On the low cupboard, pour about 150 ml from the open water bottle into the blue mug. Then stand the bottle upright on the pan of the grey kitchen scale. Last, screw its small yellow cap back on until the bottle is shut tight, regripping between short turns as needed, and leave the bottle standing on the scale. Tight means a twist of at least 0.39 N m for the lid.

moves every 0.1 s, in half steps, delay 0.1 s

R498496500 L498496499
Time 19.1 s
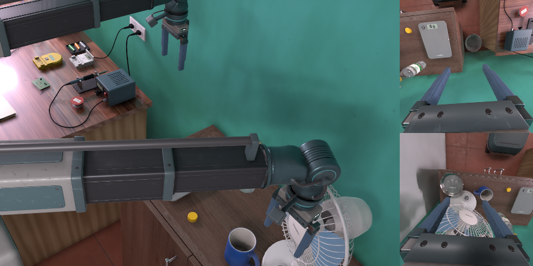C544 R571692369500600500439500579080e546629366 L503692525500600499438501579080e483629510

R496496507499502496500 L488496495
R495496520495508489500 L474496488
R493494537493514481500 L456496480500498500500
R494490551492518475500 L442496473
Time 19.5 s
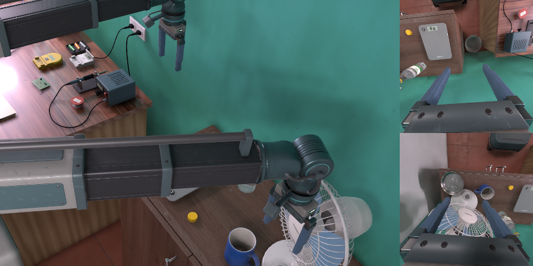C544 R570692373507600496444507582080e541629371 L499692522500600499438501578080e478629507

R495484571492520467500 L427496465500498500500
R494478592496520460500 L418496459500496500500
R493470605501518456500 L411496458500496500500
R493466613508514457500 L409496459500496500500
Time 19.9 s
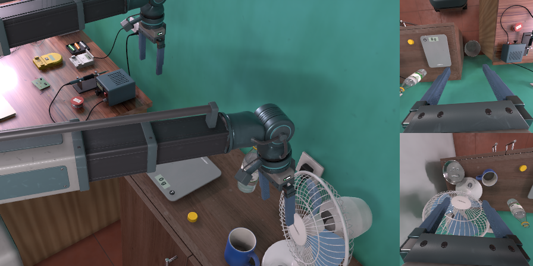C544 R570689389529595491458522588080e529629384 L484692515500600500436501577080e466629501

R494462617513510460500 L411496456500496500500
R492460617516508463500 L412496454500496500500
R488460616518504467500 L413496456500496500500
R484458617519500468500 L411496456500494502500
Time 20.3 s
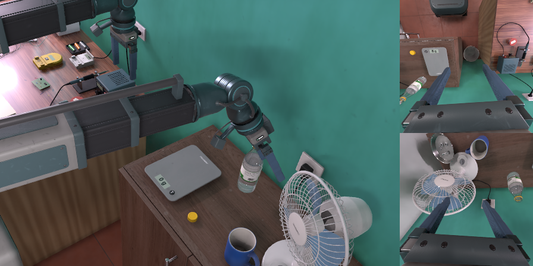C544 R569682414555583495472523593080e513629403 L465692506501600500434501575080e448629491

R481458616522498472500 L411496456500494502500
R478458617522498474500 L411498456500494500500
R475458613523496478500 L413498458500494500500
R471460608524494480500 L418498459500494500500
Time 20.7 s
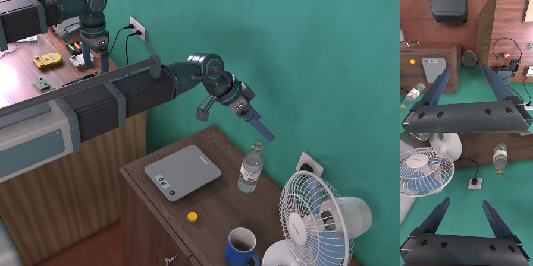C544 R564673440571570508475514596080e501629418 L446692496501600500431500572080e430629480

R474464593521492484500 L427498463500494502500
R476470578517492487500 L438498468500494502500
R480476561514494490500 L452498475
R484482543511496493500 L465498482500498500500
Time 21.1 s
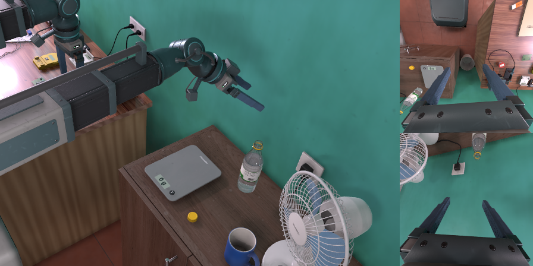C544 R559667460577560521472503596080e493629428 L432692489500600500428500569080e415629472

R490488525507498496500 L477498489
L490498494
R498496500
hold
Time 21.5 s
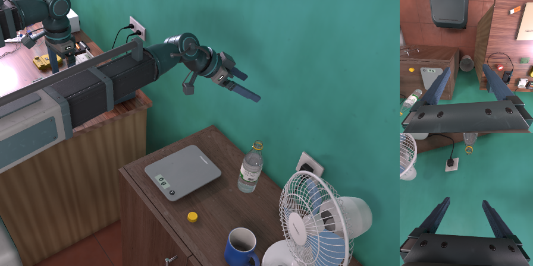C544 R558665465578557524471500596080e491629431 L428692487500600500427500569080e410629469

hold
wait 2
R497496495 L497498497
hold
hold
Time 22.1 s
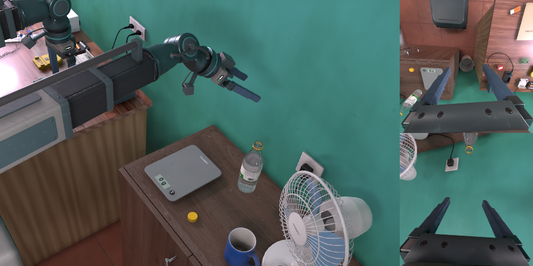C544 R557665464578557524471500596080e491629431 L428692487500600500427500569080e410629469

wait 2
R498500499 L498500499
R498506499e500510498 L498508499e500510500
R500516498e500518498 L498516499e500518500
R500524498e500526498 L500524498e500526500
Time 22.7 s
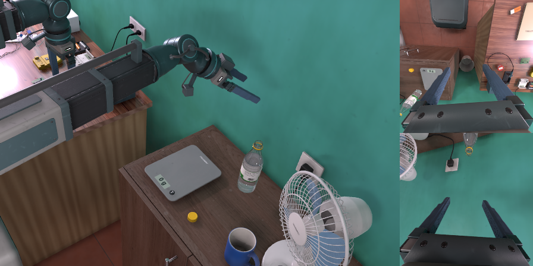C544 R557667464578557524471500596080e490631431 L428694487500600500427500569080e410631469

R498530499e500534498 L500532498e500534500
R498536499e500540498 L500538498e500540500
R498544499e502542500 L498544499e500542500
R500550498e504544499 L498550499e500544500
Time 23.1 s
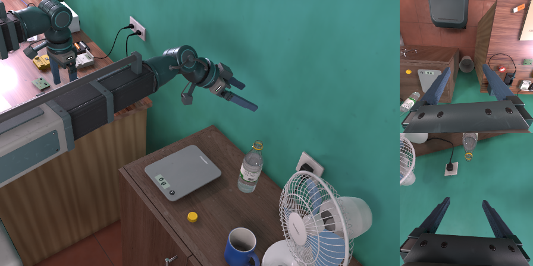C544 R557674464578557524471500596080e490637431 L428701487500600500427500569080e410637469

R499554496e504544501 L498556499e500544500
R497550497e502544500 L500554498e500544500
R498548499e502544500 L499556496e500544500
R498546499e500544500 L497554497e500544500
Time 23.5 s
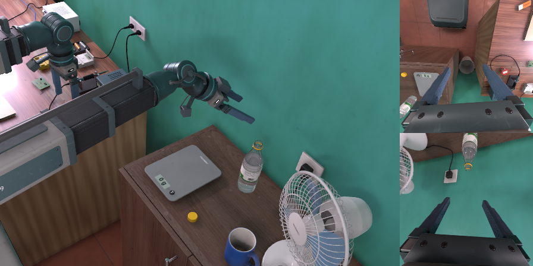C544 R557685464578559524471500596080e491647431 L428711487500600500427500569080e410647469

R498548499e502544500 L498556499e500544502
R498548499e502544500 L498556500e500544502
R500548498e502544500 L500556498e500544502
R500546498e502544500 L500556498e500544502
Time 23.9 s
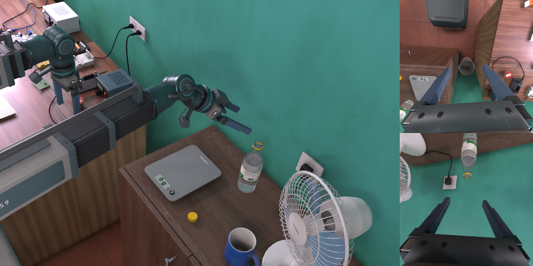C544 R557696464577559524471500596080e491659431 L428722487500600500427500569080e410659469

R498546499e500544500 L500556498e500544502
R498548499e500544500 L498556499e500544502
R498544499e500544500 L498554499e500544500
R500544498e500544500 L498554499e500544502
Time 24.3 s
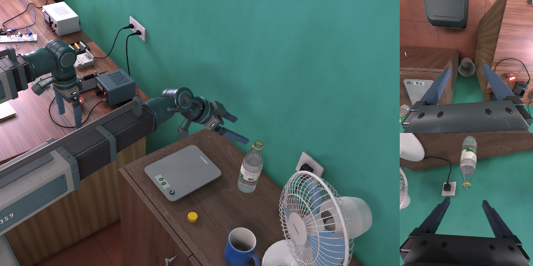C544 R557705464577559524471500596080e491667431 L428731487500600500427500569080e410667469

R498546499e502544500 L500554498e500544502
R498548499e502544500 L500554498e500544502
R498546499e502544500 L500554498e500544502
R500548498e502544500 L498556499e500544502
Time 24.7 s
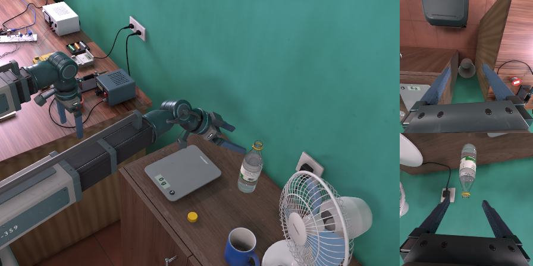C544 R557715464578558524471500596080e491677431 L428741487500600500427500569080e410677469

R500548498e502544500 L498556499e500544502
R500546498e500544500 L500554498e500544502
R498546499e500544500 L500554498e500544502
R498546499e500544500 L500554498e500544502
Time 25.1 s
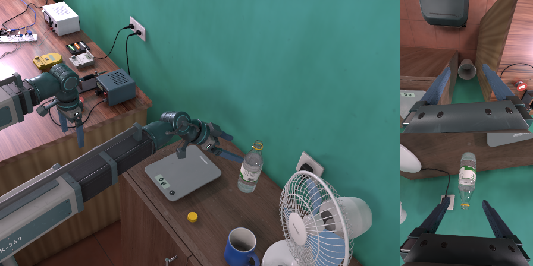C544 R557725464578558524471500596080e491687431 L428751487500600500427500569080e410687469

R498546499e500544500 L498554499e500544502
R500546498e502544500 L498554499e500544502
R500548498e502544500 L498556499e500544502
R498546499e502544500 L500554500e500544502
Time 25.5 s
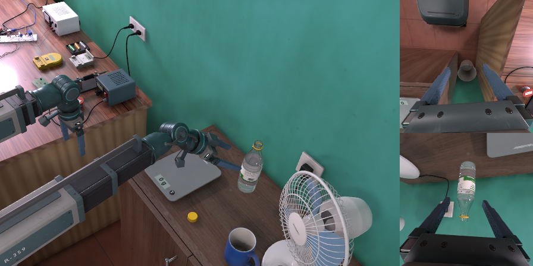C544 R557735464578558524471500596080e491697431 L428761487500600500427500569080e410697469

R498544499e500544500 L500552500e502544501
R498540499e498544499 L500548498e500544502
R500532498e498542499 L500540498e500542500
R500524498e498530499 L498528499e500530500
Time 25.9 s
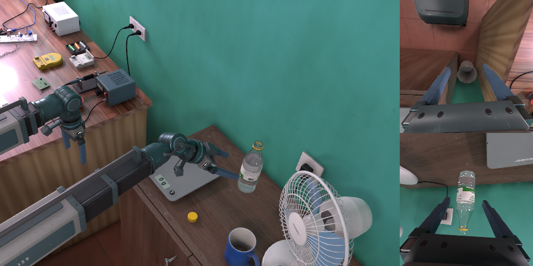C544 R557744464578558524471500596080e491707431 L428771487500600500427500569080e410707469

R498514499e500518500 L498516499e500518502
R498504499
hold
hold
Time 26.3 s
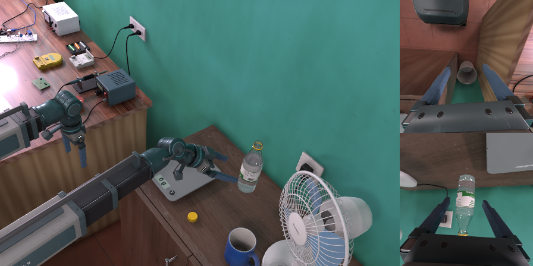C544 R557747464578557524471500596080e490712431 L428774487500600500427500569080e410712469

R511498501
R526500506
R540500511
R548500513500500502500
R555500515
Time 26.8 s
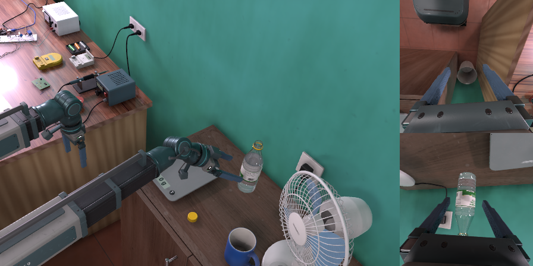C544 R562748466578558524471500596080e495711433 L428774487500600500427500569080e410711469

R558500517
R551498514
R540498511
R527498508
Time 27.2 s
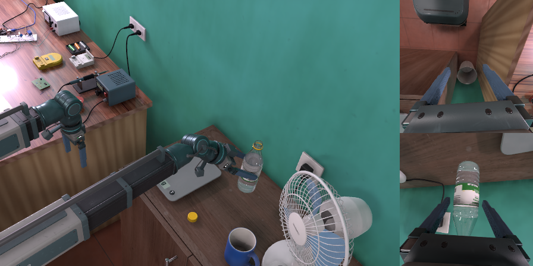C544 R574748469577559524471500596080e507711437 L428774487500600500427500569080e410711469

R517498504
R509498502
hold
R500496498500500500460
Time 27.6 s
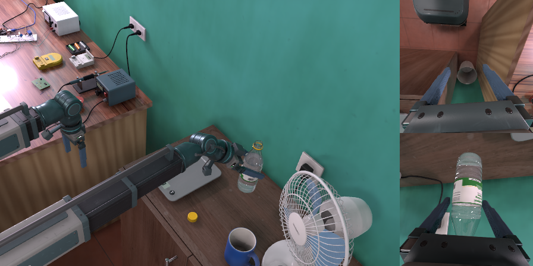C544 R579749471577559524471500596080e512711439 L428774487500600500427500569080e410711469

R500496498500500500460
R500498498500500500460
hold
R498496499500500500460
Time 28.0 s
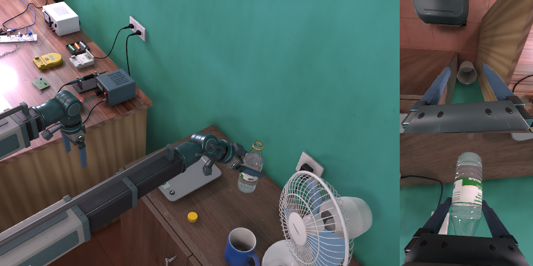C544 R579749471577559524471500596065e512711439 L428774487500600500427500569080e410711469

R498496499500500498490
R498496499500500500490
R500496498500500500490
R500496498500500500490
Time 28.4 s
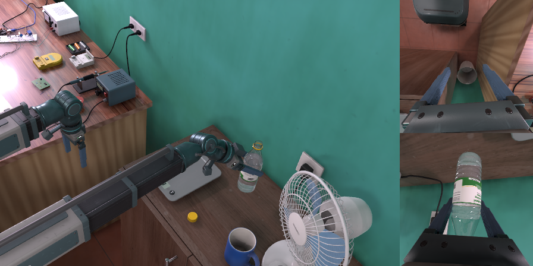C544 R579749471577559524471500596059e512711439 L428774487500600500427500569080e410711468

hold
hold
hold
hold
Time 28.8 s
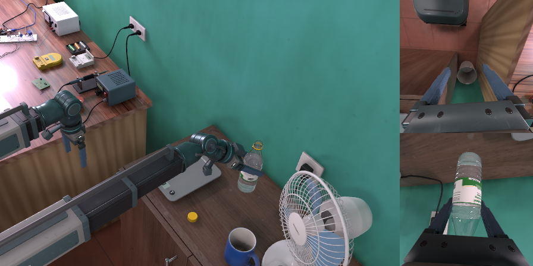C544 R579749471577559524471500596059e512711439 L428774487500600500427500569080e410711469

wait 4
R500492500 L500494498
R500478500e500484500 L500480498e502484501
R498462499e500466500 L500464498e500466502
R496452499e498458499 L498454499e500458502
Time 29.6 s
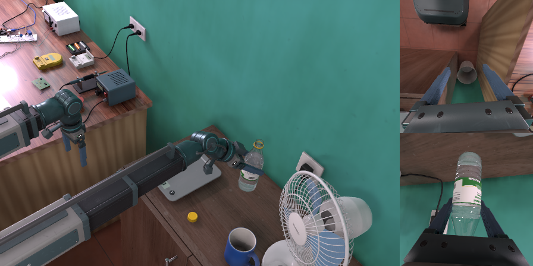C544 R580745471577559524471500596059e512708439 L428771487500600500427500569080e410708468

R496454499e498462499 L498458499e500462502
R498468499e500476500 L498472500e500476502
hold
hold
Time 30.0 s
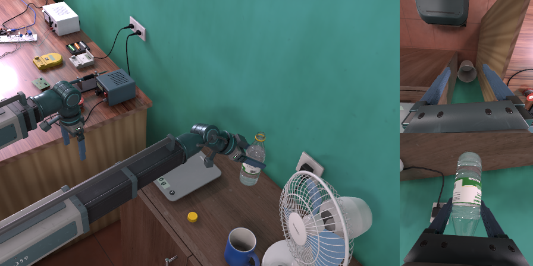C544 R579739471577559524471500596059e512702439 L428765487500600500427500569080e410702469

L500500498
hold
hold
R488496484504498501500
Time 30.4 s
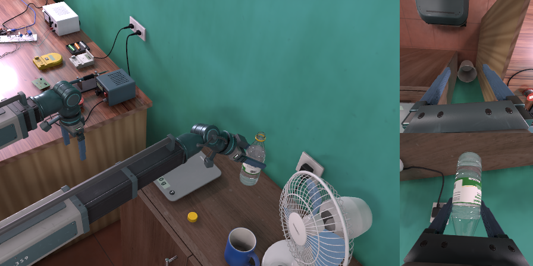C544 R579739471578558524471500596059e512702439 L428765487500600500427500569080e410702469

R475496467509498502500
R465494449514498505500
R457494443520496507500
R451496436526494512500
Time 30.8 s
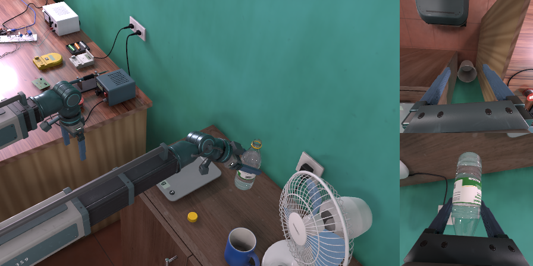C544 R574739463575558530469491595059e508702431 L428765487500600500427500569080e410702468

R448496431529494516500
R449496434532494519500
R452498440530494521500
R457500445527496524500
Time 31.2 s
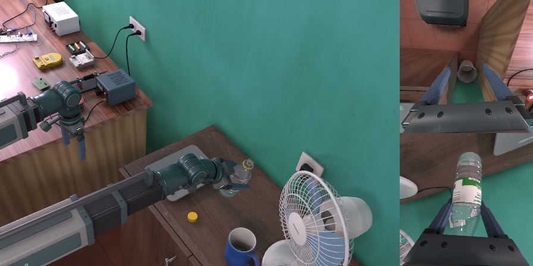C544 R563739449566559547467466588059e501702409 L428765487500600500427500569080e410702469

R458500449527498526500
R462500454526498529500
R463502458522498530500
R465504459520498530500
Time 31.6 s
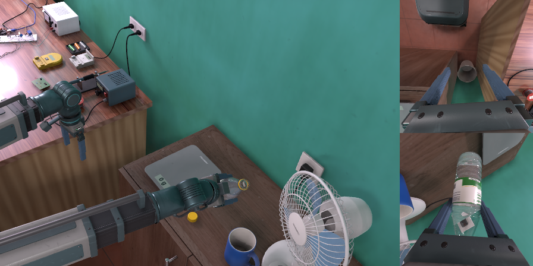C544 R555740439553560560475444579059e499702392 L428765487500600500427500569080e410702469

R466504463518498533500
R469504467517500535500
R471504468515502535500
R474504471513502534500
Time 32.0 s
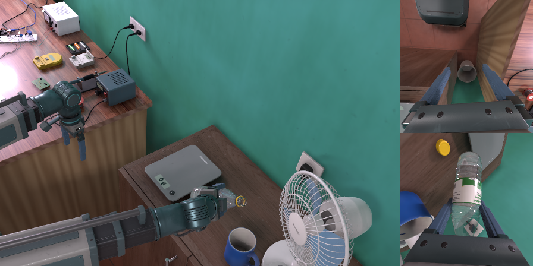C544 R548742431537563568490430570059e500702381 L428765487500600500427500569080e410702469

R478502477510500533500
R481500482509500527500
R486498485506500523500
R490496492504500517500
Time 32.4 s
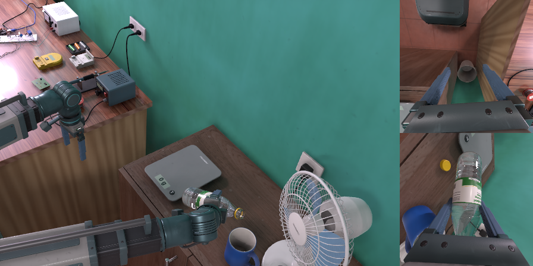C544 R544743427523565573507424565059e504702374 L428765487500600500427500569080e410702469

R493496496503502512500
R495496497502502508500
hold
hold
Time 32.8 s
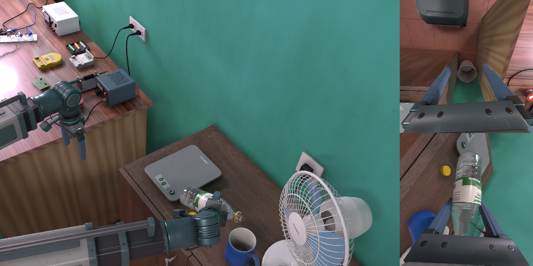C544 R543743426519565574513424564059e506702373 L428765487500600500427500569080e410702469

hold
hold
hold
hold
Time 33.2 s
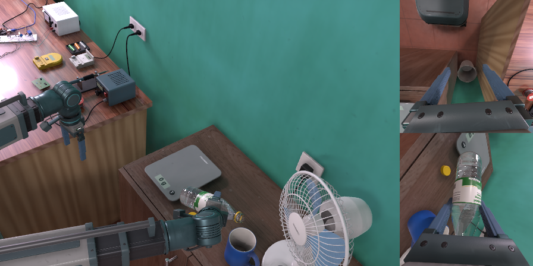C544 R543743426519565574513424564059e507702373 L428765487500600500427500569080e410702469

hold
hold
hold
hold
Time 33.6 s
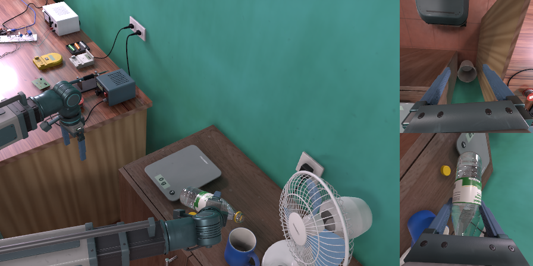C544 R543743426519565574513424564059e507702373 L428765487500600500427500569080e410702469

R494496500503502512500
R492496502506504523500
R492496502506504533500
R492496502505504538500
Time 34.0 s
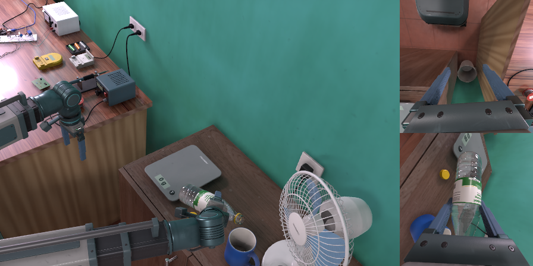C544 R542743426513565575523425562059e509702373 L428765487500600500427500569080e410702469

R492496500504504540500
R494496500501504539500
R496496499500504533500
R496494499499502527500
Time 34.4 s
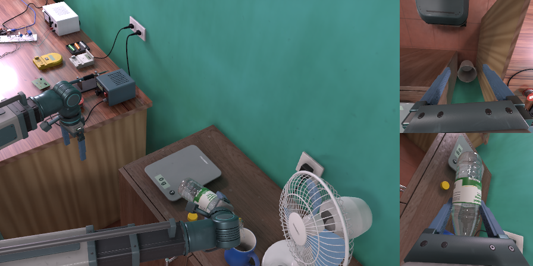C544 R541743427495565576548435559059e519702373 L428765487500600500427500569080e410702469

R495494497499500519500
R498496499500500510500
R498496499
R498496499500500500500
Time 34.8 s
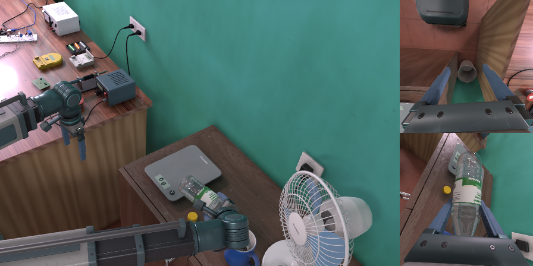C544 R541743426489565575554440560059e523702374 L428765487500600500427500569080e410702469

hold
hold
hold
hold
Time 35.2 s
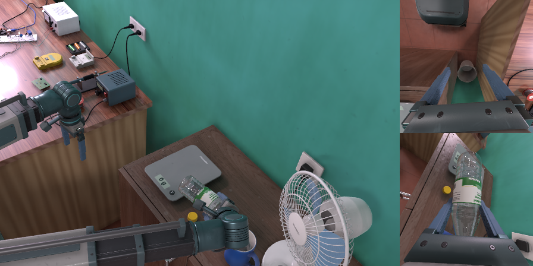C544 R541743426489565575553440560059e523702374 L428765487500600500427500569080e410702469

hold
hold
hold
hold
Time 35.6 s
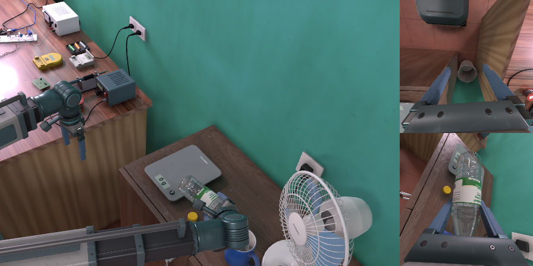C544 R541743426489565575553440560059e523702374 L428765487500600500427500569080e410702469

hold
hold
hold
hold
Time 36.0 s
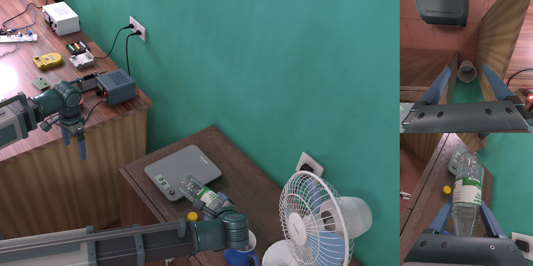C544 R541743426489565575553440560059e523702374 L428765487500600500427500569080e410702469

R498496500501500489500
R500496500502500475500
R500496498501498465500
R501494498500496459500
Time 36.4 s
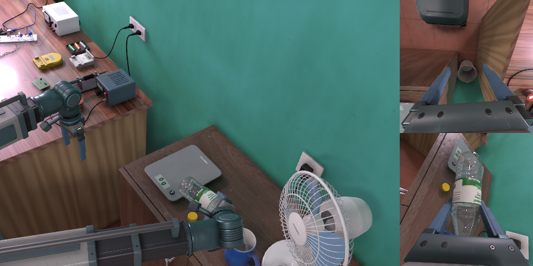C544 R541743427497565576545433559059e519702373 L428765487500600500427500569080e410702469

R503494497498494457500
R505494495496494458500
R507496494494494460500
R507496494493494463500
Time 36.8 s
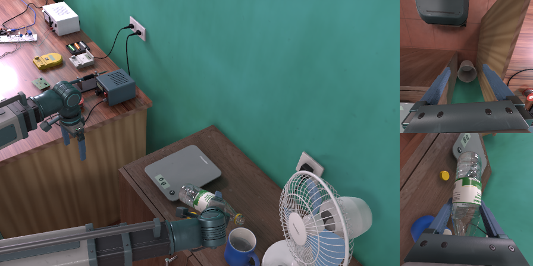C544 R542743426515565575519424562059e510702373 L428765487500600500427500569080e410702469

R502494501492494467500
R499494511493496473500
R495494520491496473500
R492492527490496469500
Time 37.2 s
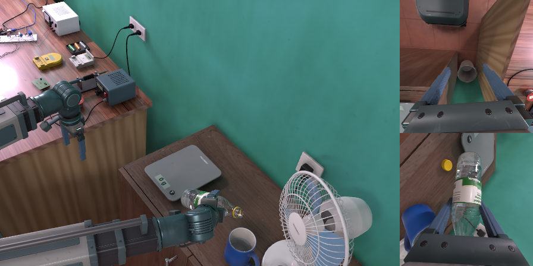C544 R543743427528565571499426567059e502702375 L428765487500600500427500569080e410702469

R491490531490496469500
R490488533488494470500
R488490536488494470500
R487488540486494470500
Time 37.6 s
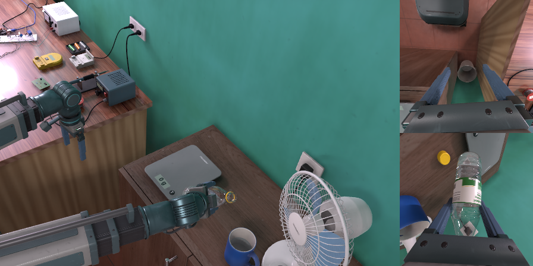C544 R542742435540563567479435573059e494702382 L428765487500600500427500569080e410702469

R486488545484494471500
R485490547485496473500
R484490551483496473500
R483490554481494474500
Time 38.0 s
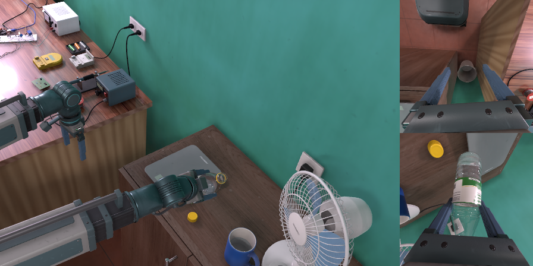C544 R539740445551560561464451579059e486702392 L428765487500600500427500569080e410702469

R482492558480496476500
R479494563478496477500
R477494572478496479500
R475496574477498481500
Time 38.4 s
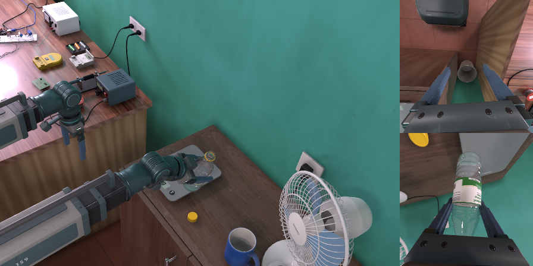C544 R535739460562559552453475585059e477702410 L428765487500600500427500569080e410702469

R475496574477498483500
R477496572480498484500
R479496563483498488500
R481496554487500491500
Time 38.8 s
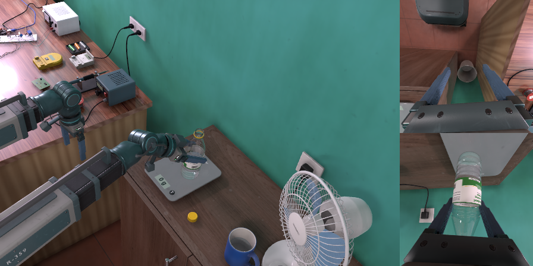C544 R530739476569559543450495587059e471702429 L428765487500600500427500569080e410702469

R485496541493500496500
R488496528495500497500
R493496514
hold
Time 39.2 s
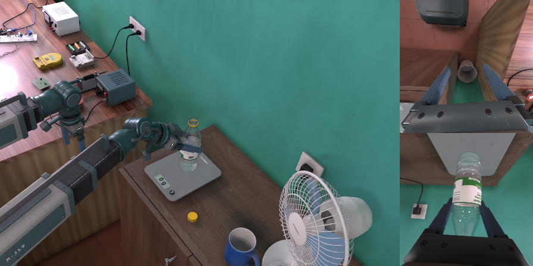C544 R528739483570558540450500587059e469702436 L428765487500600500427500569080e410702469

hold
hold
hold
hold
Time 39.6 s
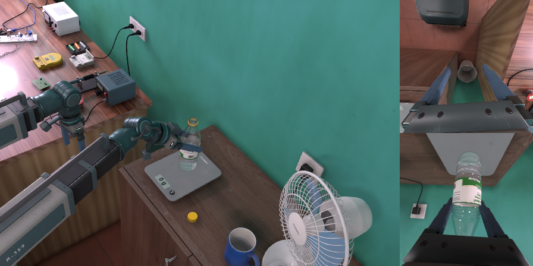C544 R528739483570558540450500587059e469702437 L428765487500600500427500569080e410702469

hold
hold
hold
hold
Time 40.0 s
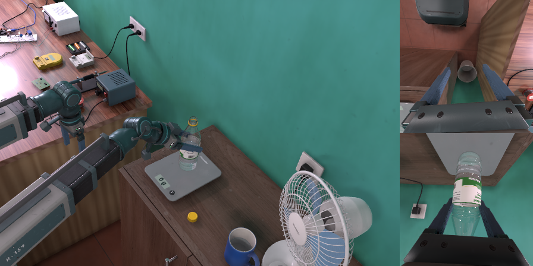C544 R528739483570558540450500587059e469702437 L428765487500600500427500569080e410702469

hold
R498500499 L498500499
R498510499e500514500 L498512499e500514502
R500522498e500526500 L500522498e500526502
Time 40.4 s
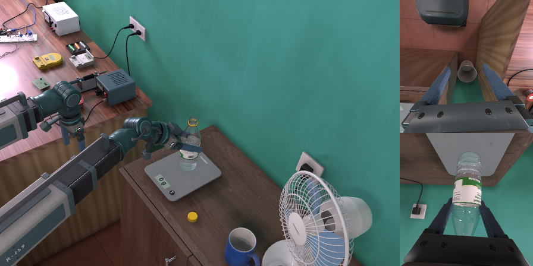C544 R528740483570558540450500587059e469703437 L428766487500600500427500569080e410703469

R500524498e500528500 L500526498e502528501
R499514496e500518500 L500514498e500518502
R497502497
hold
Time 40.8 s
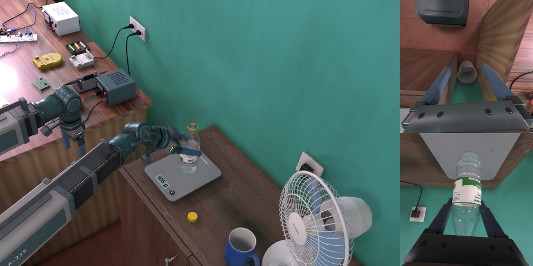C544 R528744483571558541450500587059e469707437 L428770487500600500427500569080e410707469

hold
R500500498500500500521
hold
hold
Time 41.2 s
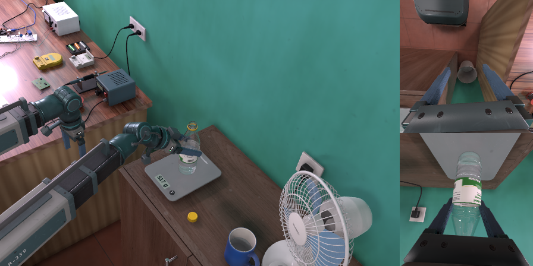C544 R528744483570558540450500587061e469707437 L428770487500600500427500569080e410707469

R500498498500500500500
hold
hold
hold
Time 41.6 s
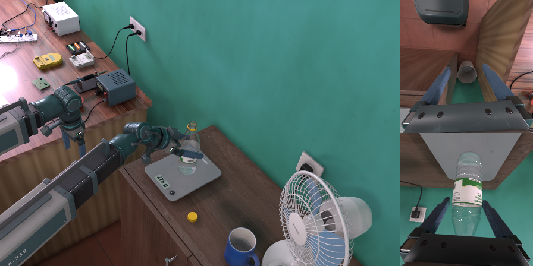C544 R528744483570558540450500587080e469707437 L428770487500600500427500569080e410707469

hold
hold
hold
R498498499
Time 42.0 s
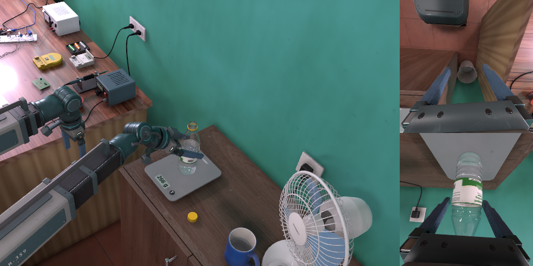C544 R528744483570559540450500587080e469707437 L428770487500600500427500569080e410707469

hold
hold
R481498488
R461498475
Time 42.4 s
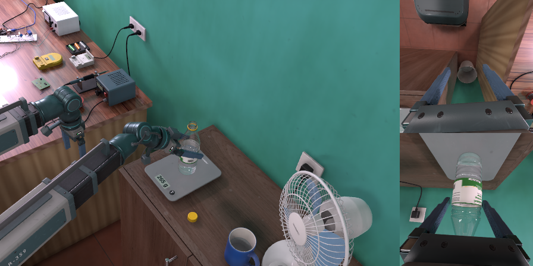C544 R527744483570559540450500587080e469707437 L428770487500600500427500569080e410707469

R443502461494498500500
R434508450485492498500
R439518447470486497500
R450526447460480496500
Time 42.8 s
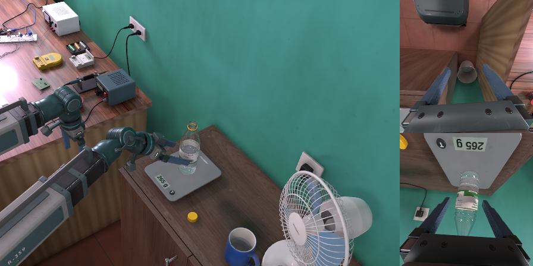C544 R515746474569561538447507584080e460707429 L428770487500600500427500569080e410707469

R461528452454476497500
R472528453454474499500
R483528457457472500500
R489528457457472502500
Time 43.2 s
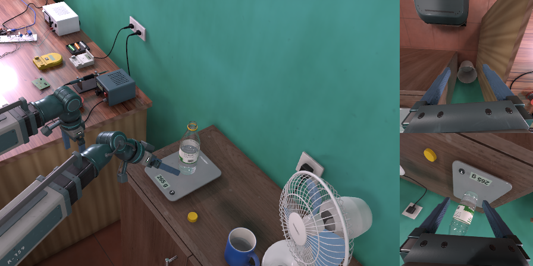C544 R508752464564571528433534566080e454707424 L428770487500600500427500569080e410707469

R496526460458470504500
R502526460460468506500
R507524463463466507500
R512522464463464507500
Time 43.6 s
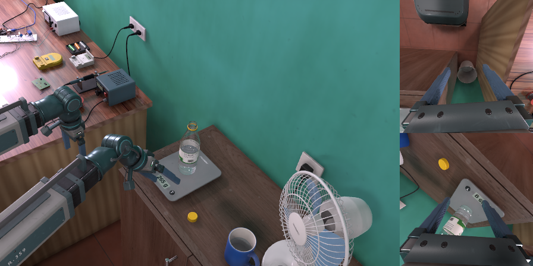C544 R507758455556581519420547536080e457707422 L428770487500600500427500569080e410707469

R516520465465462509500
R520520466466462511476
R525518467468460512500
R527516468470458512500
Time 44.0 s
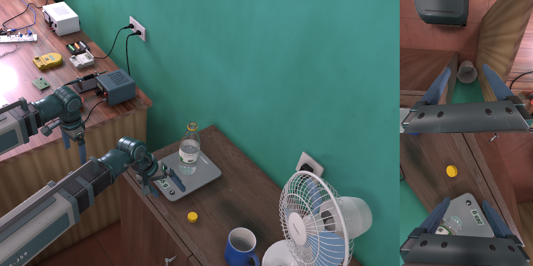C544 R512763447544589511411545494080e469707421 L428770487500600500427500569080e410707469

R530514470474458513500
R532514471475456515500
R534512471477456514500
R536510472479454514500
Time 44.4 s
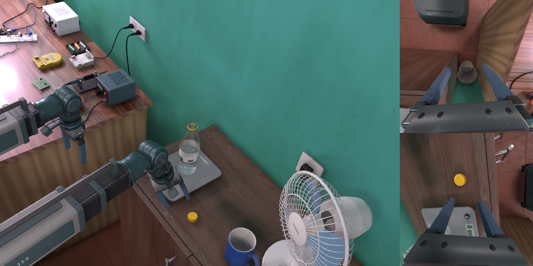C544 R518766442533594506413533462056e478707420 L428770487500600500427500569080e410707469

R537510474481454515500
R535508477483454516500
R533506477487452516500
R528504481490452517500
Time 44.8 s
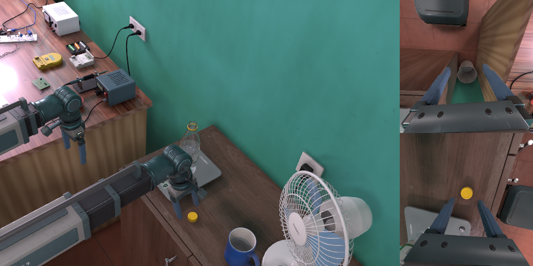C544 R526769436519598503429516431056e493707419 L428770487500600500427500569080e410707469

R517504487490454517500
R509502494491456515500
R501500498495462514500
R498498499497470511500
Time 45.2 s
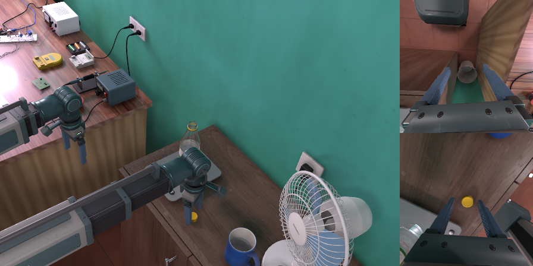C544 R530770434507600501455504411056e504707419 L428770487500600500427500569080e410707469

R498498499498478509500
R498498499500484506500
hold
R500498498500498500500
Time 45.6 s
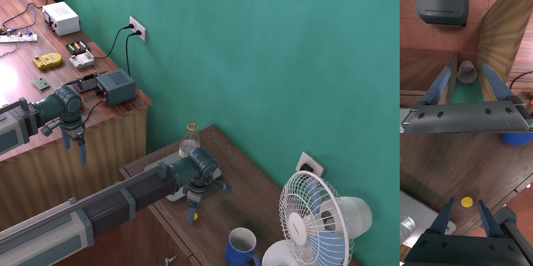C544 R530770434500600500470500405056e508707419 L428770487500600500427500569080e410707469

hold
hold
hold
R498504499e500508500 L498506499e500508502
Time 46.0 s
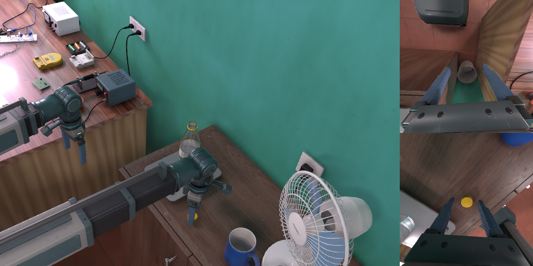C544 R530770434501600500470500405056e509707419 L428770487500600500427500569080e410707469

R498514499e500516500 L498514499e500516502
R498516500e500518500 L500516500e500518502
hold
hold
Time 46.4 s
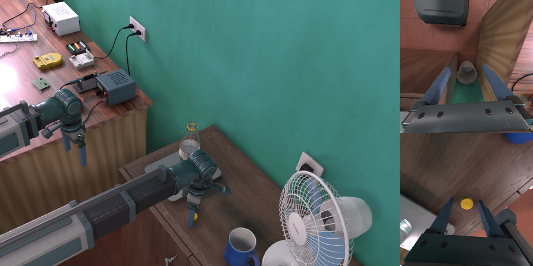C544 R530773434501600500470500405056e508710419 L428773487500600500427500569080e410710469

hold
hold
L498498499
R497498497
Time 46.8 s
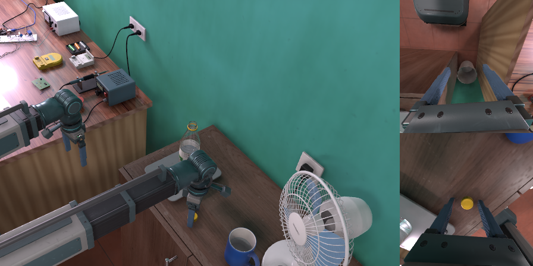C544 R530773434501600500470500405056e508710419 L428773487500600500427500569080e410710469

R495498495500500500460
R497498497500500500460
R500498498500500500460
hold
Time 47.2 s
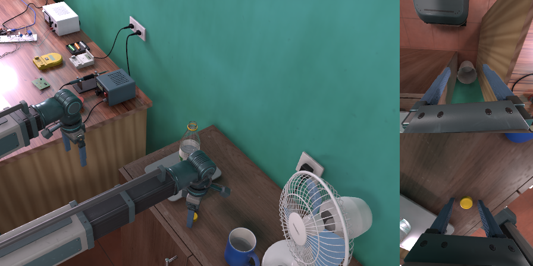C544 R529773434501600500470500405048e508710419 L428773487500600500427500569080e410710469

R498498499500500500460
hold
hold
hold
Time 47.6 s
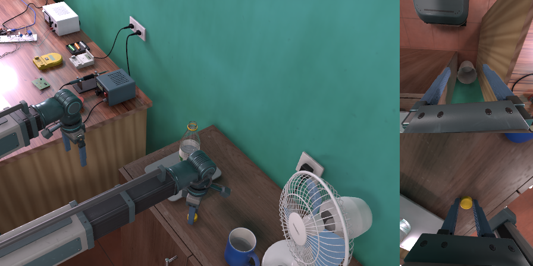C544 R529773434500600500470500405031e508710419 L428773487500600500427500569080e410710469

hold
hold
R500496500 L500496498
R500488500e501492498 L500488498e500492502
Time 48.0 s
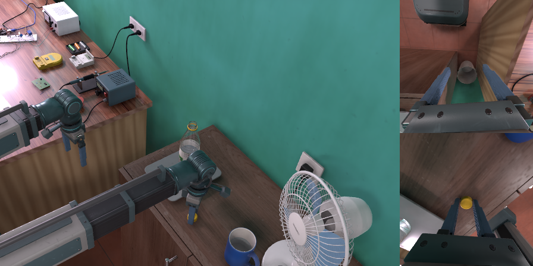C544 R529773434500600500470500405031e508710419 L428773487500600500427500569080e410710469

R498478499e500482498 L500478498e500482502
R498468499e500472498 L498468499e500472502
R498460499e500464498 L498460499e500464502
R500452498e500458498 L498452500e500458502
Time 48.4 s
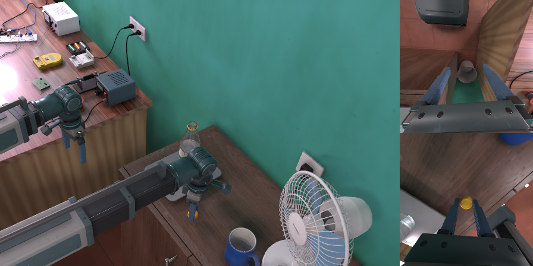C544 R529768434500600500470500405031e508706419 L428768487500600500427500569080e410706468

R500444498e500456498 L500444500e500456502
R500438498e500456498 L500440498e500456502
R498438499e500456498 L498438499e500456500
R498440499e500456498 L498440499e500456502
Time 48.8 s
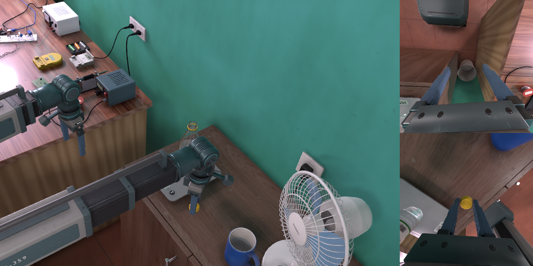C544 R529757434500600500470500405031e508694419 L428757487500600500427500569080e410694469

R498438500e500456498 L498438499e500456502
R500438500e500456500 L500440498e500456502
R500440498e500456498 L500440498e502456501
R498440499e500456498 L500440498e500456502
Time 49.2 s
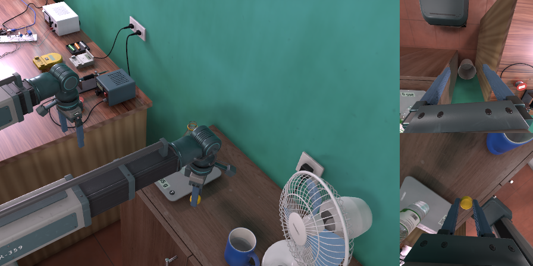C544 R529748434500600500470500405030e508687419 L428748487500600500427500569080e410687468

R498440499e500456498 L498440500e500456502
R498440499e500456498 L498440500e500456502
R500442498e500456498 L498442499e500456502
R500440498e501456498 L500440498e500456500
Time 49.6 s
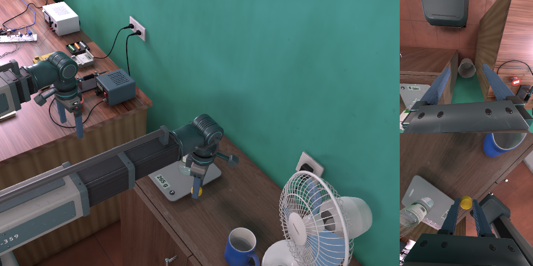C544 R529737434500600500470500405030e508674419 L428737487500600500427500569080e410674469

R498440499e500456498 L500442498e500456502
R498440499e500456498 L498442499e500456502
R498442500e500456500 L498442499e500456502
R500440500e500456500 L498442499e500456502
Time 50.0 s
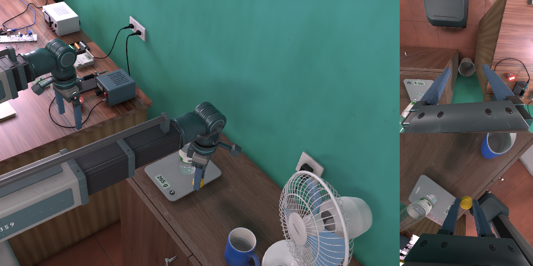C544 R529728434500600500470500405030e508667419 L428728487500600500427500569080e410667469

R500440498e500456498 L500440498e500456502
R498440499e500456498 L500440498e500456502
R498444499e500456498 L500444498e500456502
R498450499e500456498 L498450499e500456502
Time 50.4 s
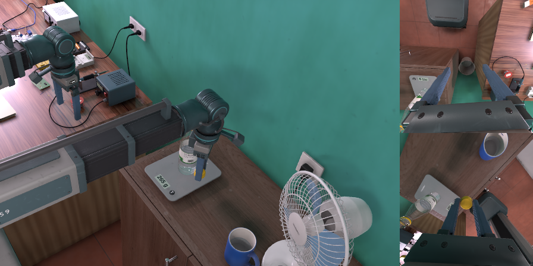C544 R529718434500600500470500405030e508657419 L428718487500600500427500569080e410657468

R498462499e500466498 L498462499e500466502
R498478499e500482498 L498478499e500482502
hold
hold
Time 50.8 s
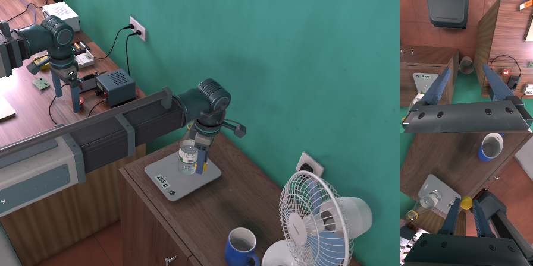C544 R529712434500600500470500405030e508649419 L428712487500600500427500569080e410649469

hold
hold
R497498513502490500500 L504498491500502500500
R495498528500482500500 L512498483500504500500
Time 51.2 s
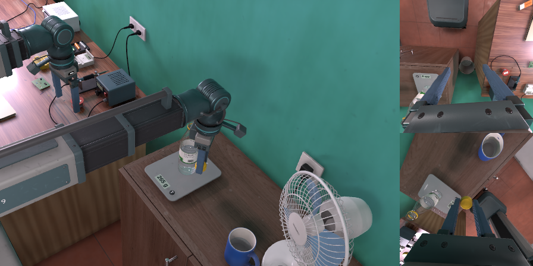C544 R529712435500600501473501404030e508649420 L428712486500600500428500569080e411649468

R493496545500474500500 L518498473500508500500
R492496558500466500500 L525496467500512500500
R491496570500458500500 L529498460500514500500
R489498579500454500500 L532498455500516500500
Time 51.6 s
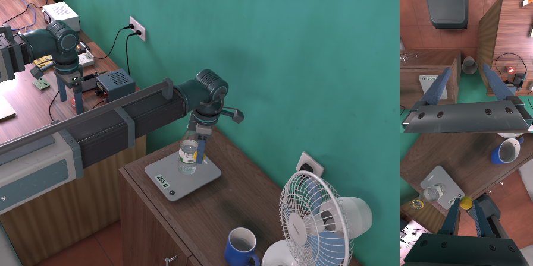C544 R528712445500600500493500400030e508649427 L433712481500600500432500574080e413649465

R488498583502452500500 L534498452500516498500
R488498583502452500500 L534498452500516498500
R487496581502454500500 L534498454500514500500
R488496577500456500500 L531498457498514500500
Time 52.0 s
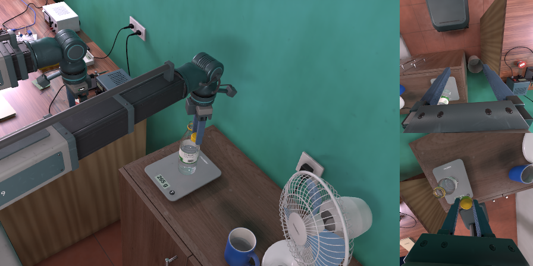C544 R526712463500600500528500404030e507649443 L440712471500600501442500581080e419649457

R490496566500462500500 L526498463498512499500
R491498554502470500500 L521498470500510498500
R494496541502478500500 L517498475500508500500
R495496528500484500500 L510496483500506500500
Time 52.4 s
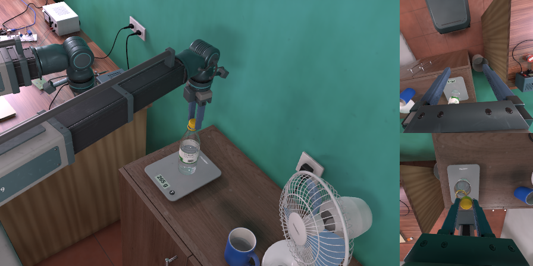C544 R524712477500600501553500415030e506649457 L446712464500600500449500586080e424649451

R497496513500492500500 L504498491
L501498496
R498496499
hold
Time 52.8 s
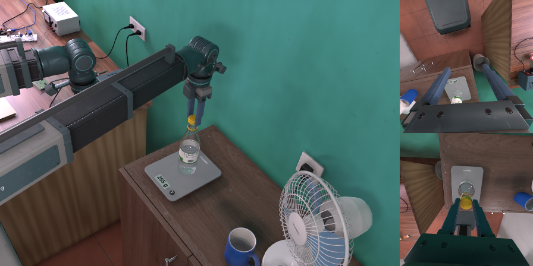C544 R523712480500600501557500418030e506649461 L447712462500600500450500587080e425649450

hold
R498506499e500510502 L498508499e500510502
R500520498e500524502 L498520499e500524500
R500530498e500532502 L500530498e500532500
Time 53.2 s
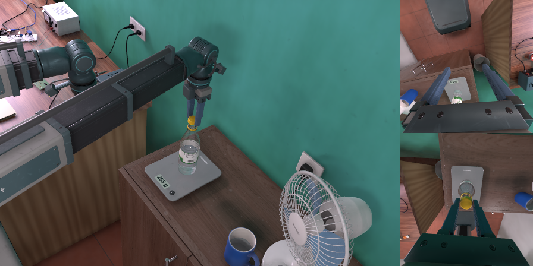C544 R523714480500600501557500418030e506650461 L447713462500600500450500587080e425650450

R500526498e500528502 L500526500e500528502
hold
R500500500 L502498500
hold
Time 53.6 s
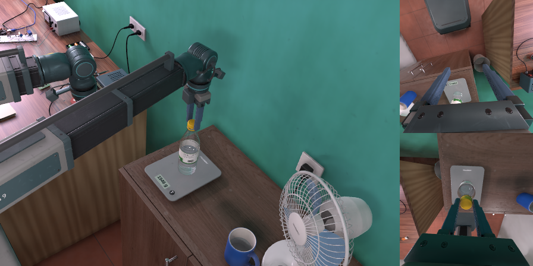C544 R523717480500600501557500418030e506654461 L447717462500600500450500587080e425654450

hold
hold
hold
R500498500500546500500
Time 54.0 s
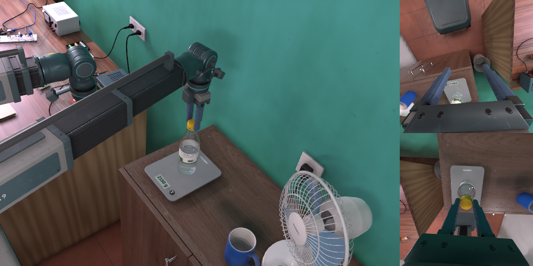C544 R523717480500600501557500418030e506654461 L447717462500600500450500587080e425654450

R500498500500590502500
R500498498500608502500
R500498498500610502500
R498498499500610502500
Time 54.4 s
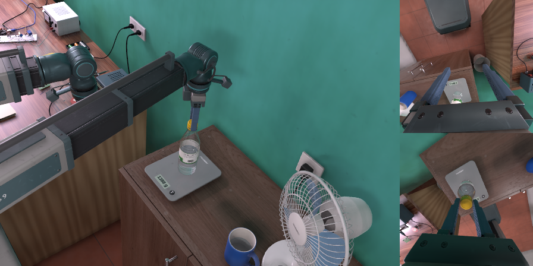C544 R523717480500600500498500400030e507654461 L447717462500600500450500587080e425654450

R498498499500610502500
R498498500500610502500 L498498499
R498498500502610501500
R498498500502610501500
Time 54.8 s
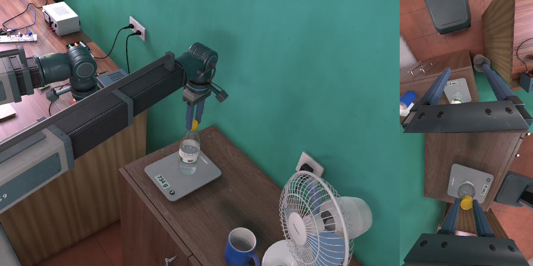C544 R523717480500600500420501441030e506654461 L447717462500600500450500587080e425654450

R498498499500610502500
R498496499500610502500
R498496499502602501500
R498496499502564501500
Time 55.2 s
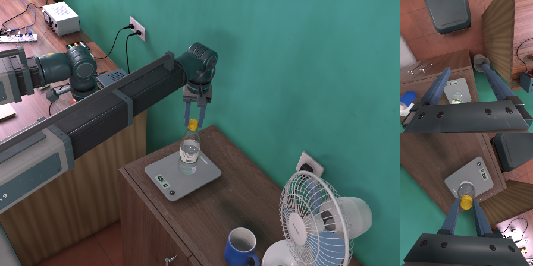C544 R523717480501600500401501516030e506654461 L447717462500600500450500587080e425654450

R498496500502524501500
hold
hold
hold
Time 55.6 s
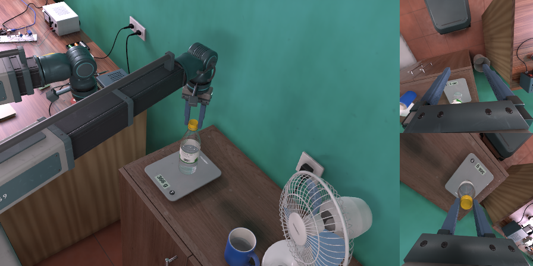C544 R524717480500600500404500527030e506654461 L447717462500600500450500587080e425654450

R498498499 L498498499
R498500499 L500500498
hold
L500500500
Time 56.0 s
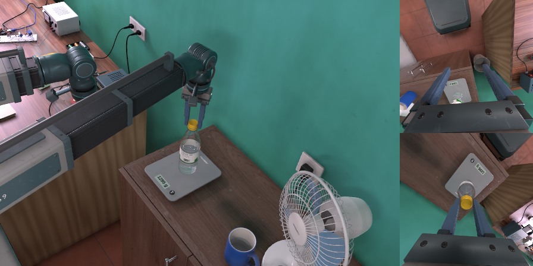C544 R523717480501600501404501527030e506655461 L447717462500600500450500587080e425655450

hold
hold
hold
R498500500500542502500
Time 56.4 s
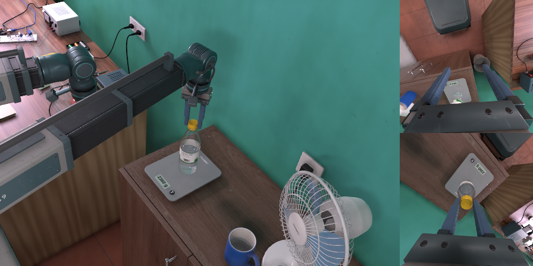C544 R523717480501600501404501527030e506655461 L447717462500600500450500587080e425655450

R498500500501582504500
R500500500501598504500
R500500498503602503500
R498500499502602501500
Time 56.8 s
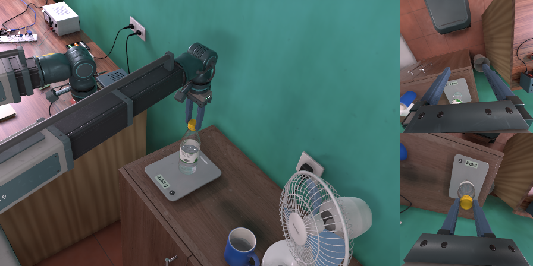C544 R523717480500600500433500575030e506655461 L447717462500600500450500587080e425655450

R500498500500602502500
R500498500501602504500
R500498498502602501500
R500498498502602501500
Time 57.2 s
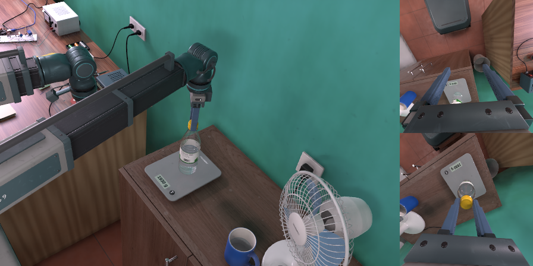C544 R523718480500600500503500600030e507655461 L447718462500600500450500587080e425655450

R500498500500600502500
R500498500500600502500
R500498498502602501500
R500498498502602501500
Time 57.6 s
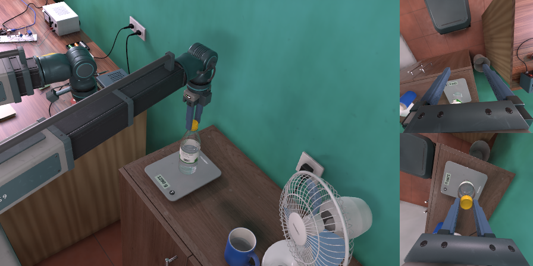C544 R523718480500600501576500565030e506655461 L447718462500600500450500587080e425655450

R500498498500596502500
R500498498500560500500
R498498499502522500500
hold
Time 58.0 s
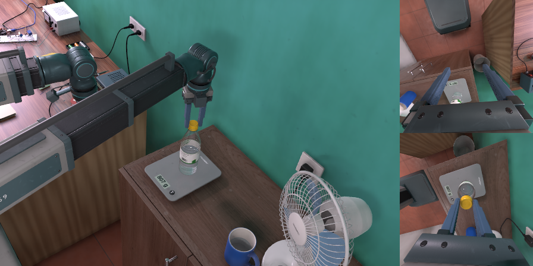C544 R523718480500600500597500525030e506655461 L447718462500600500450500587080e425655450

hold
R498498500500500500526
hold
hold
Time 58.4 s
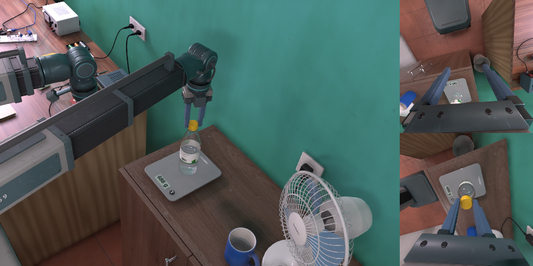C544 R523718480500600500597500524030e506655461 L447718462500600500450500587080e425655450

hold
hold
hold
R500496498502500500500 L500498500501500498476
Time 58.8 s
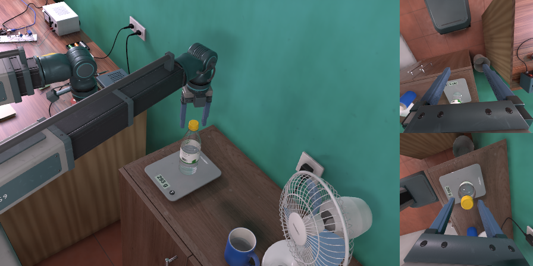C544 R523718480500600500597500524056e506655461 L447718462500600500450500587080e425655450

R500496498508502500500 L516498506504500493500
R500496500516506498500 L533496517508500484500
R500492502524508498500 L554492528512502474500
R501488504531510499500 L571484536517502467500
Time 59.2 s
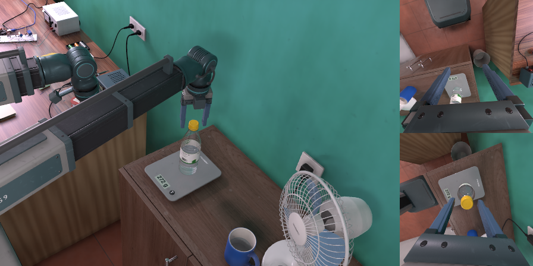C544 R523718481501600509598497522056e506655458 L453717465508600504450500587076e425655450

R501480504536514497500 L584474541521502460500
R501474504540516496524 L594462545523502453500
R501466504543518498500 L597450544523504451500
R501460506543520498500 L595440542525504451500
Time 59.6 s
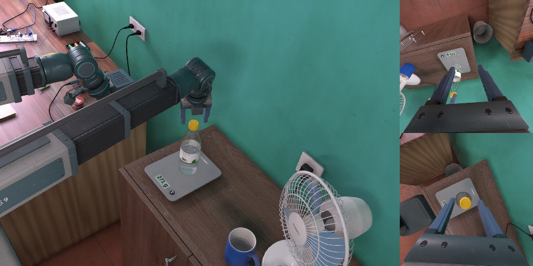C544 R524714482505594535599491510056e503655444 L471712475538591518452502588056e426655450

R503454505543522498500 L589430542525504451500
R501448504541522498500 L584420539525504451500
R501444504541522498500 L575412537525502451500
R503442503541524498500 L569404536525502451500
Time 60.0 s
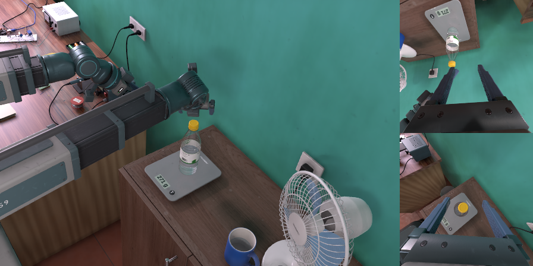C544 R525704483514579560599490490080e498655430 L491697484567568531455503589056e427655452

R503440503539524501500 L561396538525500451500
R500442502535522501500 L555394540525500452500
R500450502527518501500 L558408541519506462500
R500458502522516499500 L566428543513512470500
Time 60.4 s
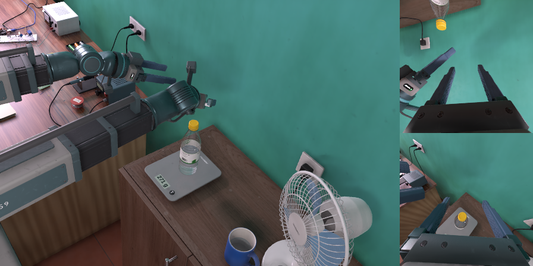C544 R525693484525560576596496472080e491655420 L504677492585535540457502590056e429655454

R500468502518512500500 L570438549512514474500
R498478500513508501500 L564440556514512474500
R500482498508506500500 L558442550513514476500
R498486499506504499500 L552458501508528484500
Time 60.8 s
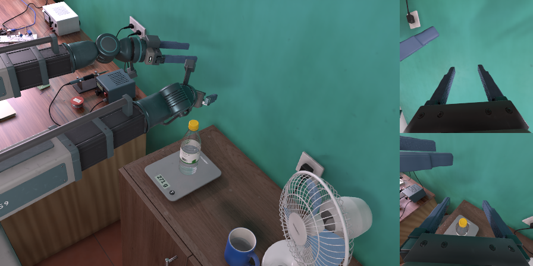C544 R526687485531551580593500463080e487655418 L519665504593516534466501594056e438655467

L543474450504542491500
R498496499500500500500 L528482421502548493500
L514484416500548494500
L503488423499542496500
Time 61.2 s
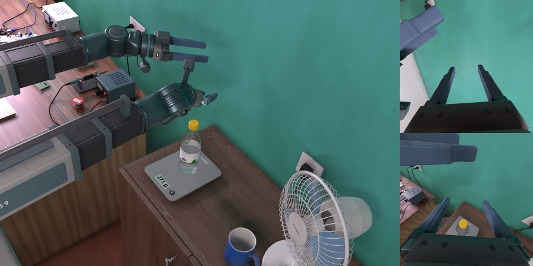C544 R526686485532550580593500462080e486655417 L527660494600508505495499600056e444655476

L496492433500534498500
L493494446500526498500
L493496463500518500500
L495498481
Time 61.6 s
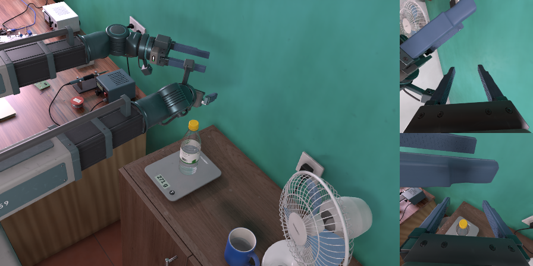C544 R526686485532550580593500462080e487655417 L527659480598506481519500598056e445655477

hold
hold
hold
hold
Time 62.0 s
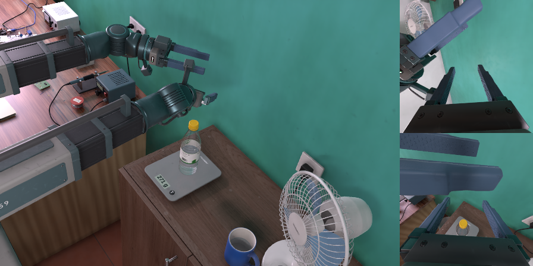C544 R526686485532550580593500462080e487655417 L527659480598506480520500598056e445655477

hold
hold
hold
R501496498 L502496500
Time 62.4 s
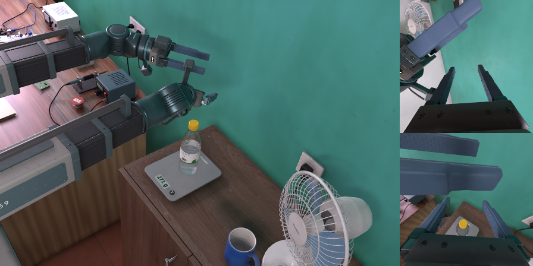C544 R526686485532550580593500462080e487655417 L527659480598506480520500598056e445655477

R504496499 L504496499
L503496497
hold
hold
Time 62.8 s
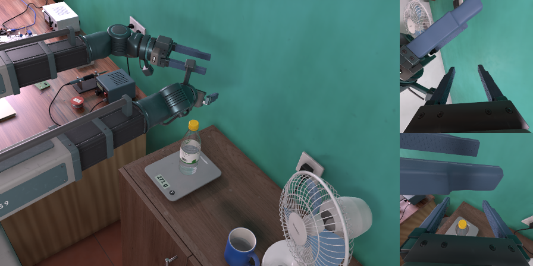C544 R527686485532550580593500462080e487655417 L528659480598506480520500598056e446655477

hold
L498496499
hold
L498496499500502500500
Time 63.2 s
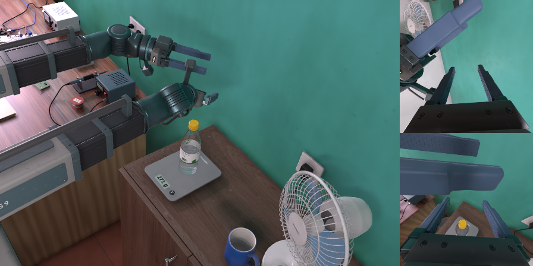C544 R527686485532550580593500462080e487655417 L527659480598506480520500598056e446655477

hold
L498496499
hold
hold
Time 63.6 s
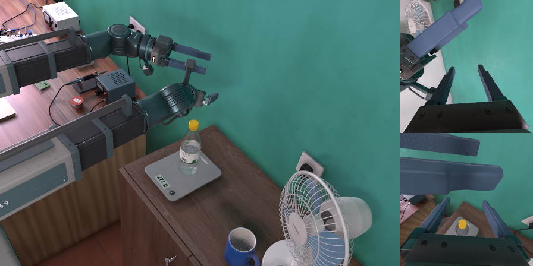C544 R527686485532550580593500462080e487655417 L527659479598506479521500598056e446655478

hold
R500502498 L498502499
R500512498e502514500 L498510499e500514500
R498522499e500526500 L498522499e500526500
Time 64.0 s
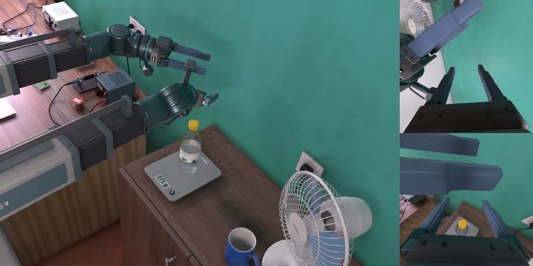C544 R527687485532550580593500462080e487655417 L527660479598506479521500598056e446655478

R498532499e500536500 L500532498e500536500
R498540499e500540500 L500540498e500540500
R500548498e502544501 L498548499e500544500
R498552499e503544503 L498552499e500544500
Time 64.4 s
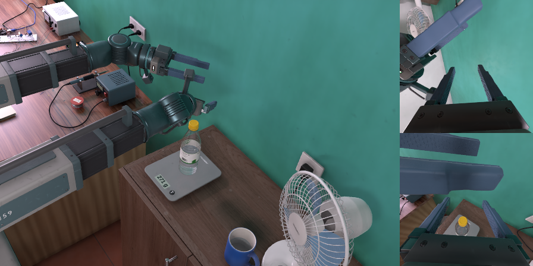C544 R527695485532550580593500462080e487662417 L527668479598507479521500598056e446662478

R498550499e501544504 L498550499e500544500
R498548499e500544502 L498548499e500544500
R498546499e502544501 L498546499e500544500
R498546499e502544501 L500544498e500544500
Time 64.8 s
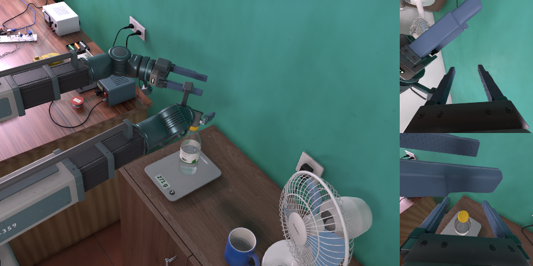C544 R527706484532551580593500462080e487672418 L527679479597508479521500598056e446672478

R500548498e502544501 L500546498e502544500
R500548498e502544501 L498548499e500544500
R498546499e500544502 L498546500e500544500
R498546499e500544502 L498544500e500544500
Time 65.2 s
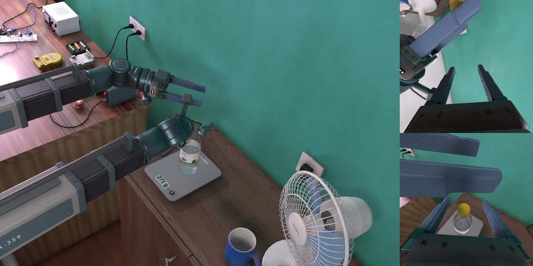C544 R527717484532552579593500462080e487685418 L527690480597508479521500598056e446685478

R498544500e500544502 L498544499e500544498
R500546500e502544501 L498546499e500544498
R500548498e502544501 L500546498e501544498
R500548498e500544500 L500546498e502544500
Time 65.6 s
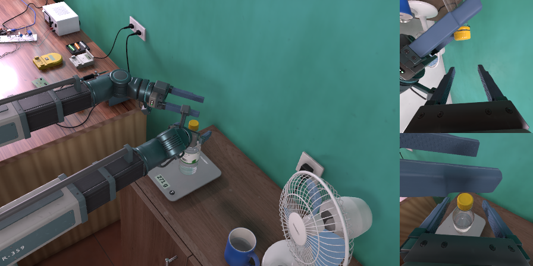C544 R527726485532551580593500462080e488692418 L527699480597508479521500598056e446692478

R498544499e500544500 L498544499e500544498
R498546499e500544500 L498546499e500544498
R498546499e500544500 L498544499e500544500
R498542499e500544500 L500542498e500544500
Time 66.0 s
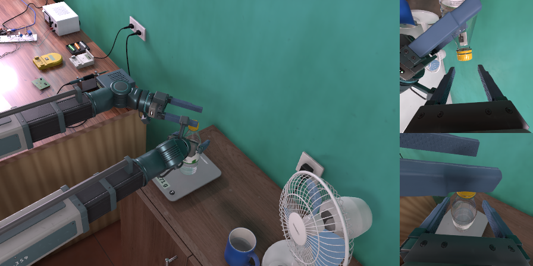C544 R527736484532551580593500462080e487702418 L527709479597508479521500598056e446702478

R498536499e500544498 L500536498e500544500
R500526498e500534498 L498526499e500534500
R500514500e502520500 L498514499e500520500
hold
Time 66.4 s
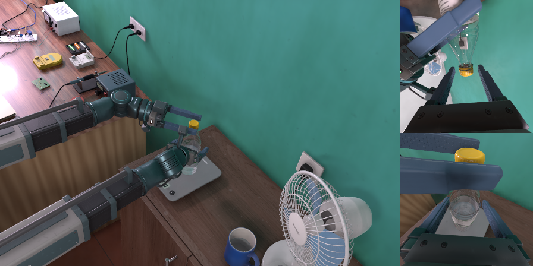C544 R527744484532550580593500462080e487711417 L527716479598506479521500598056e446711478

hold
hold
L500494498
R498496499500500500460 L501494498500500498460
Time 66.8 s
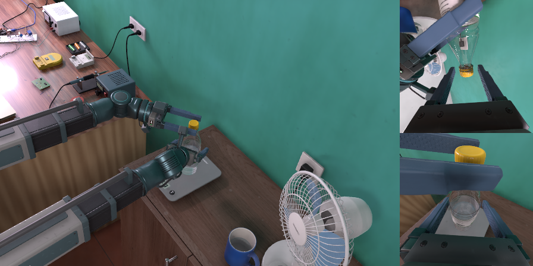C544 R527744485532550580593500462080e487712417 L527716479598506479521500598056e446712478

R498496499500500500460 L501494498500500498460
R500498498500500500460 L500496498500500500460
R500498498500500500460
R500498498500500500460
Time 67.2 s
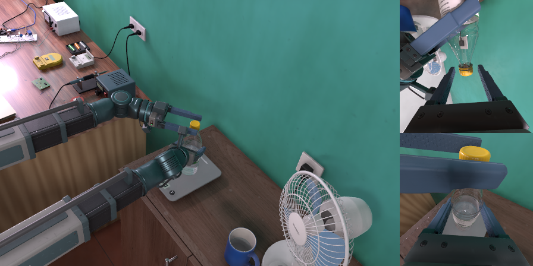C544 R526744485532550580593501463059e487712417 L528716479598506479521500598056e446712478

R500498498500500500490
R500498498500500500490
R500498498500500498490
L500496500500500500460
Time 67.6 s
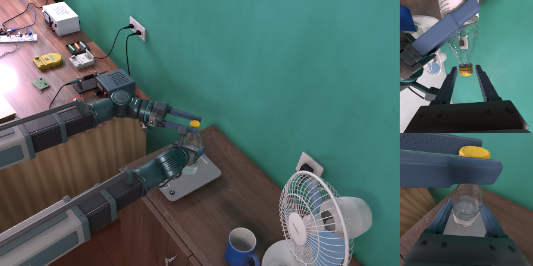C544 R526744485532550580593501463059e487712417 L528716479598506479521500598038e446712478

R500498498500500500500 L498496500500498500469
L498496500500500500500
L498496499500506500500
L498496499500512500500
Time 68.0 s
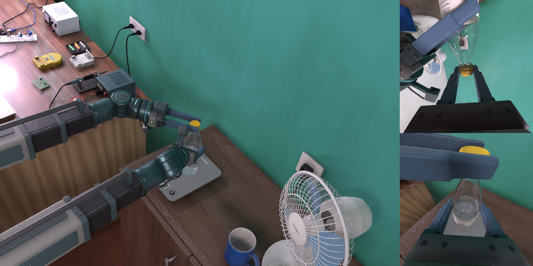C544 R527744485532550580593500462059e487712418 L528716479597506478522500597031e447712478

L497498497500518500500
L497498497500524500500
L497498497500530500500
L497498495500532500500
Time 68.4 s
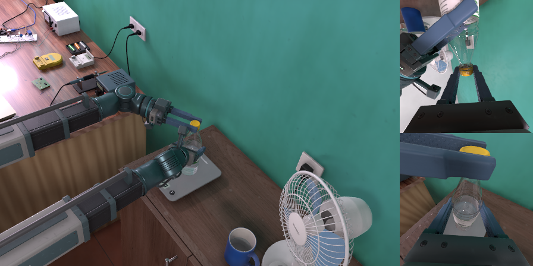C544 R527744485533550580592500462059e487712418 L528716479593506465535500594031e449712484

L497498495500534500500
L496498493500536500500
L494498493500538500500
L494498493502538500500
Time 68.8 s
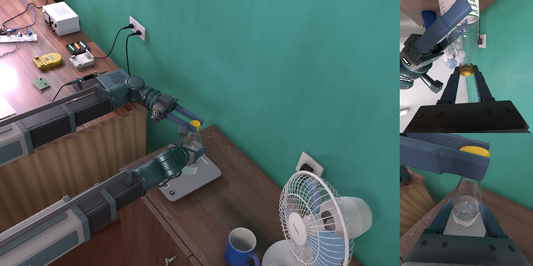C544 R527744484534550580592500461059e487712418 L527716478581505441559500581031e457712498

L495498495502540500500
L495498495500540500500
L495498495500538500500
L495498495500536500500
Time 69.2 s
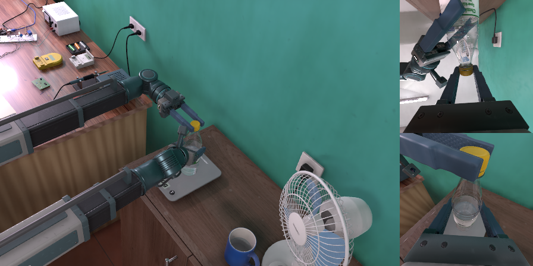C544 R527744484534550580592500460059e487712418 L527716477565505425576500566031e465712507

L495498497500532500500
L495498497500528500500
L495498497500522500500
L497498497500518500500
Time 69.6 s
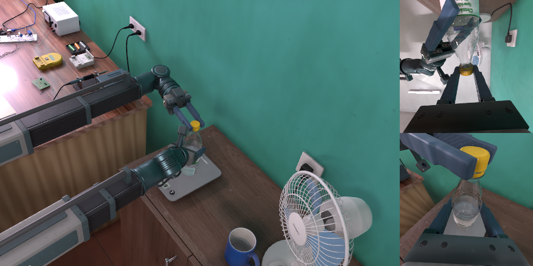C544 R527744484534550579592500460059e487712418 L526716477549506413587500549031e476712515

L497498497500514500500
R496496501
hold
hold
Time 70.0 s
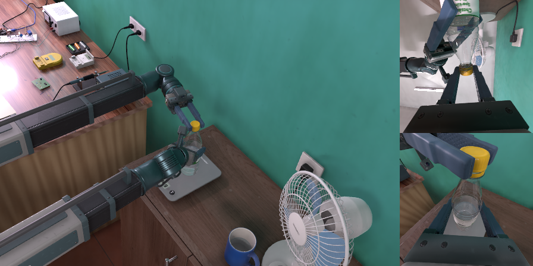C544 R527744484534550579592500460059e487712418 L526716477546505411589500546031e478712516

L498498499500504500525
hold
hold
hold
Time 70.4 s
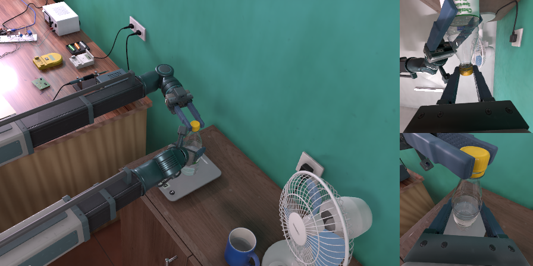C544 R527744484534550580592500461059e487712418 L526716477546505411589500546037e478712516

hold
hold
R498496499500500500521
hold
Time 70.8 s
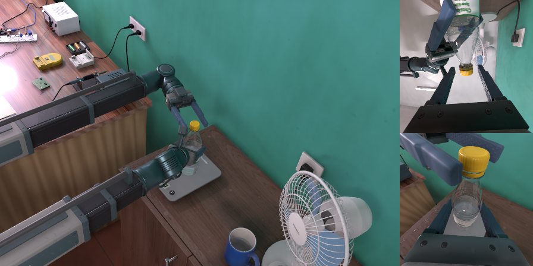C544 R527744484532550580593500462059e487712417 L526716477544506410590500544056e479712517

L500496498
hold
hold
hold
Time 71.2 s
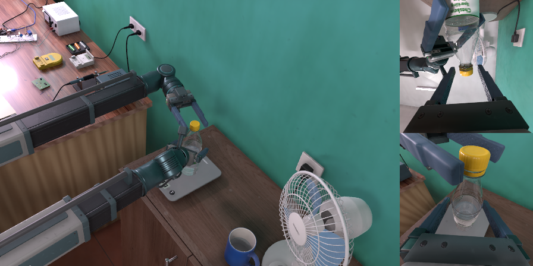C544 R526744484532550580593500462080e487712417 L526716477544505410590500544056e479712517

R496496493 L495496505
R491496480 L490496519
R485496463 L482496533
R479496450 L475496548
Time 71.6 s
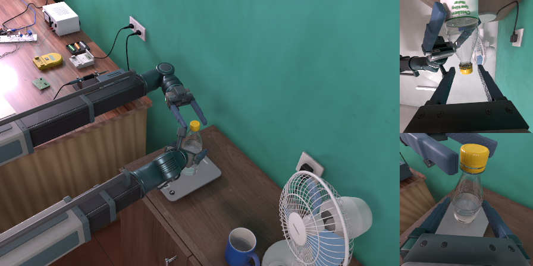C544 R525744482532550580593500462080e486712416 L524716480544505410590500544056e478712518

R474496438 L469496557500500500524
R470496431 L466498564
R473496433 L467498560
R477498442 L472496552
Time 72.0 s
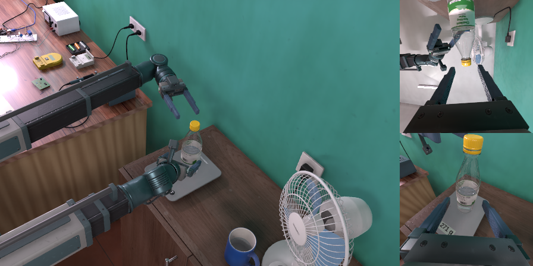C544 R519744467532550580593500462080e479712401 L517716494544506410590500544060e472712532

R481498455 L480496542
R486498468 L485496531
R491498480 L490498517
hold
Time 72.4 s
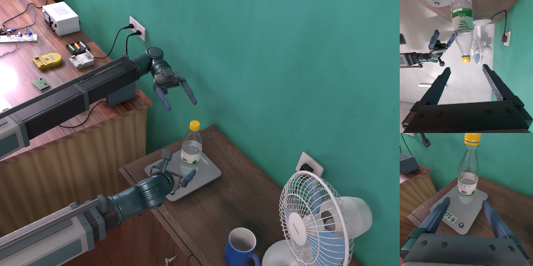C544 R516744460532550580593500462080e476712395 L514716501544505410590500544080e469712538

hold
L498496499
hold
hold
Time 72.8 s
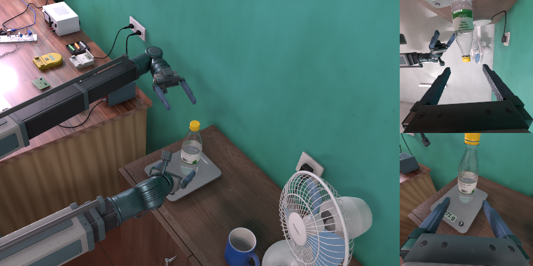C544 R516744459532550580593500462080e475712394 L514716501544505410590500544080e469712539

hold
hold
hold
hold
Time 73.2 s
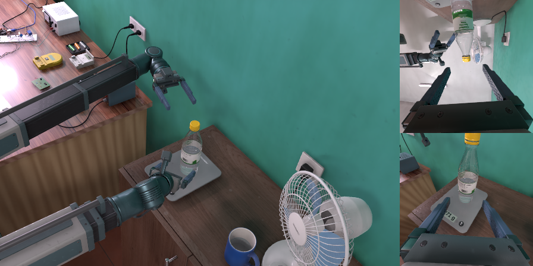C544 R516744459532550580593500462080e475712394 L513716501544505410590500544080e469712539

hold
hold
hold
hold
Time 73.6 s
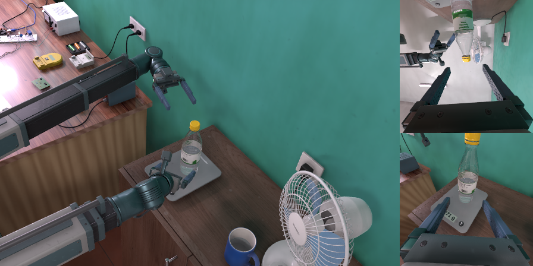C544 R516744459532550580593500462080e475712394 L514716501544505410590500544080e469712539

hold
hold
hold
hold
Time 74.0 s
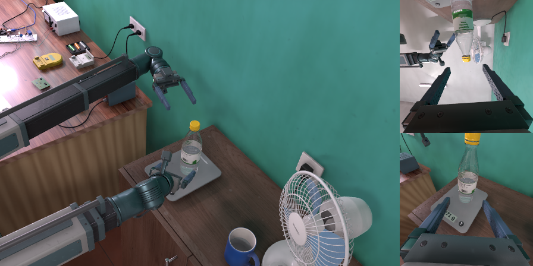C544 R516744459532550580593500462080e475712394 L514716501544505410590500544080e469712539

done
